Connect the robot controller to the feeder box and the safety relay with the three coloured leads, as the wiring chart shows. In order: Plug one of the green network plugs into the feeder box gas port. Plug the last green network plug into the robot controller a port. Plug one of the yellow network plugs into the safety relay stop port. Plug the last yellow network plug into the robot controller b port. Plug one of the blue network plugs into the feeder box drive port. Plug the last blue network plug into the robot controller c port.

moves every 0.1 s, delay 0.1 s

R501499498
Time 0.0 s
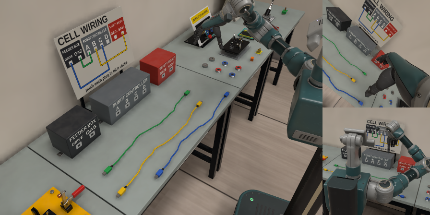C541 R549654539500600500409500542096t515488623i521606624m504606625r487607622l472604602e618656575

hold
Ri501500500r500489501l500498501
Ri502500500m501500500r500458494l502476507
Rm502500500r502437467l506446496
Rr503451448l507440468
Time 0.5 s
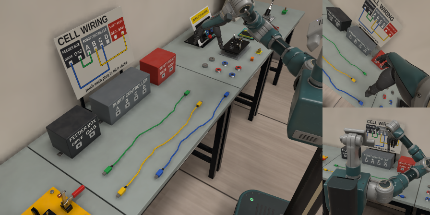C541 R550654539500600500409500542096t515488623i523605624m505606625r487575619l473587608e618656575

Ri501500500r502479458l505464455
Rl501490466
R500500499l500501485
Rr500500498
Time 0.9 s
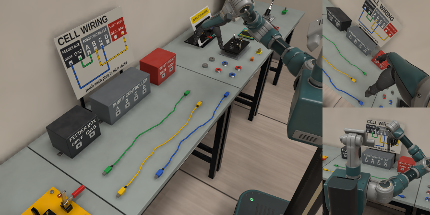C541 R550654539500600500409500542096t515488623i524605624m506606625r490539570l478538564e618656575

R500500498r500500498l500501497
R497502495r500500498
R492506490500501502500r500500498e499498499
R486511484500502503500l501500500e500494499
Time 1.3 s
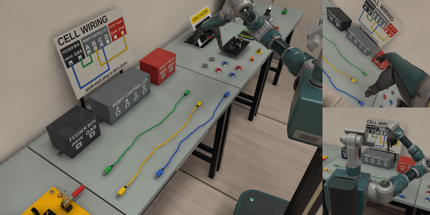C541 R549655538500600500409500542096t515488623i524605624m506606625r490539568l478539560e617656575

R482515479499503503500r500501499e499490498
R479520475498503504500r500501499e496490496
R477526473498503504500e496489496
R477531472497503505500e496488495
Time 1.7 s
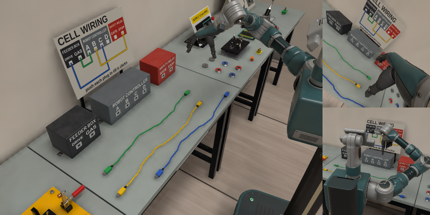C541 R540662530495600498411497545096t515488623i524605624m506606625r490540567l479539560e616653574

R479535472496503505500e497486495
R482539474495504504500e498485495
R486541477495504503500e497485494
R490541481495504502500e498485494
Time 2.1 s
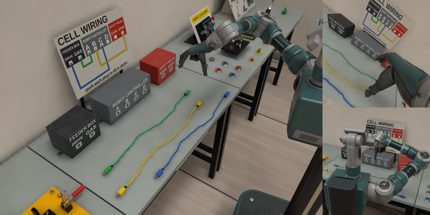C541 R532677520490599493414495550096t515488623i524605624m506606625r490540567l479539560e614647571

R494540486494503501500e499487495
R498536490494503500500e500489496
R500531493495503500500e500491497
R501525496496503500500e500493497
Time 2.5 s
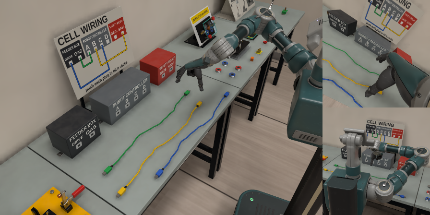C541 R529692515489598486416498554096t515488623i524605624m506606625r490540567l479539560e613641569

R502517497497502500500e501494498
R502510498498502500500e501497499
Re500500500
hold
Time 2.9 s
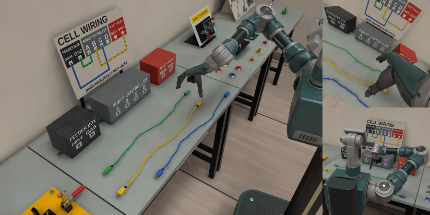C541 R530699514488598483418500557096t515488623i524605624m506606625r490540567l479539560e613639568

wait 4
R501499498
hold
hold
hold
B501502500
B503508500
B507516500
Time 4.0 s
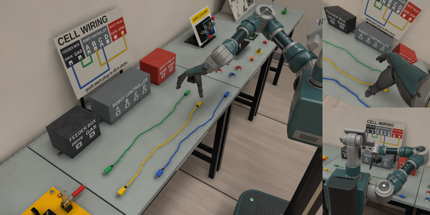C541 R530699514488598483418500557096t515488623i524605624m506606625r490540567l479539560e613639568

B512526500
B516534500
B520543499
B523549499
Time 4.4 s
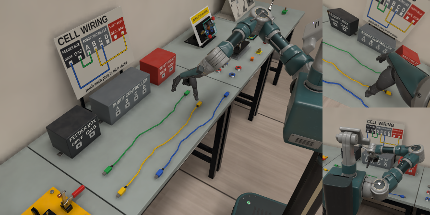C541 R522699507488598483418500557096t515488623i524605624m506606625r490540567l479539560e605639561

B525555499
B527560500
B529564499
B530567499
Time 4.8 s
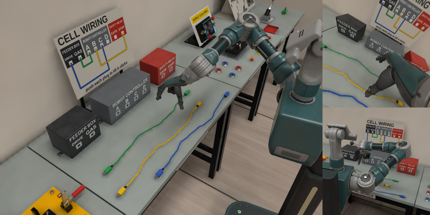C541 R504699492488598483418500557096t515488623i524605624m506606625r490540567l479539560e587639546

B531568499
B531568500
B531567499
B530565499
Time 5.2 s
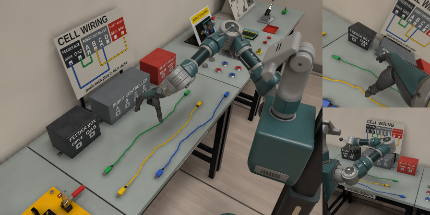C541 R482699473488598483418500557096t515488623i524605624m506606625r490540567l479539560e565639527

B528562499
B526558500
B523552499
B520545499
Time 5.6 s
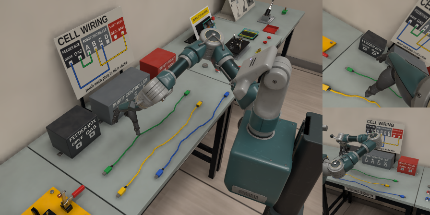C541 R461699455488598483418500558096t515488623i524605624m506606625r490540567l479539560e545639509

B517537499
B514529500
B510521500
B505512500
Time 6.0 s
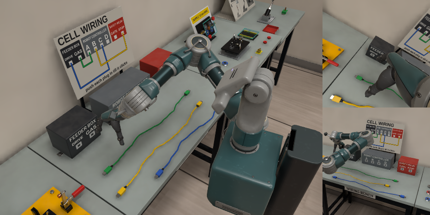C541 R448699444488598483418500558096t515488623i524605624m506606625r490540567l479539560e532639498

hold
hold
hold
hold
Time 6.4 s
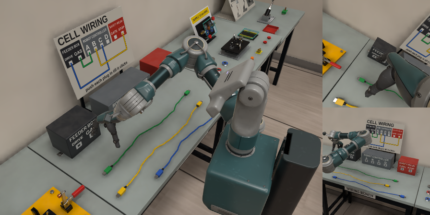C541 R445698442488598483418500558096t515488623i524605624m506606625r490540567l479539560e529639495

hold
hold
hold
hold
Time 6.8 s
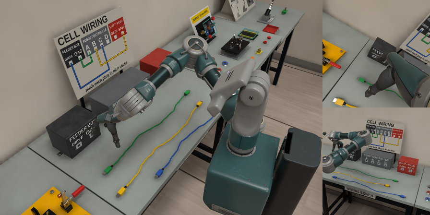C541 R445699442488598483418500558096t515488623i524605624m506606625r490540567l479539560e529639495

R500508498t500502501i500495501m500498500
R499518497t500507501i500489501m500492500
R497533496t500511501i500486501m500488500
R496544495500499500500t500512501i500488500m500488500
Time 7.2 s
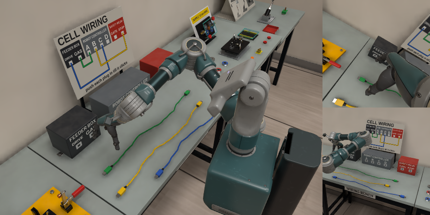C541 R445703441488598483418500558091t515493624i524596626m506601625r490540567l479539560e528640495

R496552495t500512500i500489500m500488500
R497551494t500512500i500489500m500488500
R498544494t500512500i500490500m500488500e486522496
R499535494t500511500i500495500m500490500
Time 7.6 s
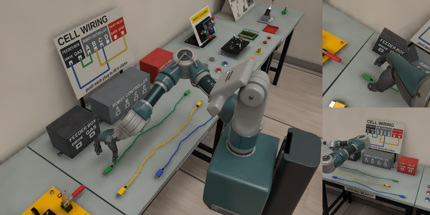C541 R443723440488598483418500557060t515508624i524581626m506585625r490540567l479539560e522650495

R499524496t500503500i500497500m501495500
R500516497t500502500m501497500
R499507498i500498500r500500499
R500502498t500509499i500494499m500495499r500500498l500500498
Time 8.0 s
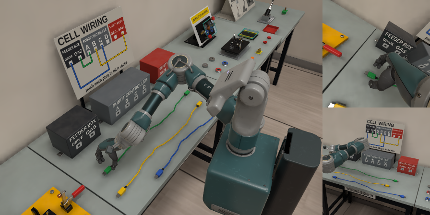C541 R443733439488598483418500557047t515515625i524577626m507577625r490540567l479539560e518656493

Rt500501500i500499500m500499500r500500499l500499500
Rt499500500i500501500m500501500
Rt500498500i500503500r500500501l500500501
hold
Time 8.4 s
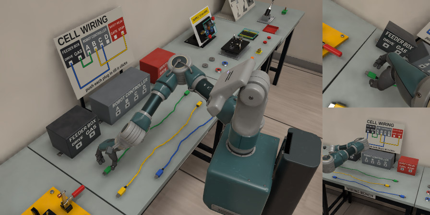C541 R442733438488598483418500557043t515518624i524576625m507576625r490540566l479539560e518657493

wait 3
R501503500t500505500i500495500m500495500
R501508502
R502513503501501500500t500501500i500500501m499500500
R502514502t500507499i500497500m499497499r500500499l500500499
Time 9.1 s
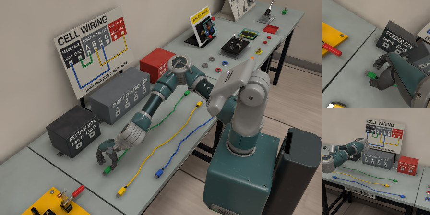C541 R443734439488598483418500557036t515521624i524573625m507573625r490540566l479539560e518657494

R501513501t500501500i500499500m500499500r500501500l501500500
R500511500t500504499i500496499m500497499r500500499
R501508499t500498501i500500499m500500501r500500501
R501505498t500500501i500497500m500498501
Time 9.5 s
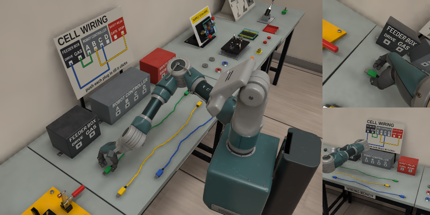C541 R443739440488598484418500558032t515524624i524571625m506571625r490540566l479539559e517661494

Rt500506501i500493501m500493501
Rt500510500i500490501m500489500
Rt500511498i499497499m500495498r500500499l500500499
Rt500501500i500497500m500498500l499500500
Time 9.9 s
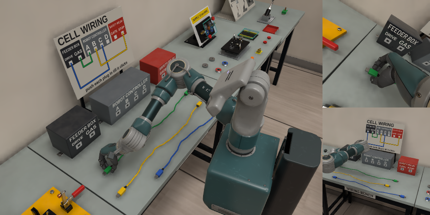C541 R443741440488598484418500558020t515529625i524564626m506564626r490540567l479539560e517662493

Rt500503499i500496499m500497499
Rt501511497i499490498m500492498r500500498l500500498
Rt502522492i498488496m500489495r500500497
R501499499t502523491i498488496r500500497l501501497
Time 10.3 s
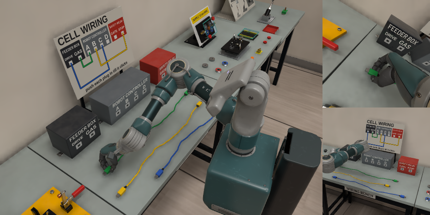C541 R443741440488598484418500558014t515532624i524561625m506561625r490540565l478539559e517662493

R501493500500501500500t502521493i499490497r500500497l501501497
R502485501500503500500t502518494m499492497r500500497
R502479502500511500500t502517494i498491497r500500497l500501498
R503478504500519500500t502514495i498492497m499493497r500500497l500500498
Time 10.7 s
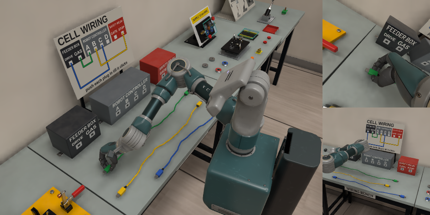C541 R443738440488598483419500559013t515533624i524560626m507561625r490540561l479540555e518660494

R504479506500525500500t501512496i499493498m499494498l500501498
R505479508500528500500t501511497i499494498m500495498r500501498l500501498
R506483510500530500500r500501498l500501498e489490489
R506486512501531500500e487493487
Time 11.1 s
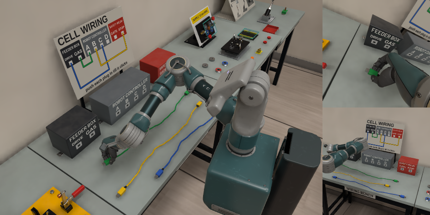C541 R444730443483598488442500581013t515532624i524560626m506561625r490540558l478541553e515657491

R506490514501531500500r499501499
R507493515500531499500
R507496517500531499500r500502499
R506498517500531500500
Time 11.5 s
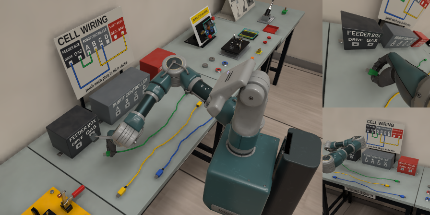C541 R447725449479598496481500598014t515532624i523560625m507561625r490541557l478542551e511655488

R505500517501530500500e491494490
R503502518501530500500e490483486
R499504517501529500500e489487485
R496508515500527500500
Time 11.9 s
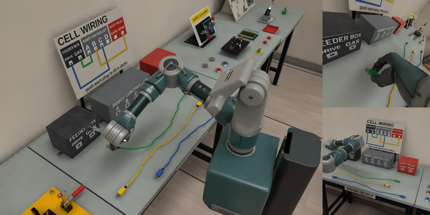C541 R449725457479598505523500597014t515532624i523560625m507561625r490543556l478542551e508653484

R493511512500523499500
R489512510500518499500e487509487
R485511509500511500500e488502486
R483508510e490501488
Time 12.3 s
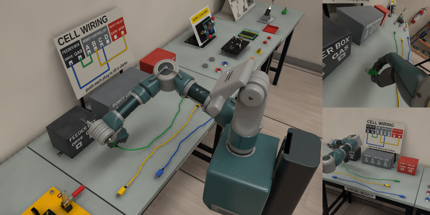C541 R446729463483598511554500584014t515532624i523560625m507561625r490543556l478542551e503655479

R485504509
R490502507
R495500503t503511497i500495499
hold
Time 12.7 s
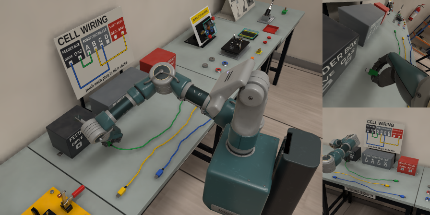C541 R440732467483598512557500582014t515532624i523560625m507561625r490543556l478542551e501655476

hold
Rt502510497i499495498m499495498
hold
Rt502509497i499496498
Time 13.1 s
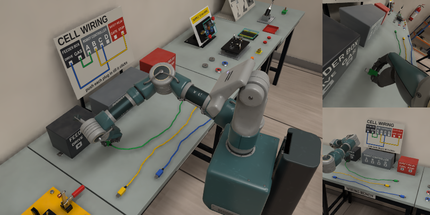C541 R439732468483598512557500582014t516532624i524560626m507561625r490543556l478542551e501655476

Rt502510497i499495499
Rt502512496i499494498m500494497
Rt502515496i499493498m500493497
hold
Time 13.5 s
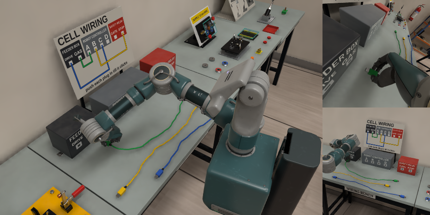C541 R439732468483598512557500582014t516532624i524561626m506561625r490543556l478542551e501655476

hold
R496499502t502513496
R492499505500501500500t502512496
R487500509t502511497i499494498m499494498
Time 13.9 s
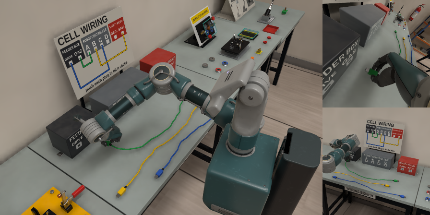C541 R439732468483598512557500582013t516532624i524560626m507561625r490543556l478542551e500656476

R484500510
R483499512t502511497i499495498
R484499511500501500500t502510497m500495498
R488499509t501510497
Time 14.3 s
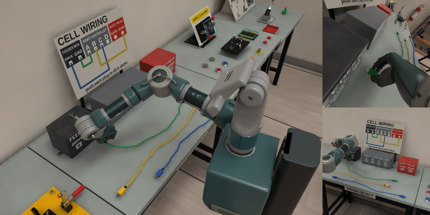C541 R433732472483598512557500582014t516532624i524560625m506561625r490543556l478542551e498657473

R491499506
R493498504501500501500t501512497
R495499502
R496499502t502513496i499494498m500494497
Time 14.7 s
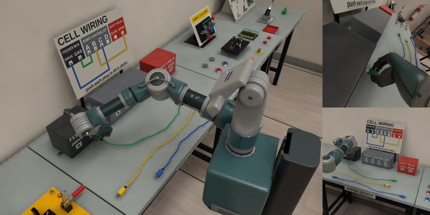C541 R428732476483598512558500581014t516532624i524560625m506561625r490543556l478542551e497659471

R497499502
R497499502t501511497i499494499
R497499502
hold
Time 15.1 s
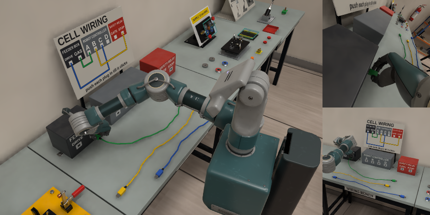C541 R427732477483598512558500581013t515532624i524560625m507561625r490543556l478542551e496659470

R498499500
Rt504510497i499496499m499495498
Rt504509498i499497499
hold
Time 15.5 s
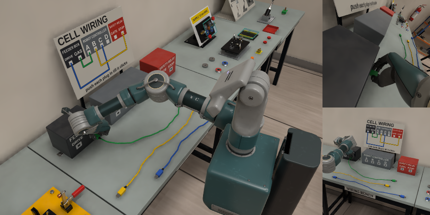C541 R426732478483598512558500581014t514532624i524560626m506561625r490543556l478542551e496660469

R499499499t504515495i499494498m500492497r499500501
R497500500500502500500t505525491i498489496m500488495l500500501
R495499501500503500500t505528489i498487495m499487494
R494499501500504500500t505528488i498486495m499486493l501500500
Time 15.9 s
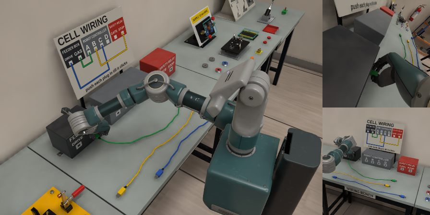C541 R426732478483598512559500581013t515532624i524560626m506561625r490543557l478542551e495660469

R493499502500504501500r500500499l500500499
R492499503500504501500t507527489i497487495
R491499504501503501500
R493500503
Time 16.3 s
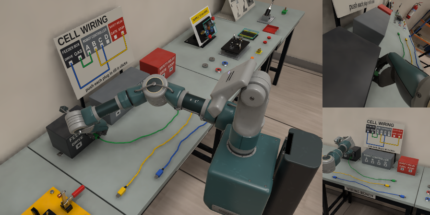C541 R424732478484598513563500578012t513533624i524560626m506561625r490543556l478542551e493662466

R494500503t508525490m500486494
hold
R496500502500499501500t506524491m499487495
R500500501500496501500
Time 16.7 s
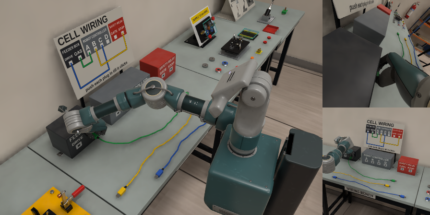C541 R423732479485598513564500577012t511534624i523560626m507561625r490543556l478542551e492663464

R503500499500494501500t503512497i500493498m500493498
R506500497501494501500t501500500i500499500m501500500
R507500496t500500499i500501500m501501500
R505500496500498500500t499500500i499501500m500502500
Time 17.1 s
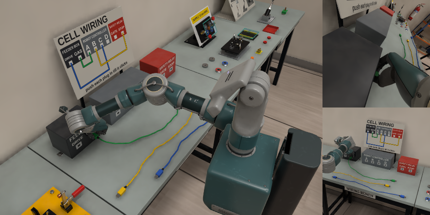C541 R424732478483598512559500581014t512532624i523560626m506561625r490543556l478542551e494661468

hold
Rt499501500
Rt499502499m500499500
hold
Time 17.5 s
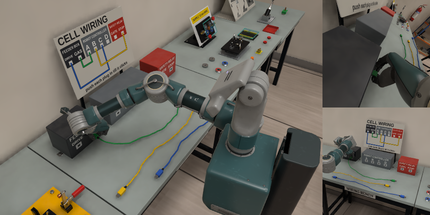C541 R425732478483598512558500582017t512530625i522562626m506563625r490543556l478542551e495660469

hold
Ri500500499
Rt500496499i500507499m500506499r500499502l500500501
R502497499t501498500i501503500m500503500r500500503l501498502
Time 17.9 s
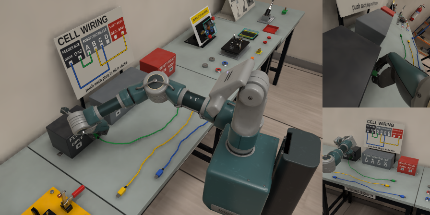C541 R425732478483598512558500582017t511530624i522562625m507562626r490543556l478542551e495660469

R503491498t503493500i501507500m500507500r500499504l501498503
R506484495t503489500i501510500m500510500r500500502l501499502
R513475489t502490501r500498504l501499505
R522469483m500506500r500498504
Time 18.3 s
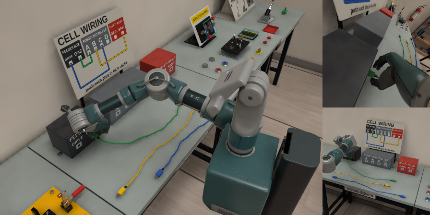C541 R426728477483598512558500582037t514521624i523573625m507573625r490542560l478540554e496658470

R530473477
R534482474r500500502l500500502
R531490475r500500502
R526494480e507487504
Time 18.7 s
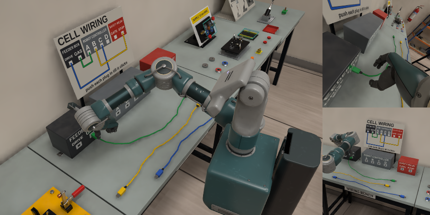C541 R438718468482598512558500582044t514517625i524576625m507576625r490540564l478539559e502649475

R519497485e504485499
R513497490e502487497
R507498494e501494498
hold
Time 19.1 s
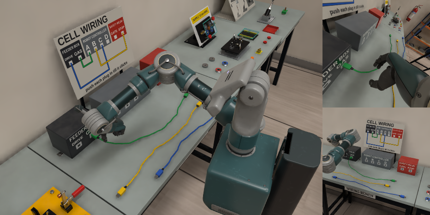C541 R445717463482598512558500582044t514517625i524576625m507576625r490540565l478539559e504644476

hold
hold
hold
R506500504500502500500
R513500511500504500500
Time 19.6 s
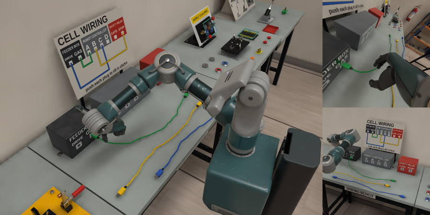C541 R445717463483598512558500582044t514517625i524576625m507576625r490540565l478539559e504643476

R522499523500508500500
R530499533500511500500
R537499542500516500500
R542500547500519500500
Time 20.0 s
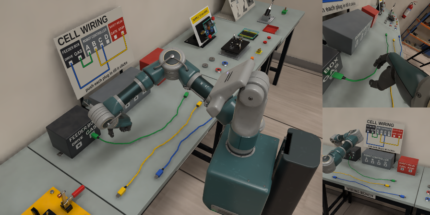C541 R453717471484598514566500576044t514517625i524576625m507576625r490540565l478539559e511643483

R544499549500522499500
R545498549500524499500e538501527
R543498548501525499500e537501523
R542499546501526500500
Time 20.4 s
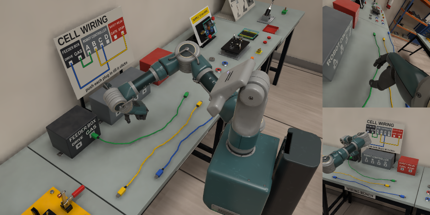C541 R470717491489598517585500553044t514517625i524576625m507576625r490540565l478539559e526643495

R542500546500526500500
R543500547500527500500
R543500548500527499500
R542500548501526499500
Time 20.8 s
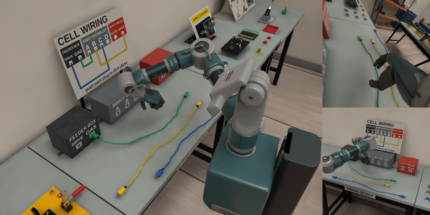C541 R488717511495598520598501520044t514517625i524576625m507576625r490540565l478539559e541646503

R542499547501525499500e529507509
R541499547501525500500e526507507
R541499548500523500500e522508506
R542501549500522500500e518510505
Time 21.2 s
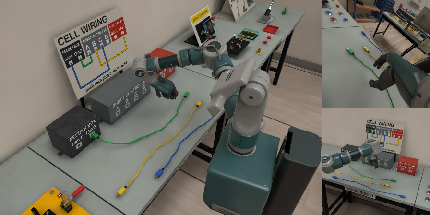C541 R505717530503598520599500484044t514517625i524576625m507576625r490540565l478539559e554649507

R542503548501519500500
R540507544501516500500
R533515536501510500500
R527523528501505499500
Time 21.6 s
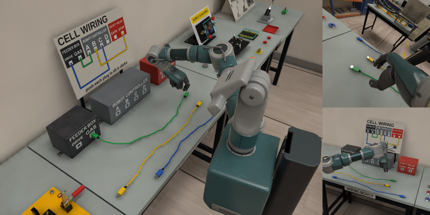C541 R522718550508598518590500457044t514517625i524576625m507576625r490540565l478539559e561653509

R518527519
R511526512
R506521506
R503514503
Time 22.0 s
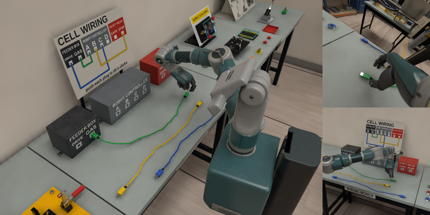C541 R530729559510598518588499453044t514517625i524576625m507576625r490540565l478539559e560658510

R502507500
hold
hold
hold
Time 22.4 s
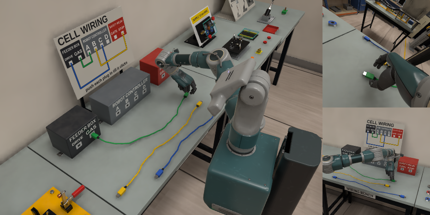C541 R531733561510598518589500453044t514517625i524576625m507576625r490540565l478539559e559660510

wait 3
R500503499t501505500i500495500m500495500
R499508500500499501500t501510498i500496499m500496499r500501500
R498512500500498501500t500503500i500499500m500499500r500500501
R499512500500497500500t500504499i500499500m500498500
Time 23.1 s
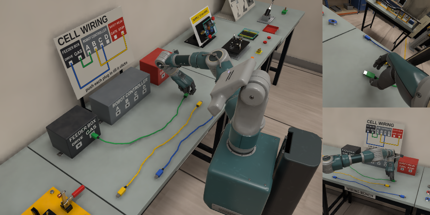C541 R531735561509598518589500454034t515524624i524572625m507573625r490540565l478539559e559661510

R500512499t501513497i499493499m499493498r500500498l501501498
R501510499t500501500i500499500m500499500r500501500l501500500
R501507499t500495501i500501501m500501501r500500501l500500501e498510500
R500504499t499496502i501501501m500500502r500500501e500511500
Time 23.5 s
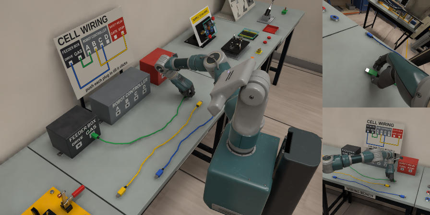C541 R530740561509598518590500456026t515529623i523570625m506570624r490540565l479539559e557663510

R501502498t500506501i500493501m500492501e499507500
Rt500504500i500494500m500494500
Rt501511498i499493499m500494498r500500499l501500499
Rt502523492i499488496m499489495r500500497l501500497
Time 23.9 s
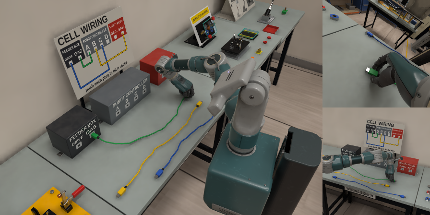C541 R530741561509598519590500456020t515530624i524565626m506564626r490540566l478539560e558665510

Rt504533485i498483494m499484493
R500498499t504532484i498482493m499483492r500500497l501500497
R500491498t503531485r500500497
R498482496500499500500t503529487i497483494m500485493l501500498
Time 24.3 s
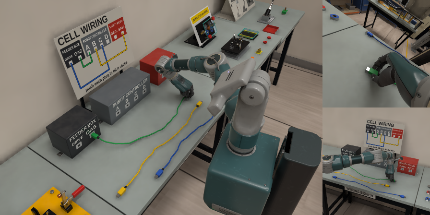C541 R530741561509598518590500456012t516536623i524563625m505562624r490540562l479539556e557665510

R494470489500495501500t503526488i497485494m500486494r500500497l500500498
R487462480500490500500t502524489i498486495m500487494l500500498
R475466466500483500500t502521491i498488496m500489495r500501497l500500498
R465478454500477500500t501520492i498489496m500490496l500501498
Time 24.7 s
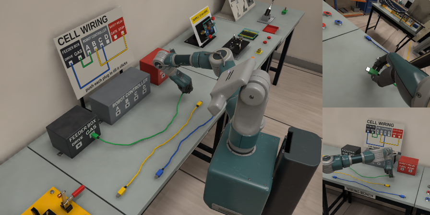C541 R526729556507598519594500465012t516535623i524562625m506562624r490540559l479539553e562660510

R460490448500472500500t501519493i498490497r500501498
R459496448500470500500t501518494m499491497r500501498l500501499
R460499450500469500500t501517494m499491496l500501499e483491497
R461500451500469500500i499491497r499501499e479490496
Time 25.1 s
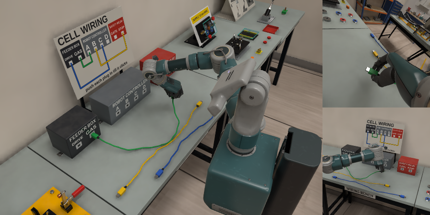C541 R510725537499598521600500503013t515535624i523562625m506562625r490541557l479540552e562656510

R463499452500469500500t502517494r499502499l500501499
R463499452499469500500
R462500451499469500500
R461501450500470500500
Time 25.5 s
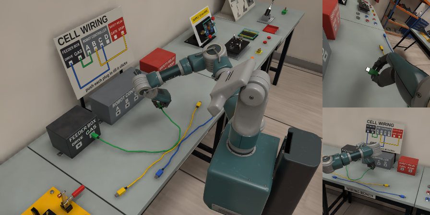C541 R494725518491598519589500545013t515534624i523562625m506562625r490543556l478542551e553653508

R461502451500473500500e466493489
R462503456500475500500e467494488
R464510473499480501500e471500489
R467516491499485501500
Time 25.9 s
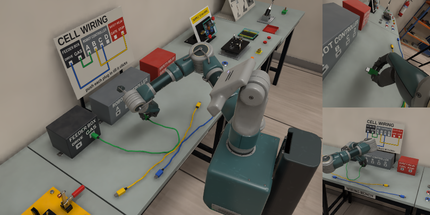C541 R478726500485598514566499575013t515534624i523562625m506562625r490543556l478542550e539650504

R472516506500492500500
R477511511
R483505511500499501500
R489500508
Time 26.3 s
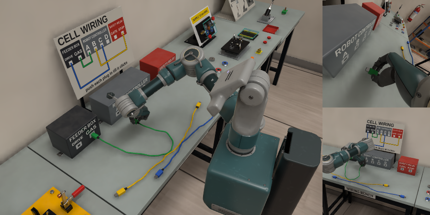C541 R466732502484598512558499581013t515534624i523562625m506562625r490543556l478542550e531652500

hold
R499499501t502518493
hold
hold
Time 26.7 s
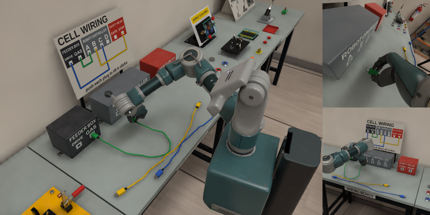C541 R464732504483598512558500582013t515534624i523562625m506562625r490543556l478542550e530653500

hold
R501499498t502519493i499490497
hold
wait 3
R496499501
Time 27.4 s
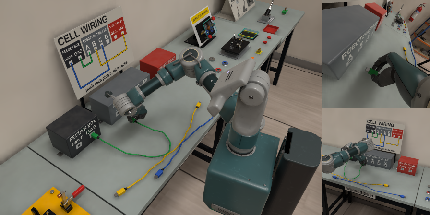C541 R464732503483598512558500582013t515534624i524562625m506562625r490543556l478542550e530653500

R492498504
R486498508
R484498510
R483499510
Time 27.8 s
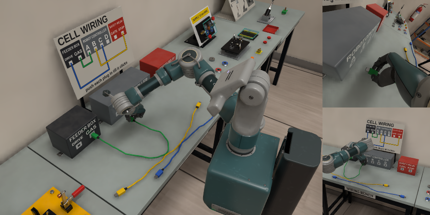C541 R461732505483598512558500582013t515534624i524562625m506562625r490543556l478542550e528653499

R484499508
R487499507
R490498505
R493498504
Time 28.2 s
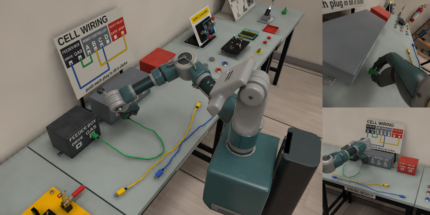C541 R455732510483598512558500582013t516534624i524562625m506562625r490543556l478542550e524655497

R494499503
R496500502
R496499502
R497499502
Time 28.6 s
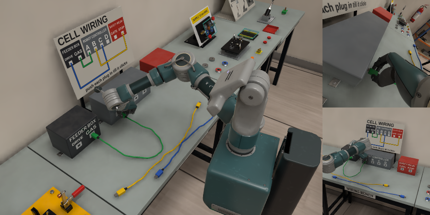C541 R452732511483598512558501582013t516534624i524562625m506562625r490543556l478542550e522655496

R497499501
hold
hold
hold
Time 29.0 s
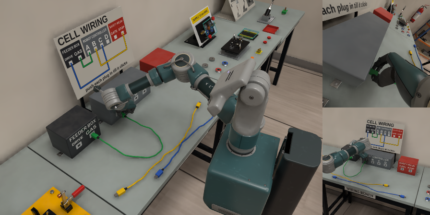C541 R451732512483598512558500582013t515535623i524562625m506562625r490543556l478542550e521656496

R497499501501502500500t505528488i497486495m499486494l500500501
R495499502501503500500t506533484i497483493m499484492
R494499502500504500500t506534483i497481493m499482492
R494499503500504501500l501500500
R492499503500504501500
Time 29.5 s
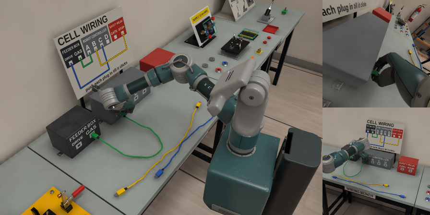C541 R450732513484598512560500580012t514535623i523562625m505562624r490543556l478542551e519656494

R492500503501503501500
R492500503501502500500
R494499503t508532485i499483493m501483492
Rt509531485
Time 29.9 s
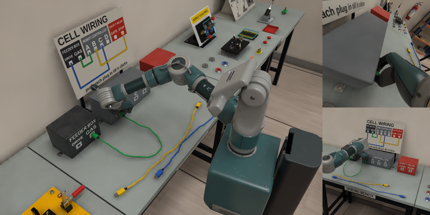C541 R449732514485598513564500577012t512535623i522562625m504562625r490543556l478542551e517657493

R495500502t507530486i499484494m501484493
R498500501500497502500t507529487i498485495
R501500500500494501500t505522491i498489496m499488495
R504500498500494501500t502508498i499496499m499496499
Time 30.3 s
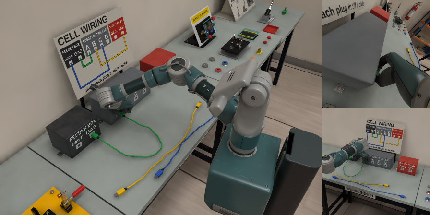C541 R449732514485598513564500577012t512535623i524561625m507563625r490543556l478542551e517657493

R505500497501495501500t499500500i500500499m499500500
R505500496t499500500i500500499m500501500
Ri500499500
Rt499501499
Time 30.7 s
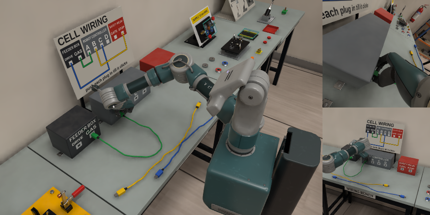C541 R449732513482598512558500581016t513533624i524563625m506564625r490543556l478542551e520656495

hold
Rm500499499
Rt499502499
R501499499t503500500i499498499r500497510l501497509
R502499500t503504500i499496499m500497500r500497509l501497507
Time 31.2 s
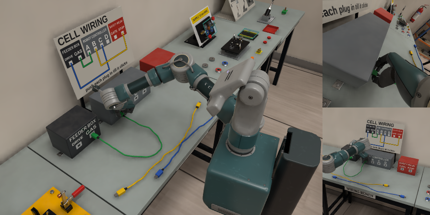C541 R450732513483598512558500581016t512532623i524563626m506564625r490543556l478542551e521656495

Rt503509498i499494499m500495499r500499504l500499503
Rt502515496i499493498m500493498r500500497l501500498
Rt501512496i500495498m500496498l501501497
Rt501509498i500496499m500497499r500500497
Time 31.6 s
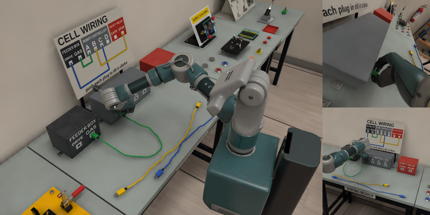C541 R450732513483598512558500581014t514533624i523561625m506562625r490540562l479539556e521656495

Rt500506498i500497499m500498499r500501497l500501498
R501499499t500503500i500498500m500499500r500500499l500500499
Rt500501500i499500500m500499500r500500501l500499501
R502495498t500500499i500501500m500501500l500500501
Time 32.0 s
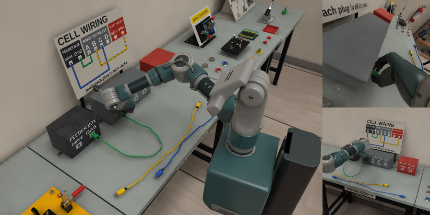C541 R450732513483598512558500581015t514532624i524562626m506562625r490540559l479540554e521656495

R504488497t500499500i500502500m500502500l500500501
R510478493t500499500i500502500m500502500r500500501
R519469486t500498500i500503500m500503500
R527470479t501492500i500508500m500508500r500500502l501500502e522479508
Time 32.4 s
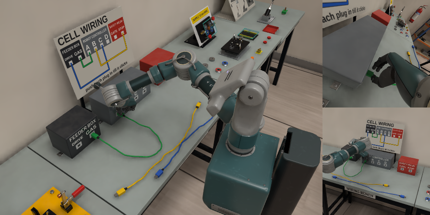C541 R453726512482598512558500581019t514530624i524564626m506564625r490540561l478540555e523653496

R532477474500500499500t501488500i500512500m500512500
R533486474r500500502l500500502
R529490478r500500502l500500502
R523493483r500500502
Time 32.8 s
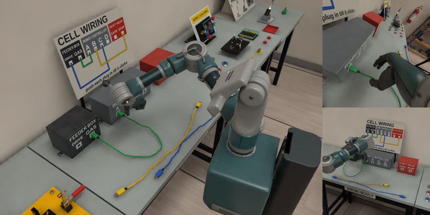C541 R465718502483598513558500581042t514519624i524575626m506576625r490540563l478539557e532646500

R516496488r500500502l500500502
R510498492r500500502
hold
Rl501500500
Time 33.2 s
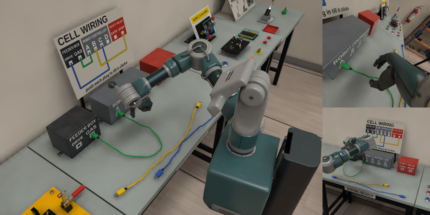C541 R471716499483598512558500581043t514518624i524576626m506576625r490540566l478539559e536645501

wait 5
R500500498
hold
hold
R500499499
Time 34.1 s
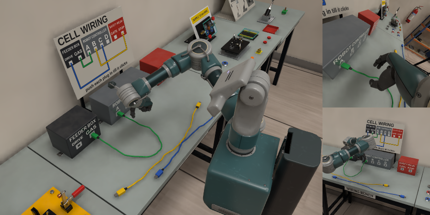C541 R471716498483598512558500581043t514518624i524576626m506576625r490540566l479539559e536645501

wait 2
B500497498
B501488491
B502476480
B502464470
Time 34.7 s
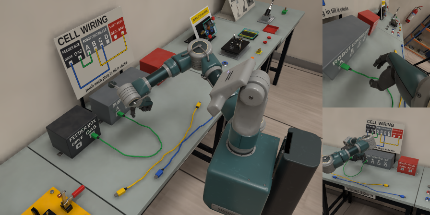C541 R472716500484598513559499581043t514518624i524576626m506576625r490540566l479539559e537645503

B502457463
B502453461
B503455463
B502461468
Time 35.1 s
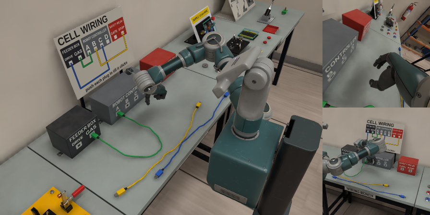C541 R490716524485598514566500575043t514518624i524576626m506576625r490540566l479539559e556645519

B502472476
B501485486
hold
hold
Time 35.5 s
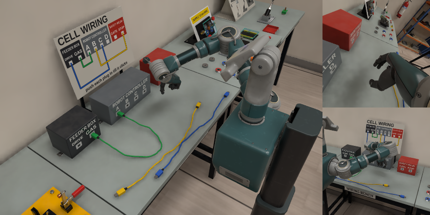C541 R506716541485598515572500570043t514518624i524576626m506576625r490540566l479539559e570645531

hold
hold
hold
hold
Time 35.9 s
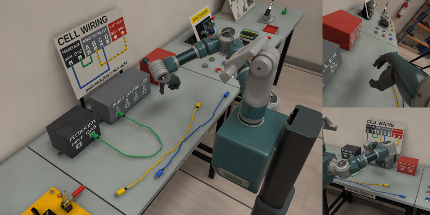C541 R504716539486598515571500570043t514518624i524576626m506576625r490540566l479539559e569645531

hold
hold
R507500499500503500500
R514500499500508500500
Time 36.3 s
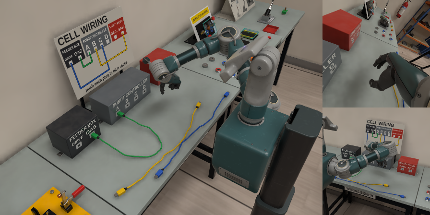C541 R505716540486598515572500570043t514518624i524576626m506576625r490540566l479539559e570645531

R522500499500514500500
R526499498500519500500
R530500498500525500500
R532500498500528500500
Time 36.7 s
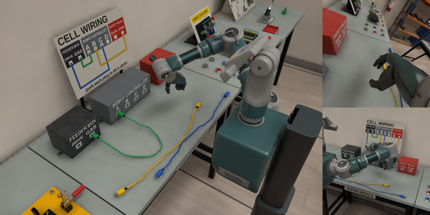C541 R514716540489598518585500553043t514518624i524576626m506576625r490540566l479539559e573646532

R532500498500530500500
R531500498500530500500e512498501
R529502498500530499500e511494500
R529503499500529499500e514498501
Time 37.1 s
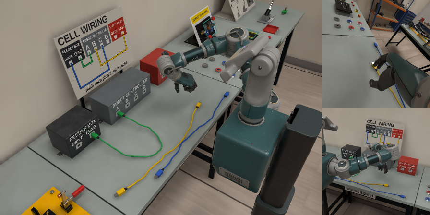C541 R527717540497598521599500514043t514518624i524576626m506576625r490540566l479539559e579648533

R529507499500529500500
R528511500500528500500
R525516499500526500500
R521521499500522500500
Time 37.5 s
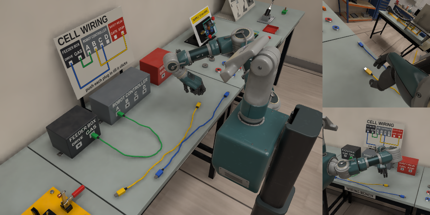C541 R539720540505598520597500475043t514518624i524576626m506576625r490540566l479539559e586649534

R516524499500516500500
R512524500500509500500
R507520499500504500500
R504514498
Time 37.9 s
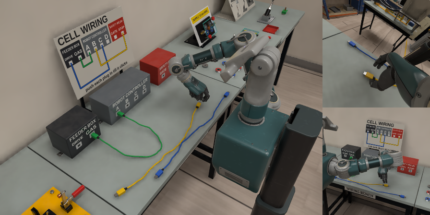C541 R545730540509598519590500456043t514518624i524576626m506576625r490540566l479539559e590654535

R501507498
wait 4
R501499499
hold
hold
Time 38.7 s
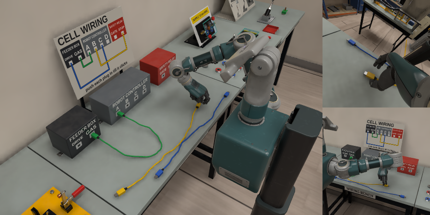C541 R546733540509598519590500456043t514518624i524576626m506576625r490540566l479539559e590656535

hold
R499504498t501504500i500495500m500495500
R499509498
R499513498i500498500m500499500
R499514498t501512498i499494499m500495499r500500498l500500499
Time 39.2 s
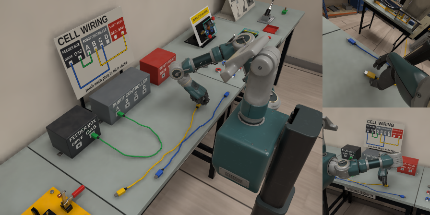C541 R545735540509598519590500456036t515521624i524572626m506572625r490540566l479539559e590656535

R500513499t500501500i500498500m500499500r500499500l500499500
R500511499t500507499i500495499m500495499r500500499l500500499
R500508499t499495501i500503500m500501500r500500501l500500501
R500505499t499499501i500498501m500499501
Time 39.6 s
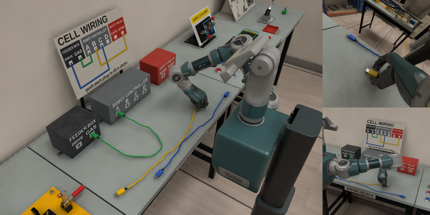C541 R545740540509598519590500456026t516527623i524568625m506569624r490540565l479539559e588658536

Rt500504501i500494501m500494501
Rt500503500i500499500m500499500
Rt501517496i499493498m500492498r500500498l500500498
Rt503529489i498486495m499486494r500500497l501500497
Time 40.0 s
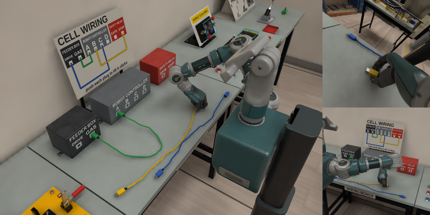C541 R545741540509598519590500456022t515529624i523566625m506566625r490540566l479539560e587659536

Rt504535483i498481493m499482492r500500497
R500498498r500500497l501501497
R500492500t504531485i498482493m499484493r500500497
R500483502500499500500t504530485r500500497l500500498
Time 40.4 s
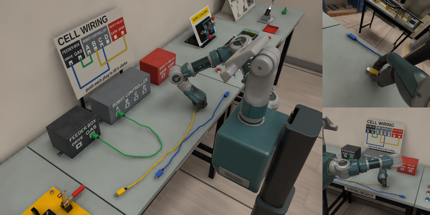C541 R545741540509598519590500456012t516536623i524563625m506563624r490540562l479540556e587659536

R501472508500493500500t503528487i497483494r500500497l500500498
R501465515500486500500t503526488i497485495m500486494l500500498
R500467525500479500500t503524489i498486495m500488495r500501497l500501498
R499476533500474500500t502522490i499487495m500489495l500501498
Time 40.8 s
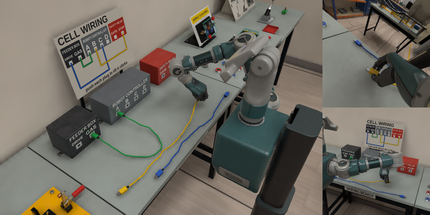C541 R545730545506598519595500468012t516536623i523563625m506563624r490540559l479540553e591656535

R498486538501471500500t502520492i499488496m500489496
R498493539501471499500m500490496r500501499l500501499
R498497538501471499500t502519493i498489497m499490496e509497499
R498499537501470500500r499501499e511499499
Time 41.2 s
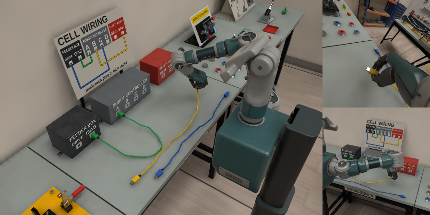C541 R544725560499598520600500506013t516535623i524563625m507563625r490541557l478541551e594653535

R499500536501470500500r499501499e517499498
R500501536501470500500e519508499
R500501538501471500500t502518493i499490496m500491496r500501500e522514499
R500502539501472500500e521517499
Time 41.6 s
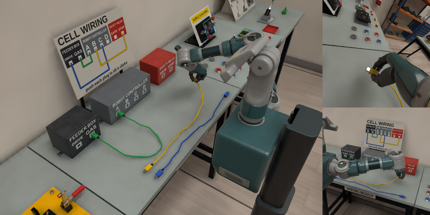C541 R543725575491598518589500546013t516535623i523563625m506562625r490542556l478542551e600654534

R497503538501473501500t501518493e515513499
R493506535501475501500t501520492
R486511529501479501500t502521492i498489497m499490496
R481516523501483500500t502521491i498489496
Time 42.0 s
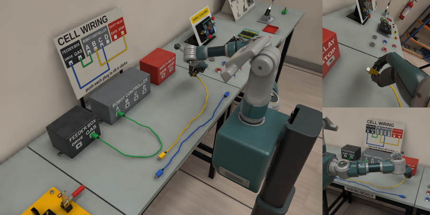C541 R541727590485598514567500574013t516535623i524563625m507563625r490543556l478542551e606658534

R479514517501490500500e482509504
R481509513e480510504
R486504508500499501500e483506503
R490501505
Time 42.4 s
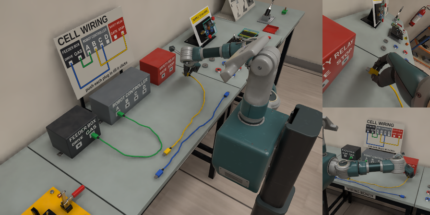C541 R534732598484598512558499581012t516535623i523563625m506563625r490543556l478542551e600661535

R495499502t501522491i499487496m500489495
hold
hold
hold
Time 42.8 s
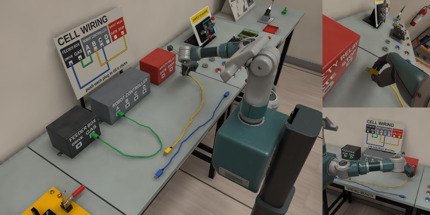C541 R532732599483598512558500582012t516535623i524563625m507563625r490543556l478542551e597661535

hold
Rt501520492i498489496m499490495
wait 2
R496499501
R491499503
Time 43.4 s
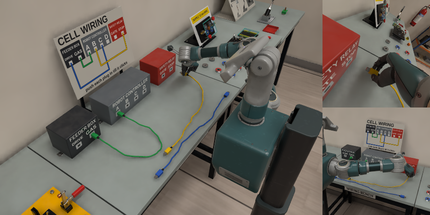C541 R532732599483598512558500582012t516535623i524563625m507563624r490543556l478542551e597661535

R485499505
R482499507
R481499509
R483499509
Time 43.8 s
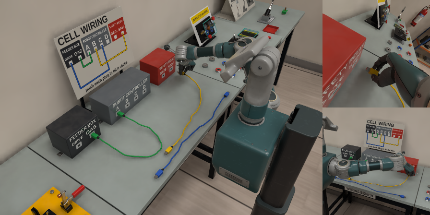C541 R527732601483598512558500582012t516535623i524563625m507563624r490543556l478542551e591661536

R487499507
R490499505
R493499504
R494499503
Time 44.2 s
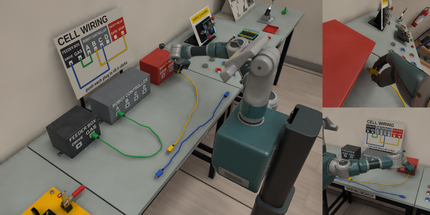C541 R521733605483598512558500582012t516535623i524563625m507563624r490543556l478542551e584662536

R495498502
R496498501
R497498501
R497499501
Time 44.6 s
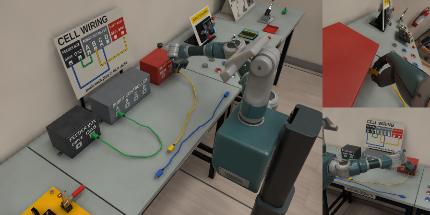C541 R519732607483598512558500582012t515535623i524562625m507563624r490543556l478542551e581663536

hold
Rt503521491
hold
hold
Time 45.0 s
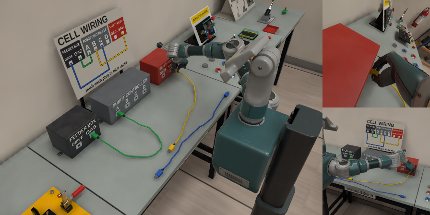C541 R518732607483598512558500582012t515535623i523562625m507563624r490543556l478542551e579663536

R497499499501501500500t505529486i498485494m499485493
R494500500500503500500t505531485i497484494m499484493
R492500501500504500500t505533484i497482493m499483492
R492499502500504500500
R491499503501503501500
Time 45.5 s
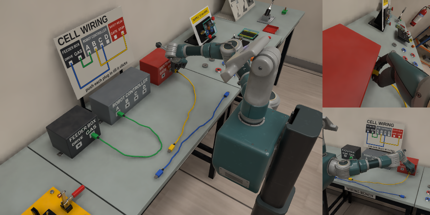C541 R517732608484598513561500579012t514535623i522562624m507562624r490543556l478542551e576664535

R491499503500503501500
R491499502t509533484m498482492
R492500501
R493500501
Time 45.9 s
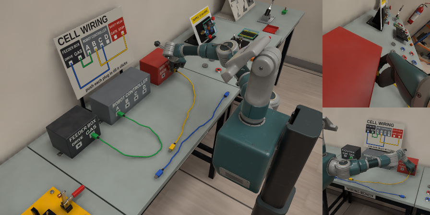C541 R516732609484598513565500576012t511535623i522561624m506563624r490543556l478542551e572664535

hold
R497500500501496500500t511534483i499484494
R500501498501494500500t509526489i499488496m500486494
R503501497500494501500t503509497i500496498m500495498
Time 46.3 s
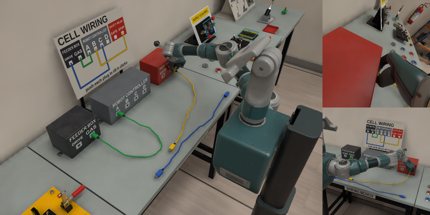C541 R516732609485598513564500577012t512535623i522561624m505563624r490543556l478542551e572665535

R504501496500495501500t499500500i499499500m500499500
R503501495t498501500
Rt502500501i501502501m501501501r500498510l501497508
Rt503505500i501500500m501499500r500498509
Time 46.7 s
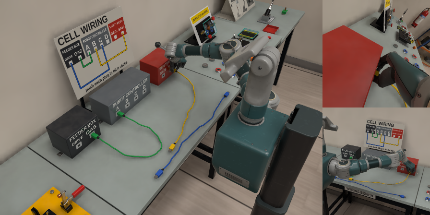C541 R516732608483598512558500581015t512533623i522563625m505563625r490543556l478542551e577664535

Rt503509498i501497499m501496499r500499504l500499503
R501499498i500495498m500495498r500500497l501500497
Rt501506498i500496499r500500497l501501497
Rt500505499i500497500m500497499r500500497l501501498
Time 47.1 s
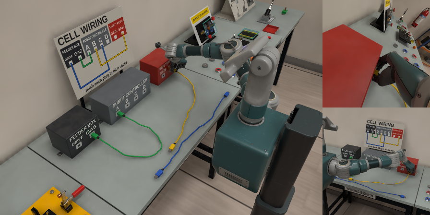C541 R516733608483598512558500581014t515535624i524564625m506564625r490541563l479539556e577663535

R503499499t500504499r500501497l500501498
Rr500501498
Rt500504499i500499499m500498499
Rt500503499r500500501l500500501
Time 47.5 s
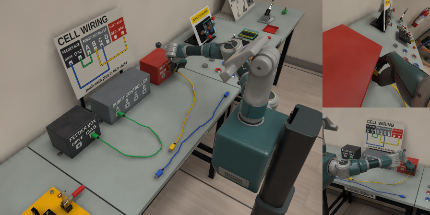C541 R517732608483598512558500581015t515534624i524564625m507564625r490541559l479540553e578663535

Rm500499500r500500502l500500502
Rt499502499r500500502
R501498498t499501500i499500500r500500501
Rt500501500i500501500m500500499r500500498l500500499
R502494497t500499500i500502500m500501500r500500498
R504487497t500499500i501502500m500502500
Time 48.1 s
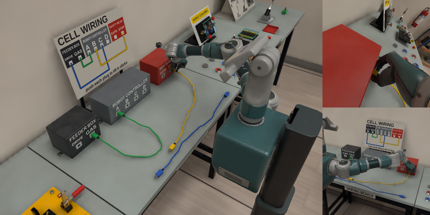C541 R517732608483598512558500581017t515532625i523564625m507564625r490541561l478540555e578663535

R510478493t500498500i500503500m500503500
R518471486t500497500i500503500m500504500
R527470479t500490500i500508500m500509500r500500502l500500502
R534477474t500487499i500510500m500510500l501499504
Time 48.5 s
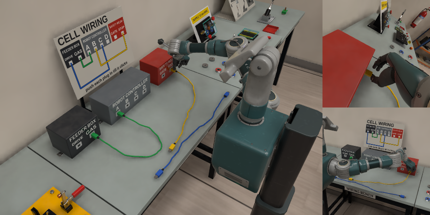C541 R521725606483598512558500581022t515530625i524567625m507567625r490541559l478540554e585660536

R535486475i500507500m500507500e544494496
R531491478t500495500r500500502e538498495
R522493483l500500502
R515496487r500500502
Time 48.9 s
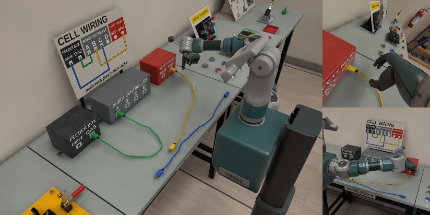C541 R534718596483598513558500581044t515518624i524576625m507576625r490541562l479539558e603657534

R508497492r500500502
R504498496r500500502
hold
Rr500499501
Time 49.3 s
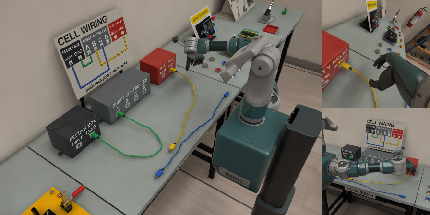C541 R538717593483598512558500581044t515517624i524576625m507577625r490541565l479539559e608658533

Rr500499501
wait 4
R499499498
hold
hold
hold
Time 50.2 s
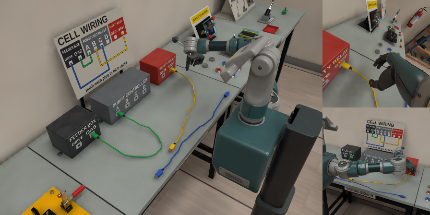C541 R538717593483598512558500581044t515517624i524576625m507577625r490540566l479539559e607658533

B500501500
B499508496
B497520490
B495535482
B493549475
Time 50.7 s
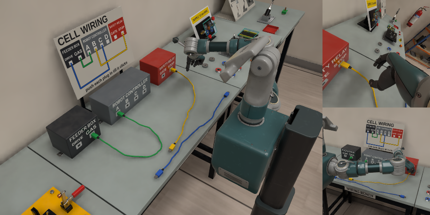C541 R539718592483598512559500581044t515518624i524576625m507577625r490540566l479539559e607658530

B492559470
B491564467
B491565467
B492562468
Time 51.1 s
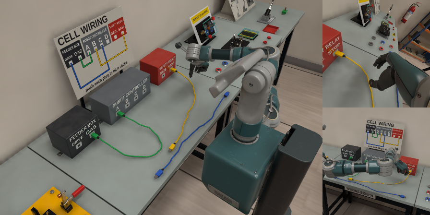C541 R542717573484598514565500576044t515518624i524576625m507577625r490540566l479539559e606658508

R501501500 B493555472
B494545477
B495532484
B498517491
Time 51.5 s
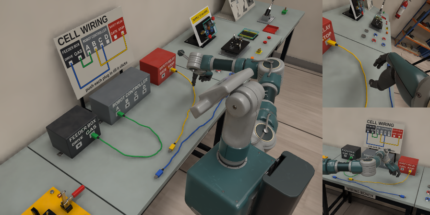C541 R545717555486598515571500570044t515518624i524576625m507577625r490540566l479539559e603658485

hold
hold
hold
hold
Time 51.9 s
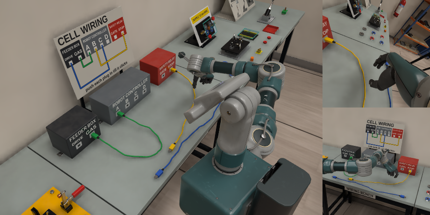C541 R545718553486598515572500569044t515518624i524576625m507577625r490540566l479539559e603658481

hold
hold
hold
hold
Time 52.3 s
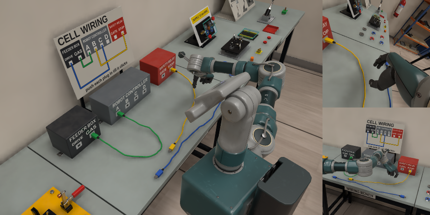C541 R545717552486598515572500569044t515518624i524576625m507577625r490540566l479539559e603658481

R497499490500497500500
R493498480500492500500
R489498469500485500500
R486500461500479500500
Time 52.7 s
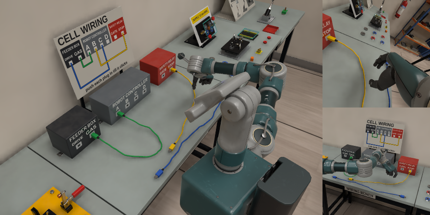C541 R544717549485598514569500572044t515518624i524576625m507577625r490540566l479539559e605658480

R484500456500474500500
R483499455500471500500
R482498457500469500500
R482499459500469500500
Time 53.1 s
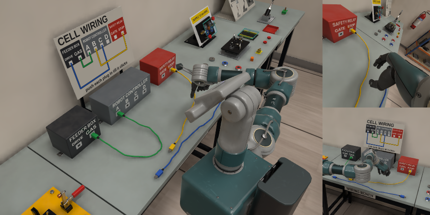C541 R538717533482598509541499591044t515518624i524576625m507577625r490540566l479539559e614662475

R483500460499469501500
R483501461499469501500
R483500462500469500500
R484500463500469500500
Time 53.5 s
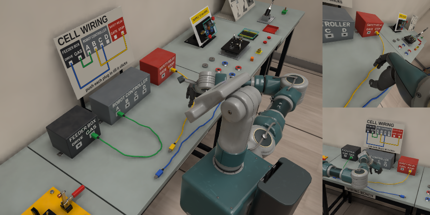C541 R530717517479598500499500600044t515518624i524576625m507577625r490540566l479539559e622666470

R484499462499469500500
R484498461499469501500
R482498459500469501500
R482500457500470500500
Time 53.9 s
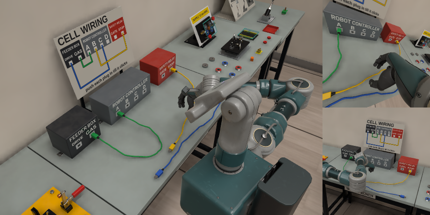C541 R524717501482598491457500590044t515518624i524576625m507577625r490540566l479539559e625668467

R481502454500470500500
R480505453499470500500
R481514454499474500500
R483523459499480500500e487495510
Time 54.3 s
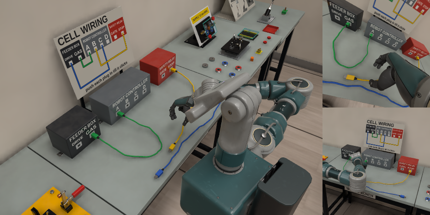C541 R516718484487598485424500565044t515518624i524576625m507577625r490540566l479539559e624667468

R488529470500489500500e488496508
R493529481e490499507
R497524489e494501504
R499516494
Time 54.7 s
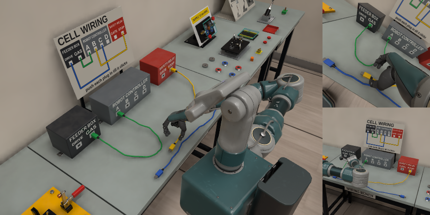C541 R511728471490598482413500549044t515518624i524576625m507577625r490540566l479539559e618666472

R499507497
hold
hold
hold
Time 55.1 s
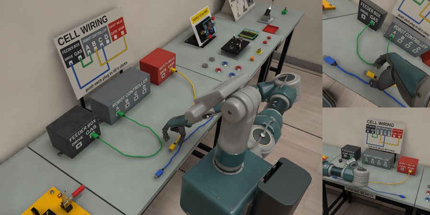C541 R511733470490598482413500549044t515518624i524576625m507577625r490540566l479539559e617666473

hold
hold
R500500500
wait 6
R499504499t500505500i500496500m500495500
R498509499
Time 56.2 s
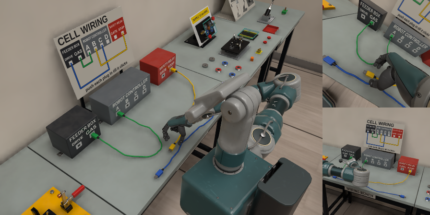C541 R511733470490598482413500549044t515518624i524576625m507577625r490540566l479539559e617666473

R497513498t500505500i500496500m500495500
R496515498t500501500i500501500m499500500
R497514498500500501500t500507499i499497500m500497499r500500499
R499512499t500501500i500499500m500498500r499500500
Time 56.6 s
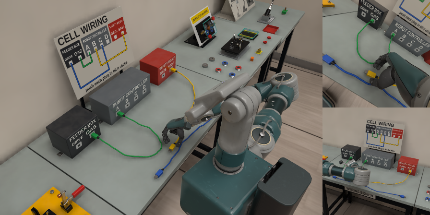C541 R510737470490598482413500549034t515523625i524572625m506571625r490540566l479539559e615666475

R500508499t500504499i500499500m500498500
R500505498t501511497i500495499m500495499r500501498l500500498e500505500
R500502498t500503500i500496500m500496500r500500501l500500501e502504500
Ri500492501m500496501r500500501l500500501e502503499
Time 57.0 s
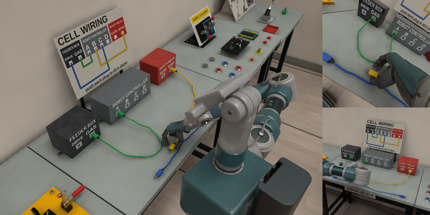C541 R509741470489598482413500550025t516529623i524570625m506568625r490540565l479539559e614667476

Rt499498502i500492501m500497501
Rt500502501i500495500m500496500
Rt500503500i500497499m500495500
Rt500505498i500496499m500498499
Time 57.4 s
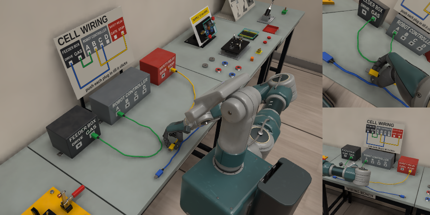C541 R509741470489598482413500549018t515530625i524561626m506563625r490540566l478539560e614668476

Rt501515495i499491497m500495498r500500497l501500498
R500499499t502523491i498487496m499492496
R499492500t502519493i498489496r500500497l501500497
R498483502500501500500t502514495i498491497m499494497r500500497
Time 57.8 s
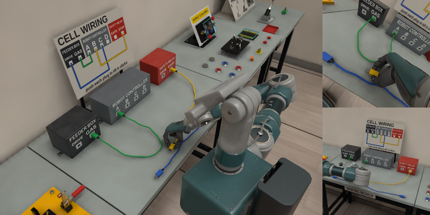C541 R509741470489598482413500550013t515533623i524560625m506561624r490540564l479539558e614668475

R496474505500507500500t503514496l501500497
R493469509500515500500t503514496i498492497r500500497
R489470515500523500500m500495498l500500498
R486475521500527500500r500501497l500500498
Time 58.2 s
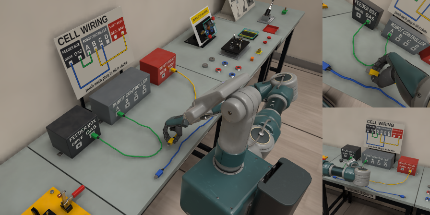C541 R508732473488598483418500558013t515532624i524560625m506561624r490540561l479539555e615666475

R484484524500529500500t503517495i499490497m500494498l500501498
R484491525500530499500t503519493i498489496m500493497r500501498l500501498
R483496525501530499500m500492497r500501498
R483498525501530500500t503518494l500501499
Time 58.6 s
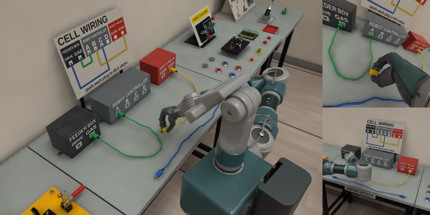C541 R502725483482598488447501585013t515533624i524560625m506561624r490541558l479540553e605663480

R483499524501530500500t502517494m499493497r500501499l500501499e459492513
R484499523500530500500
R484499523500530500500t502514495i499491497m500494497r499501499l500501499
R484500524500529500500t503512497m500495498r499501499
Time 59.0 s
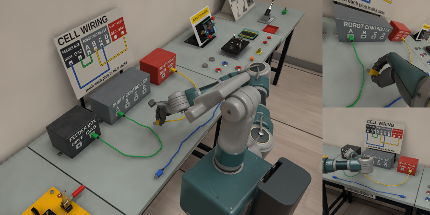C541 R495725493479598497486500599013t515533624i523560625m506561625r490542556l478541551e589660486

R483500525501529499500t502510497i499493498m500496498
R483501525501529499500r500501500
R481503523500528500500t502512496
R481507521500525500500t502511497
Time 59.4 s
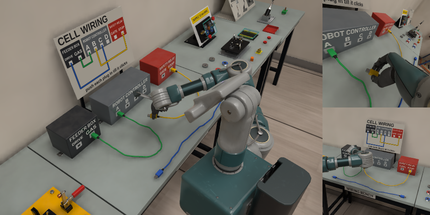C541 R489725504480598505526500596014t515532624i523560625m506561624r490543556l478542551e572660488

R481511518501521500500
R481514514501517500500i499492497
R481512512500511500500t503513496m500495498
R482508511t503512496
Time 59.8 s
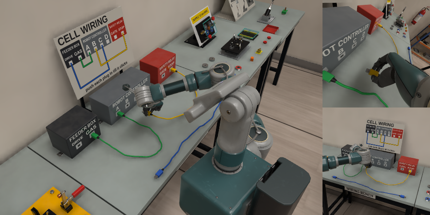C541 R481729513482598511554500584014t515532624i523560625m506562624r490543556l478542551e556663488

R485503509i499493498
R490501507t503513496i499492498
R494499503501500500500
R498499500i498492497
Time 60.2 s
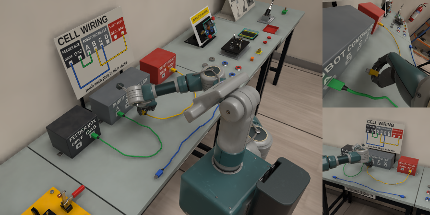C541 R475732517483598511558501582013t515532624i524560625m507561624r490543556l478542551e549665486

hold
hold
hold
hold
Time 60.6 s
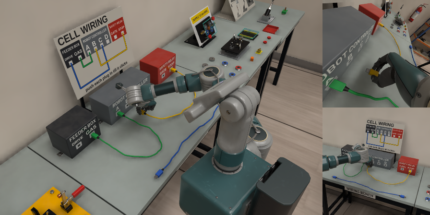C541 R474732517483598512558500582013t515532624i523560625m507561624r490543556l478542551e549665486

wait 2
R496499502500501500500
R491500505500502500500
R485500509500503500500
R482500511500503500500
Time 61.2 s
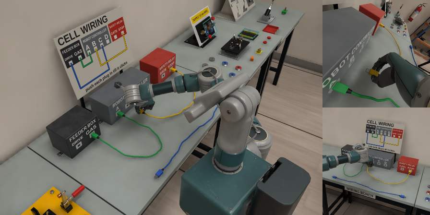C541 R472732519483598512559500581013t515532624i523560625m507561624r490543556l478542551e547666486

R482499512500503500500
R484500511501503500500
R487500509
R490500506
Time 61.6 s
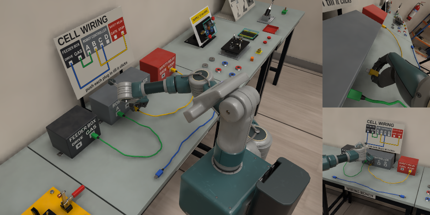C541 R465732524484598513563500578013t515532624i523560625m507561624r490543556l478542551e538667483

R493499504
R494499502
R496499501
R496499501
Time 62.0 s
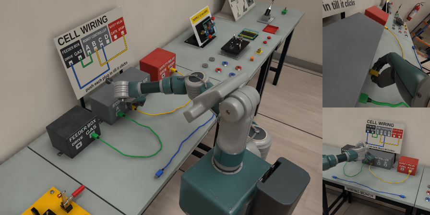C541 R462732527484598513563500578013t515532624i523560625m507561624r490543556l478542551e534668481

R497499501
R496499501
Rt504514496i499491497m499494497
Rt504516495i499490497m499493497
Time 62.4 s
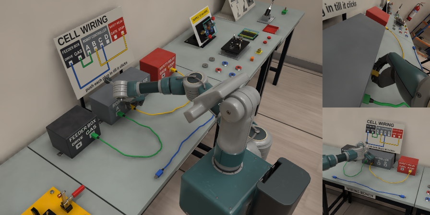C541 R461732527484598513563500578013t514532624i523560625m507562624r490543556l478542551e532668480

Rt505519493i499489496m499492496
Rt505520493m500491496
hold
R498500499t506529488i497484494m499487494
R496500500500502500500t507533484i496482492m499485492
R494499501500503500500t507535483i496481492m499483492
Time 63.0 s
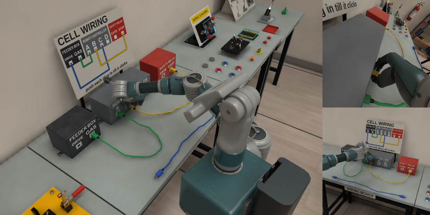C541 R461732528484598513563500578012t514533624i524559625m506561624r490543556l478542551e532668480

R492499501500504500500
R492500502500504500500t508534484i498480492
R490500502500504501500t509533485i498481492m499483492
R491500502t509531486i497482493m499484493
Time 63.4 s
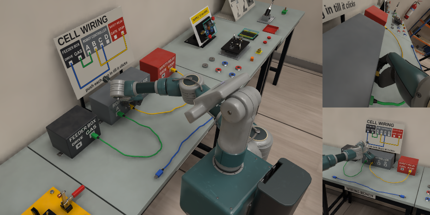C541 R459732528485598514567500574012t512533623i524559625m506561624r490543556l478542551e527669478

R492500501t510530487i496484493m499485493
Rt507529488i497485494m499486494
R493501501t507528488i497486494m500487494
R495501500501498501500t507527489
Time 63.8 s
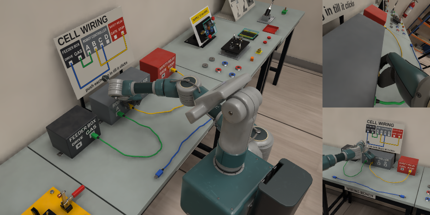C541 R459732529485598514569500573012t511533623i524558625m505562624r490543556l478542551e525670476

R499500498501495501500t508526490m500487495
R502500496500494500500t504513496i499493498m499493498
R505501495500494500500t499500500i500499500m499500500
R505501494500496500500t499499500i501500500m499501500
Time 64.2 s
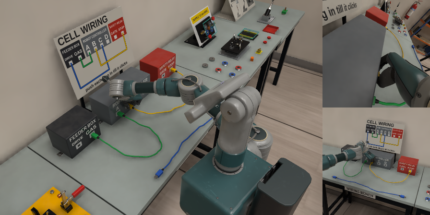C541 R458732529484598514565500576012t510533623i524560625m506562625r490543556l478542551e527669478

Ri500499499
hold
Rm500499499
hold
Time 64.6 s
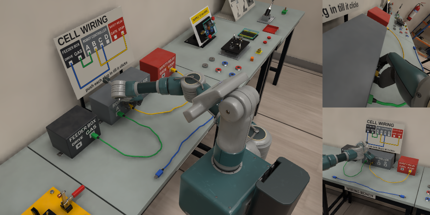C541 R459733528484598513563500578016t510532623i525562626m505564625r490543556l478542551e530669480

Rt499497499i499501499m500503499
R501498498t502490500i500510500m501511500r500499502l500499501
R501496498t503495501i499506500m501506501r500497503l501497503
R503491498t504493501i499508500m501507501r500498506l501497505
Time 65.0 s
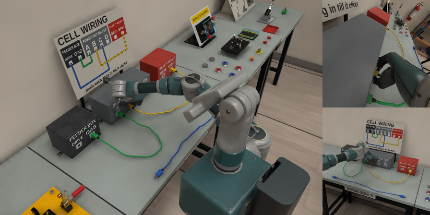C541 R460732528484598513563500578023t510528623i524565625m505568624r490543556l478542551e531669480

R505484497500499500500t503492501i500508500m500507501r500499504l501499506
R514474491500498500500i500507500m500505500
R523469484500497500500t501496500m500502500r500500502l500500503
R532474477500497500500r500500502
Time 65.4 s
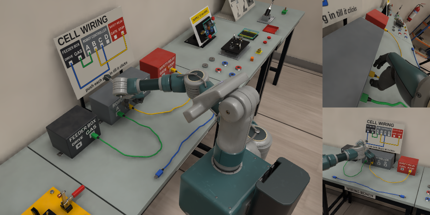C541 R462727526484598513562500579042t514519624i524575625m506577625r490541562l479539557e535665482

R535483474500497500500r500500502
R532490475r500500502l501500501e534489508
R526493479500498500500r500500502
R518496485r500500502
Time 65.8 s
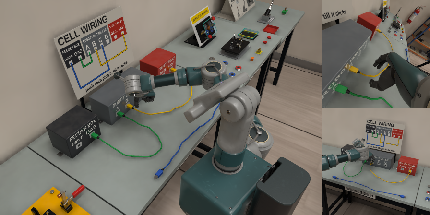C541 R475719517483598513559500581044t514518624i524576625m506577625r490541564l478539559e550659486

R512497490
R506498495
hold
hold
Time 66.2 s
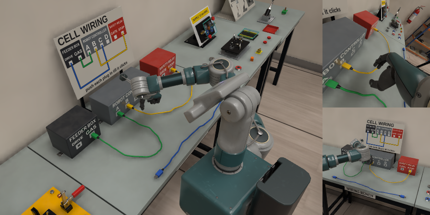C541 R480718513482598512558500582044t514518624i524576625m506577625r490540566l479539559e556657487

hold
hold
B499503500
B498512500
B495525501
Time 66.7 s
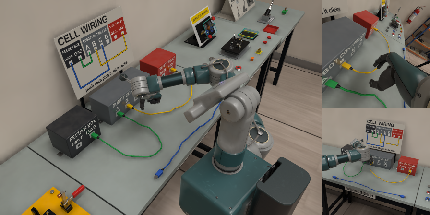C541 R480718513483598512558500582044t514518624i524576625m506577625r490540566l479539559e556657487

B492540502
B489552503
B488561502
B487565502
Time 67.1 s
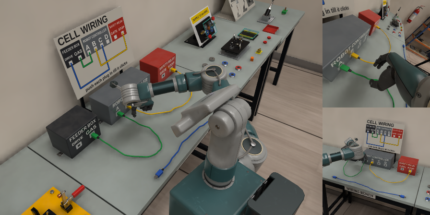C541 R470717498483598512557500582044t514518624i524576625m506577625r490540566l479539559e547657475

B486566502
B486564503
B488559502
B490551502
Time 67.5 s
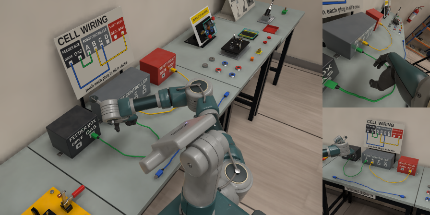C541 R454717475483598512557500582044t514518624i524576625m506577625r490540566l479539559e532657453

B492540501
B494527501
B497513500
hold
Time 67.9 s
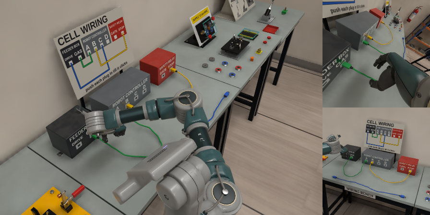C541 R445717462483598512556500583044t514518624i524576625m506577625r490540566l479539559e521657438

hold
hold
hold
hold
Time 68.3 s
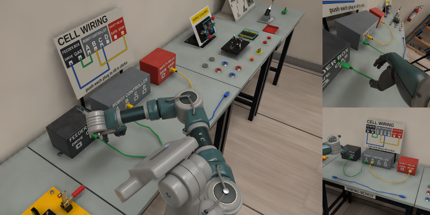C541 R446718463482598512557500582044t514518624i524576625m506577625r490540566l479539559e521657438

hold
hold
hold
R507499495500496500500
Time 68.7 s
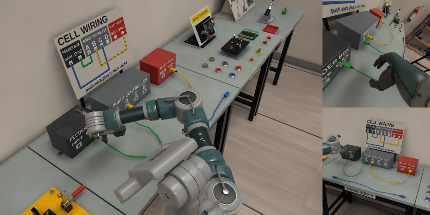C541 R445717462482598512556500583044t514518624i524576625m506577625r490540566l479539559e521657437

R514499492500492500500
R524499488500485500500
R530499485500479500500
R534500481500474500500
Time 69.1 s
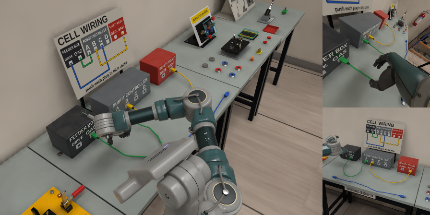C541 R451717459481598509544500590044t514518624i524576625m506577625r490540566l479539559e529657438

R534501480500471500500
R532501481500469500500
R531501482500469500500
R531500483500469500500
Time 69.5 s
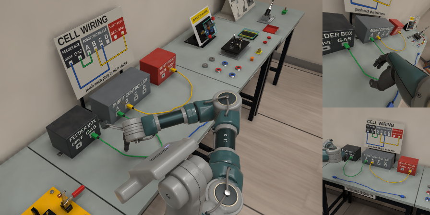C541 R465718452479598501505500600044t514518624i524576625m506577625r490540566l479539559e553659437

R530500483500469500500
R530499483500469500500
R530500482500469500500
R532502482500469500500
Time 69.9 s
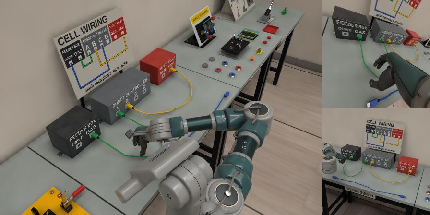C541 R477718445480598492462500593044t514518624i524576625m506577625r490540566l479539559e577664428

R533506481500470500500
R531513482500472500500
R526520484500476500500
R519525489500484500500
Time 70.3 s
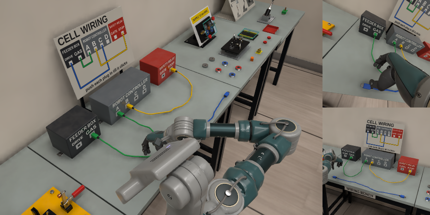C541 R490722437485598485429499570044t514518624i524576625m506577625r490540566l479539559e595669414

R514527493500492499500e510506487
R508522495500497499500e506505493
R504515496
R502508497
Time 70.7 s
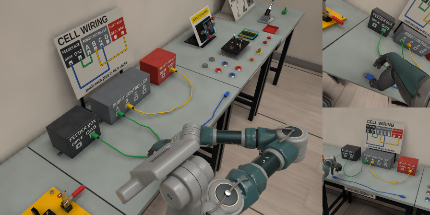C541 R495731435487598484422500562044t514518624i524576625m506577625r490540566l479539559e600672409

hold
hold
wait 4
R500505499t501505500i500496500m500495500
R500510499
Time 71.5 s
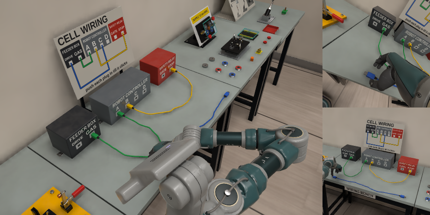C541 R495733435487598484422500562044t514518624i524576625m506576625r490540566l479539559e600672408

R501514500500499500500t501500500i500499500m500499500
R501514500t500506499i500497500m500497499r500500499l500500499
R501513500t500501500i500498500m500499500r500499500l500500501
R500511499t500504500m500497500r500500499l500500499
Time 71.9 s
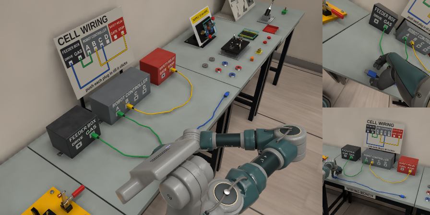C541 R496738435487598483421500561034t515523624i524572625m506572625r490540565l479539559e600672409

R499508499t501511498i499494499m500494499r500500497l500500498
R499505498t500500501i500498500m500498500r500500501l501500500
Rt499503501i500494501m500494501r500500502l500500501
Rt499500501i501492501m500497501r500500502
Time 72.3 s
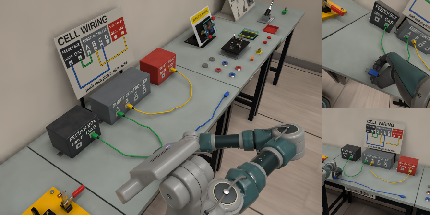C541 R496741435487598484421500561025t516528624i523568625m506568625r490540565l479539559e599671410

Rt500504500i500495500m500495500
Rt500504500i500496500m500495500
Rt500504500i500498500
R500500499t500505499i500496499m500498499
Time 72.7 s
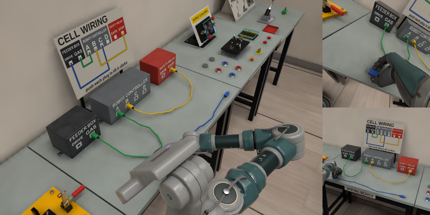C541 R495741435487598484421500561016t515530625i524562626m506562625r490540566l478539559e599671410

Rt502515495i499491497m500494497r500500497l501500498
R500499499t502521492i498489496m500492495
R499492498t502517494i498491497m499493497r500500497l501501497
R496482498500501500500t501513496r500500497
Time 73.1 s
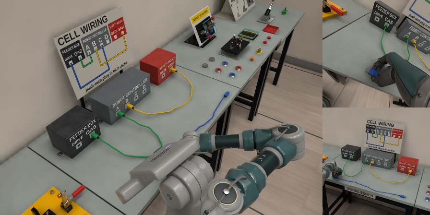C541 R496741435487598483421500561013t515533624i524560626m507561624r490540564l479539558e599671410

R488470499500508500500t501510497i499492497m500494498r500500497l501500498
R478463501500515500500i499492498r500500497l500500498
R467468502500523500500m500495498r500500497l500500498
R460477503501528500500t502513496m499494498l500500498
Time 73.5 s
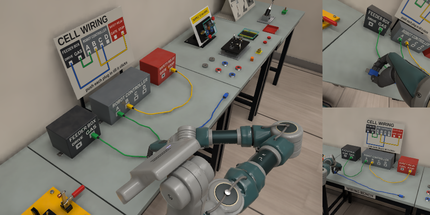C541 R490729436485598485430500572014t515532624i524560626m507561625r490540560l479540555e597671412

R456488504501530500500t502514496r500501497l500501498e443480542
R456495505500531500500l500501498e433480541
R458498505500531500500t502513497e427482535
R460499502500531500500t502512497m500495498r500501499l500501499
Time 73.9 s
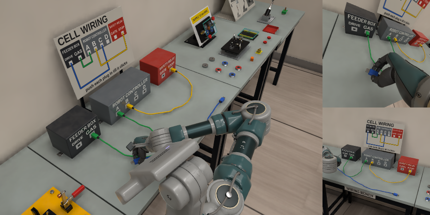C541 R472725438481598492465500594013t515532624i524560626m506561625r490541557l479541552e575664429

R460498501501531500500t502511497l500501499
R460499501500531500500t502509497i499494498m500496498r499502499
R458499502500531500500
R458500504500531500500t501508498i499495498m500497499
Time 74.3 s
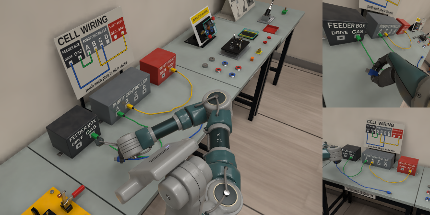C541 R456725440479598501508500600014t515531624i524560626m506561625r490542556l478542551e545659438

R458502505501529500500t502509498
R459504507501527500500t502511497i499494498m500496498
R464511509500523500500t502512497m500495498
R469516512500519500500t502511497
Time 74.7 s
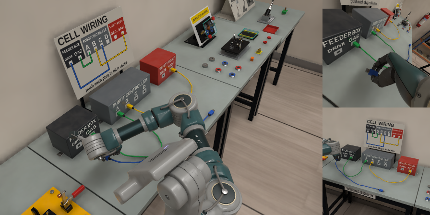C541 R439726444482598510546500589014t515532624i524560625m507561625r490543556l478542551e517660437

R475516513500511500500m499495498
R479511513
R485504510
R490501507
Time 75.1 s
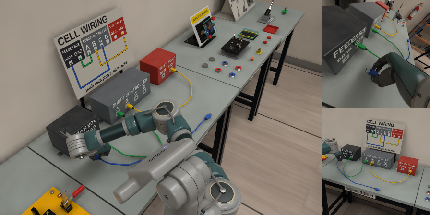C541 R430732449483598511557500582014t515532624i524560625m506561625r490543556l478542551e503665433

R494499503t502507498i499495499m500497499
hold
Rr500500501
Rl500500501
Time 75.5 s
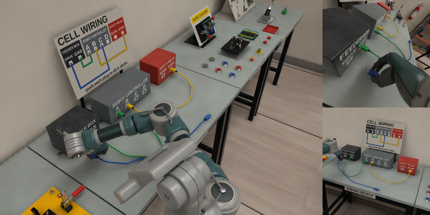C541 R427732451483598512557500582014t515531624i524560626m506561625r490543556l478542551e501666432

hold
R500499499i499496498
Rl501499501
Rr500500501
Rt503508498i499495499m500496498l501500500
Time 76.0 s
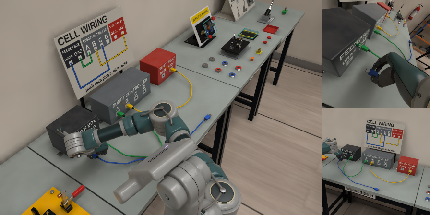C541 R428732451483598512557500582014t515531624i524560625m506561625r490543557l478542552e501665432

Rt503510498i499494499r500500499
Ri499494498l500501499
hold
Rt502508498i499495498
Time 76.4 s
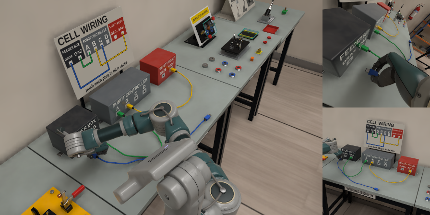C541 R428732451483598512557500582014t516531624i524560626m506561625r490542557l478542552e501665432

Rt502507498m500497499
hold
Rr500500501l501499501
hold
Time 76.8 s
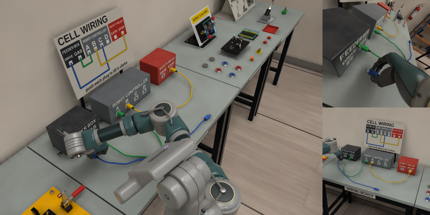C541 R428732451483598512557500582014t516531624i524560625m507561625r490542557l478542551e501665432

hold
R497499502500501500500t502508498
R492499505r500500499
R486499509500501500500
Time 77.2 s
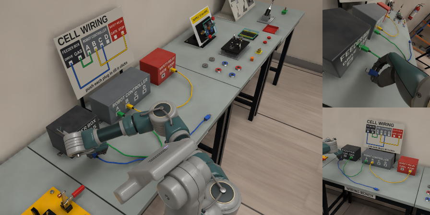C541 R427732452483598512558500582014t516531624i524560625m507561625r490542558l479541552e501666432

R483499511501501500500l500500499
R483499511
R485499510500501500500
R487499509500501500500
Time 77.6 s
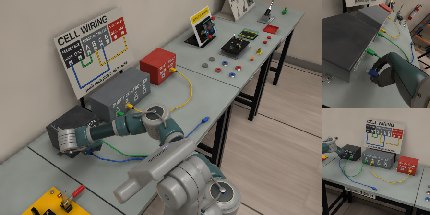C541 R420732456483598512558500581014t516531624i524560625m507561625r490542557l478541552e495666429

R489499507
R492499505
R495499503
R496500502
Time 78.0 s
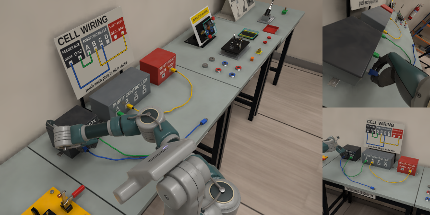C541 R416732460484598512559500581014t516531624i524560625m507561625r490542557l478541551e491667427

R496500502
R496499501
R496498501
hold
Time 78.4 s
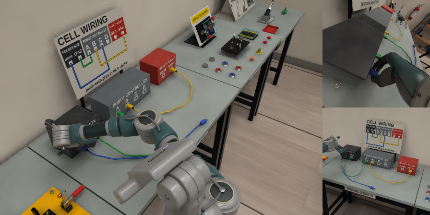C541 R415732461484598512559500581014t515531624i524560625m507561625r490542557l478541551e489668426

Rt502509498m499496499
Rt503510497m499496498r500501499l500501500
Rt503511497i499494498m500495498
Rm500495498
R498499500500501501500t504519494i498490497m500492497r500500501
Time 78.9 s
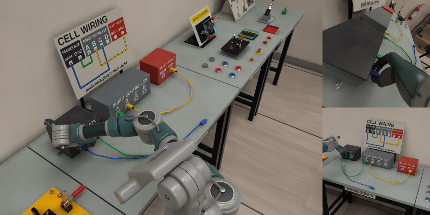C541 R414732461484598512559500581014t515532624i524560625m506561625r490543556l478542551e488668425

R496499501500502501500t505529488i497485495m499487494
R494499502501503500500t506531487i497484494m499486493
R493500501501504500500m499485493r500500499
R492500501500504500500t507529488
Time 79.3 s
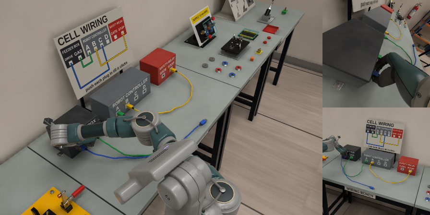C541 R413732462484598513562500579012t513533624i523559626m506561625r490543557l478542551e487668424

R492500502500504501500t508528488i498485494m499486493
R492499502t508526490i499486495m499487494
R493500502t508525490
R494500503i499487495l500500499
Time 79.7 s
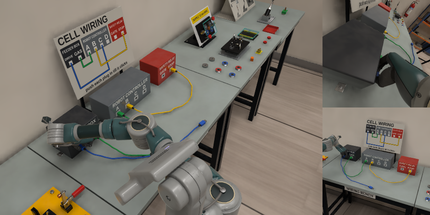C541 R412732462485598513565500576012t512533624i523559626m505561625r490543556l478542551e483669422

R494500502t509524491m500488495
R497500501501499501500t506523491m500489495
R500500499501496501500
R503500498500494500500t503512497i499494498m500494498
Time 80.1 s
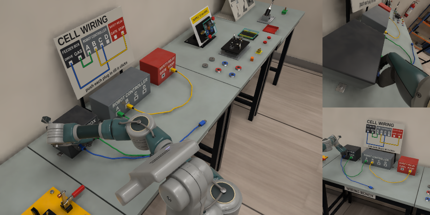C541 R412732463484598513565500576012t511533624i524559626m505561625r490543556l478542551e482670421

R505500496500494500500t500501500i500499500m500500501
R506500495500496500500t499499500i500501500m500501500
Rt499499500m500502500
Rm500501499
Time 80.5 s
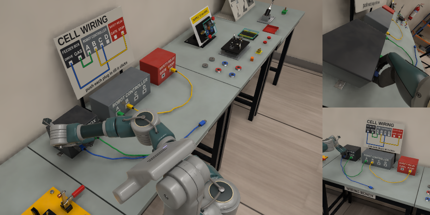C541 R413732462483598512559500581016t512531624i525561626m505562626r490543556l478542551e486668424

R501498498
Rm500499500
Rt499501499
Ri499499499
Rm500499500
Rt500502500
Rt500502499
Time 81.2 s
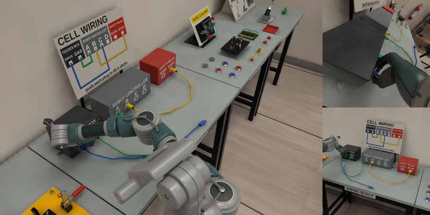C541 R413732462483598512559500581016t511530624i524561625m505562625r490543556l478542551e487668425

hold
Rt500503499
Rt504501500m501500500r500497510l501497509
Rt503502500m501499500r500500505l500499504
R501498498t500501500m500499500r500501500l500501500
R501497498t498500500i500501500m499500500r500501497l500500496
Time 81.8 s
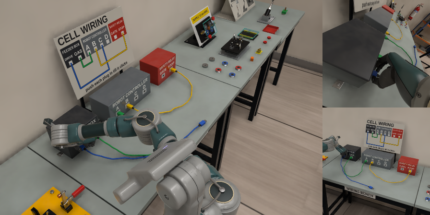C541 R413732462483598512559500581016t513530624i524561625m506562625r490541562l478540556e488668425

R503491498t498499500i500502500m499502500r500500498l500501497
R505484496t499498500i500502500m500503500r500500498l500500498
R514476490t499497500i500503500m500503500
R523473483500499500500t501492500i500508500m500508500r500499501l500500501
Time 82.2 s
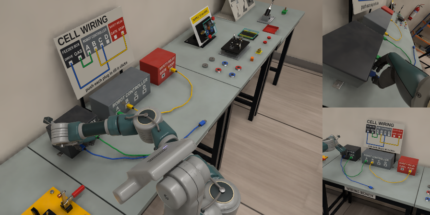C541 R414729461483598512559500581019t511529624i524563625m505563625r490542558l478541552e489666426

R531475477t503489500i500513500m500512500r500500503l501499504
R535482473500499500500t503492501m501510500r500499504l501499503
R532489474l501499505
R526493479t501499500r500500502
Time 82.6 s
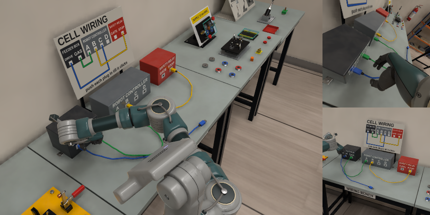C541 R425719453483598513558500581041t513519624i524575625m506575626r490542561l478540554e501659432

R518495484r500500502l500499504
R512496489l500500502
R506497493r500500502
hold
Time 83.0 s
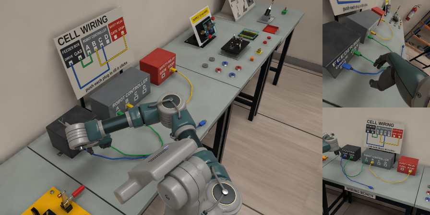C541 R434717447482598512558500581044t514518624i524576625m506576626r490541563l478539559e507658434

Rr500500502
R500500499
Rr500499501
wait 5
R500500498
hold
hold
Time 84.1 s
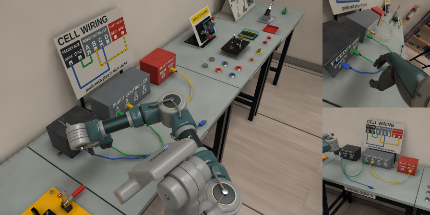C541 R434717446483598512558500581044t514518624i524576625m506576626r490540566l478540559e508658434

hold
B500498500
B501492500
B503484500
Rt501500500 B505475500
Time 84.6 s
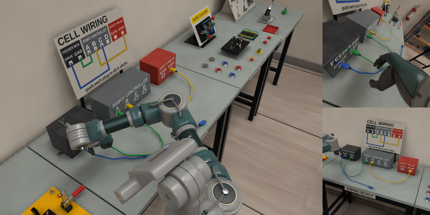C541 R435717447483598512558500581044t514518624i524576625m506576626r490540566l478540559e508658435

R501500501 B507467500
B508460500
B509454500
B509449500
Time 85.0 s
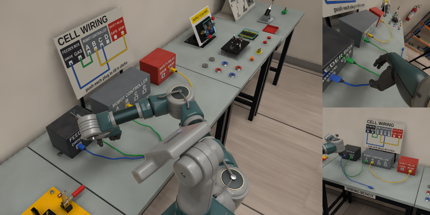C541 R443717459483598512558500581044t515518624i524576625m506576626r490540566l478540559e515658445

B510445500
B511443500
B512442500
B511442500
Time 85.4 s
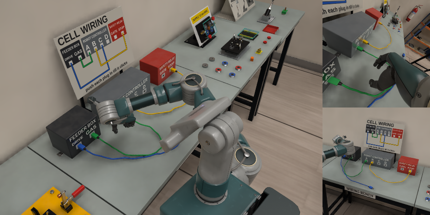C541 R456717478483598512558500581044t515518624i524576625m506576626r490540566l478540559e527658463

B511443500
B510446500
B510450500
B508456500
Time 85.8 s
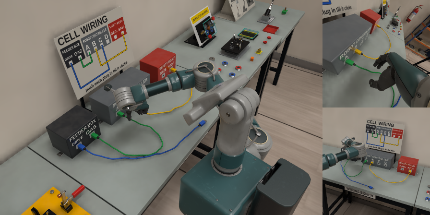C541 R469717497483598512558500581044t515518624i524576625m506576626r490540566l478540559e540658483

B507462500
B506469500
B505477500
B503485500
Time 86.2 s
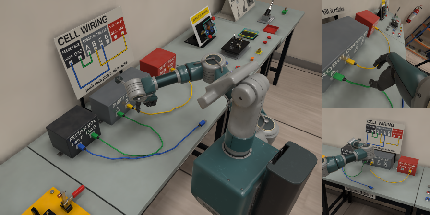C541 R477717509483598512558500581044t515518624i524576625m506576626r490540566l478540559e549658496

hold
hold
hold
hold
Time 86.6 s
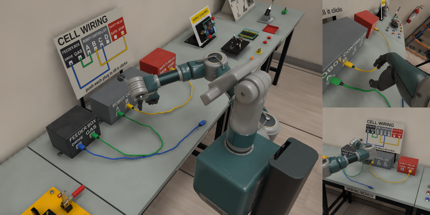C541 R478717511483598512558500581044t515518624i524576625m506576626r490540566l478540559e551658499

hold
hold
hold
hold
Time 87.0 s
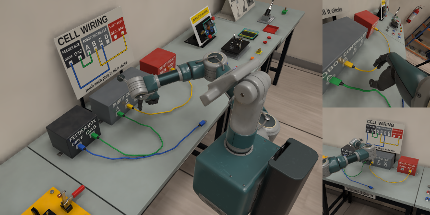C541 R478717511483598512558500581044t515518624i524576625m506576626r490540566l478540559e552658499

R507499498500503500500e502495500
R515500498500508500500e505489500
R524499497500514500500e506482499
R530499495500519500500e508481499
R535498495500524500500e508479498
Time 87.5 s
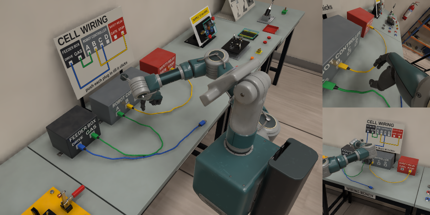C541 R483717511484598514566500575044t515518624i524576625m506576626r490540566l478540559e553654499

R537499496500528499500e507480497
R536499497500529499500e506479496
R534500497500530499500e508488499
R533500497500530500500e511496502
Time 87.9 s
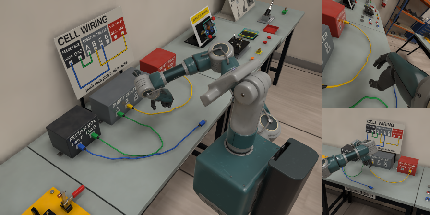C541 R498717510490598519588500547044t515518624i524576625m506576626r490540566l478540559e557645498

R533500497499530500500
R532499496500529500500
R531499495500529499500
R530499495500529499500
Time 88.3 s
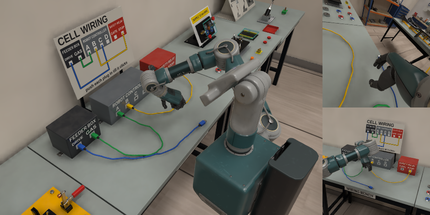C541 R512717509498598521600501507044t515518624i524576625m506576626r490540566l478540559e563645500

R530499495499530500500
R532500496500530500500
R534501496500529500500
R536503497500529500500
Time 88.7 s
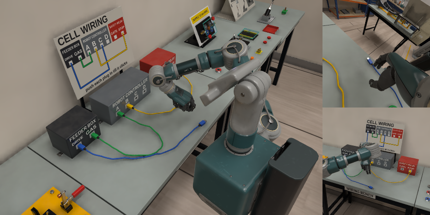C541 R524717508507598520594500466044t515518624i524576625m506576626r490540566l478540559e572647502

R536507497499528500500
R533515498499525500500e530510501
R528522498500520499500
R520526498500512499500
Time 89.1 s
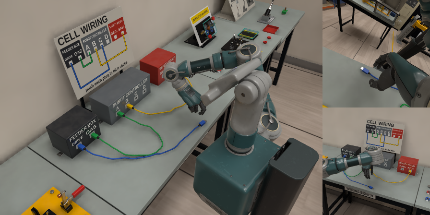C541 R539720507513598515575500433044t515518624i524576625m506576626r490540566l478540559e586650502

R514526497500505500500
R508521498
R505514498
R502507499
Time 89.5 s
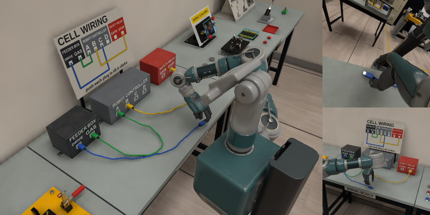C541 R545731506516598514567500425044t515518624i524576625m506576626r490540566l478540559e591655502

hold
hold
R500499498
hold
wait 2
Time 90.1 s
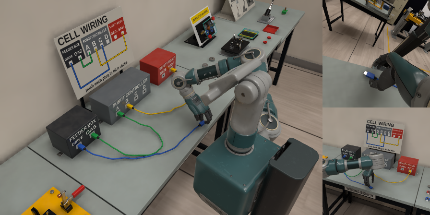C541 R546733506515598514567500426044t515518624i524576625m506576626r490540566l478540559e592656503

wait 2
R500504499t500505500i500495500m500495500
R500509499500499500500
R500513499t500500501i500501500m500499499
R500514499501498500500t500507499i500498500m500497499r500500499
R500514499t500501500i500499500m500499500r499500500
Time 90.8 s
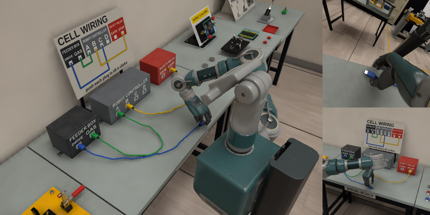C541 R546736506515598514567500426036t515521624i524573625m506572625r490540566l478540559e591657503

R500511499t500505499i500497500m500497500
R500508499t500498500i500499500m500501500r500500501
R500505499500500500500t500501500i500498500m500498500
Rt500506500i500493500m500493500
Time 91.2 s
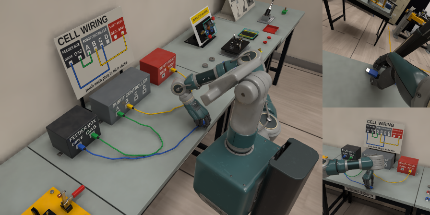C541 R546741506515598515568500427031t515525624i524571625m506570625r490540566l478540559e589659503

Rt500507500i500492500m500492500
R500500499t500508498i499496499m500497499r500500499
Rt502521493i498490497m500491496r500500497l501500498
Rt504532486i498484494m499485493
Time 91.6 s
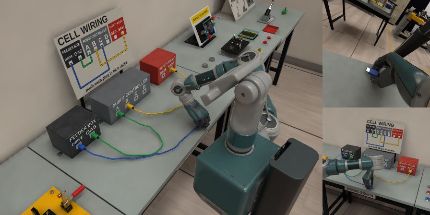C541 R546741506515598515568500427018t515531624i524564625m506564625r490540566l478540559e589659503

R500498498t504531486i498482494m499483493r500500497l501500497
R499491499m499484493r500500497
R497482500500499500500r500500497l500500498
R491471502500492500500i498484494m499485493r500500497l500500498
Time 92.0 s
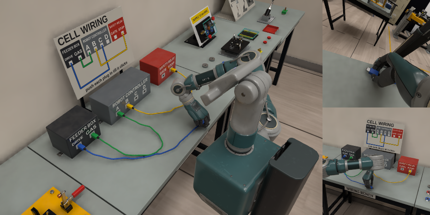C541 R546740506515598515568500427012t516535623i523562625m506562624r490540562l479540556e589659503

R485465503500483500500t503528487i498485494m499486494r500500497l500500498
R476468506500476500500t503525489i498486495m499488495l500501498
R470478509500472499500t502523490i498487495r500501498l500501498
R467488510500469499500t502522491i498488496m500489495l500501498
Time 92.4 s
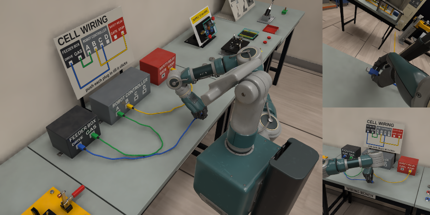C541 R540728508512598517582500442012t516535623i523562625m506562624r490540559l479540553e586654503

R468495510500469500500t502521491i498489496r500501498
R469498509500469500500t502520492m500490496r499501499l500501499
R469499509501469500500i499489496r499501499
R469499509501469500500r499501499
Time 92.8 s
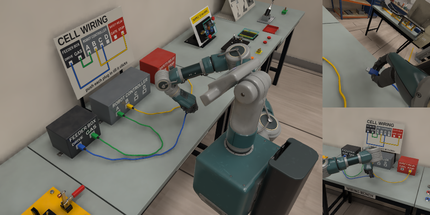C541 R527725513504598520598499481012t516535623i523562625m507562624r490541557l478541551e574651503

R470498509501469501500e483492496
R471497509500469501500
R470497509500469500500
R469499511500469500500
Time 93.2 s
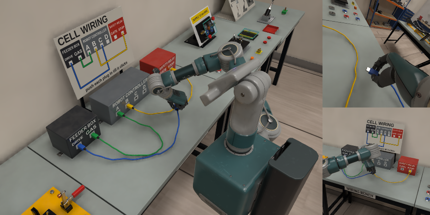C541 R514725518495598520597500524012t516535623i523562625m507562625r490542556l478542551e567649501

R467501512501469500500
R467503513501471501500
R468506512500473500500
R472510513500476500500
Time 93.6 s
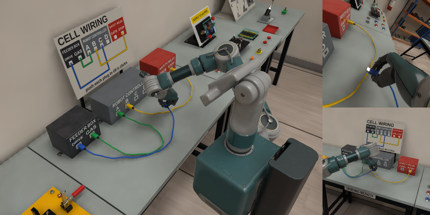C541 R501725523488598516578499562012t516535623i523562625m507562625r490542556l478542551e563648500

R476514513500480501500
R478514513500488501500
R480510513501495501500
R483505510
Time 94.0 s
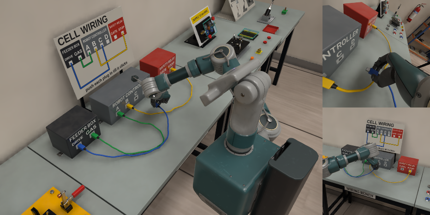C541 R490730528484598512558500581013t516535623i523562625m507562624r490542556l478542551e559651500

R488501507
R494500502
hold
R500499499
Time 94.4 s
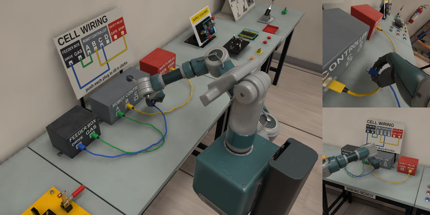C541 R485732532483598512558500582013t516535623i523562625m507562624r490542556l478542551e555653499

hold
R500499499
hold
hold
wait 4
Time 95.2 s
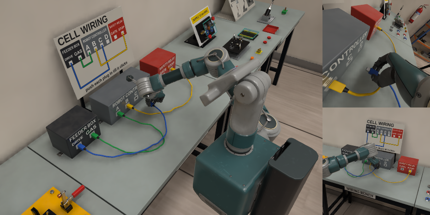C541 R485732532483598512558500582013t516535623i523562625m507562624r490542556l478542551e555653499

R500499499
R496499501
R492500504
R486500506
R482500508
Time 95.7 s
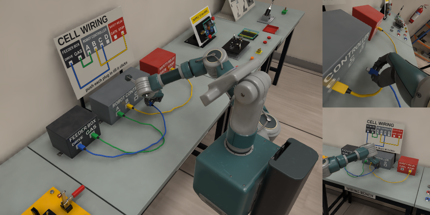C541 R483732533483598512558500582013t516535623i523562625m507562624r490542556l478542551e553654499

R481500509
R483500510
R486499508
R489499505
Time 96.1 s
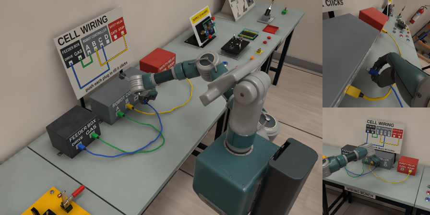C541 R475732538483598512558500582013t516535623i523562625m507562624r490542556l478542551e546656497

R493499504
R494499503t501520492m499489495r500501499
R495499502
R496499502
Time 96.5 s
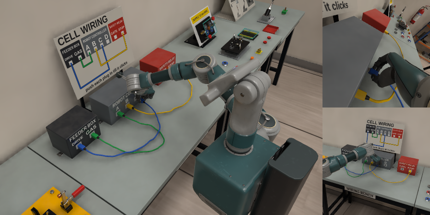C541 R472732540483598512558500582012t516535623i523562625m507562624r490542556l478542551e543658496

R497499502
R497499501
R497499500
hold
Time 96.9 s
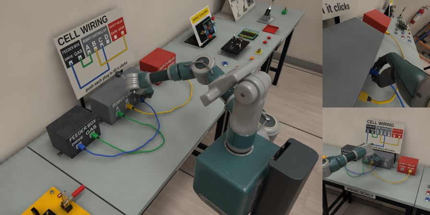C541 R471732541483598512558500582012t515535623i523562625m506562624r490543556l478542551e541658495

hold
hold
R496499500500501500500t504529487i498485495m499485493r500501500
R494499501500502500500t504531485i498484494m499484492
R493499502500503500500t505533484i498482493m499482491
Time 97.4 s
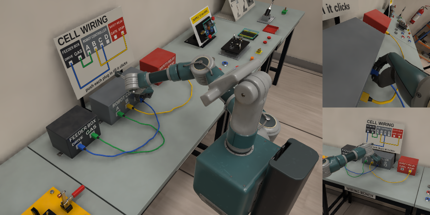C541 R471732541484598512559500581012t514535623i523562625m506562624r490543556l478542551e541659495

R492500502500504501500
R491500502500504501500
R490500502501503501500
R490500502
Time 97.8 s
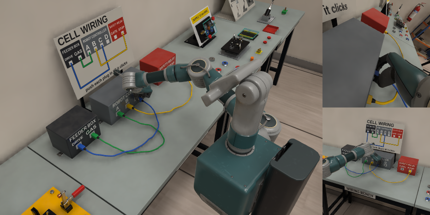C541 R470732542484598513564500577012t512535623i524560624m508562624r490543556l478542551e537661493

R492500501t508533484i497485494
Rt508533484i496484494m497483493
hold
R497501499500496501500
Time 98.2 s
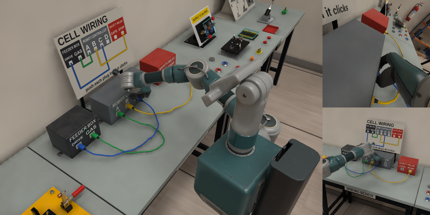C541 R468732543485598514564499577012t510535623i523561625m506562624r490543556l478542551e535662492

R501501497500494501500t507525490i499487496m500487495
R504501496500493501500t503509497i500495498m501495498
R505501494500495500500t499500500i501499500m501500500
hold
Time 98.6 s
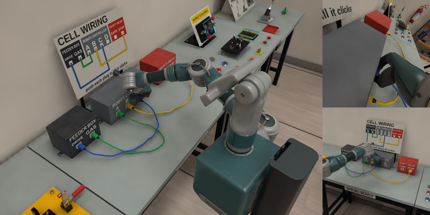C541 R469732542483598513559500581013t512534623i523562625m505562625r490543556l478542551e538660494

R503500495
hold
Rt505502500i500498499r500497510l501497508
Rt505506499i500496499m501497499r500497508l501498506
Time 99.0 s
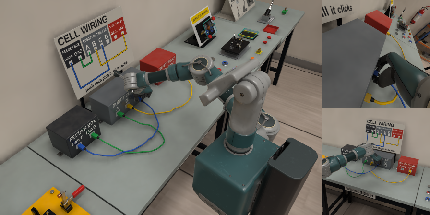C541 R469732542483598512558500582016t511533623i524563626m505564625r490543556l478542551e540659495

Rt502503500i500498500m500499500r500500501l500500501
Rt497500500i499500500m499500500r500504495l499503496
R501495498t497498500i499501500m499501500r500502494l500502495
R502490497t498498500i500502500m500502500l500501497
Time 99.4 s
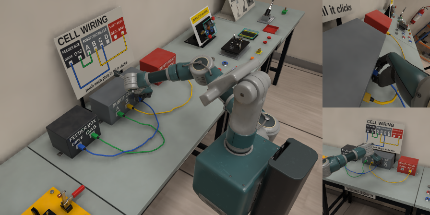C541 R470732541483598512558500582016t512533624i524564626m505564625r490543559l478542554e540659495

R506481494t499497500i500503500m500503500r500500498l500500499
R512473490500499500500t500495500i500505500m500505500r500499500l500499501e515480504
R520469485t502490500i500509500m501509500r500498504e524475506
R529472478t503489500i500509500m501509500r500499504l501499503e531475507
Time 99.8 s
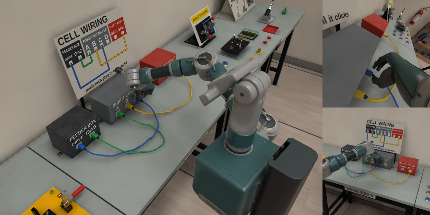C541 R473724539483598512557500582026t511528624i523569626m505568625r490542557l478541552e544654496

R533478475t503491500r500499503l501497504
R532481476r500498504
R528485480l501499503
R524489484r500499503
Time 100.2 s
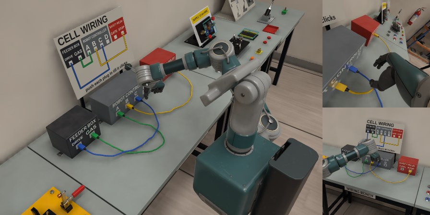C541 R486715530483598513557500582043t514518624i523576626m506576625r490540562l479538556e557645498

R518492487r500500502
R513494491l500500502
R507496494r500501501
Rr500501501
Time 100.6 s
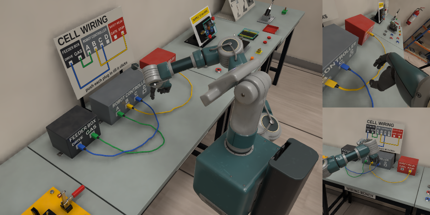C541 R492712526483598512557500582044t514517624i523576626m506576625r490539565l479539559e565642499

hold
hold
Rt501500501
hold
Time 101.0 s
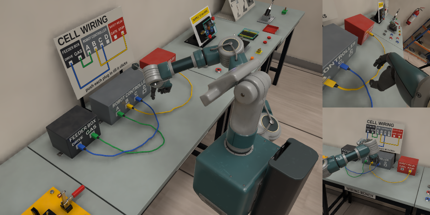C541 R493712526483598512557500582044t514517624i523576626m506576625r490540566l479539559e566642499

hold
hold
hold
hold
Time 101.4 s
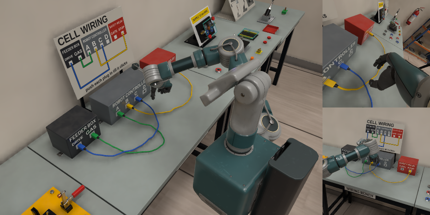C541 R493712526483598512557500582044t515517625i523576626m506576625r490540566l479539559e566642499

hold
hold
hold
hold
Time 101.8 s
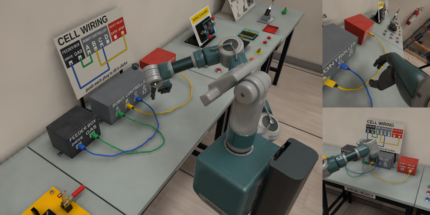C541 R493712526483598512557500582044t515517625i523576626m506576625r490540566l479539559e566642499

done
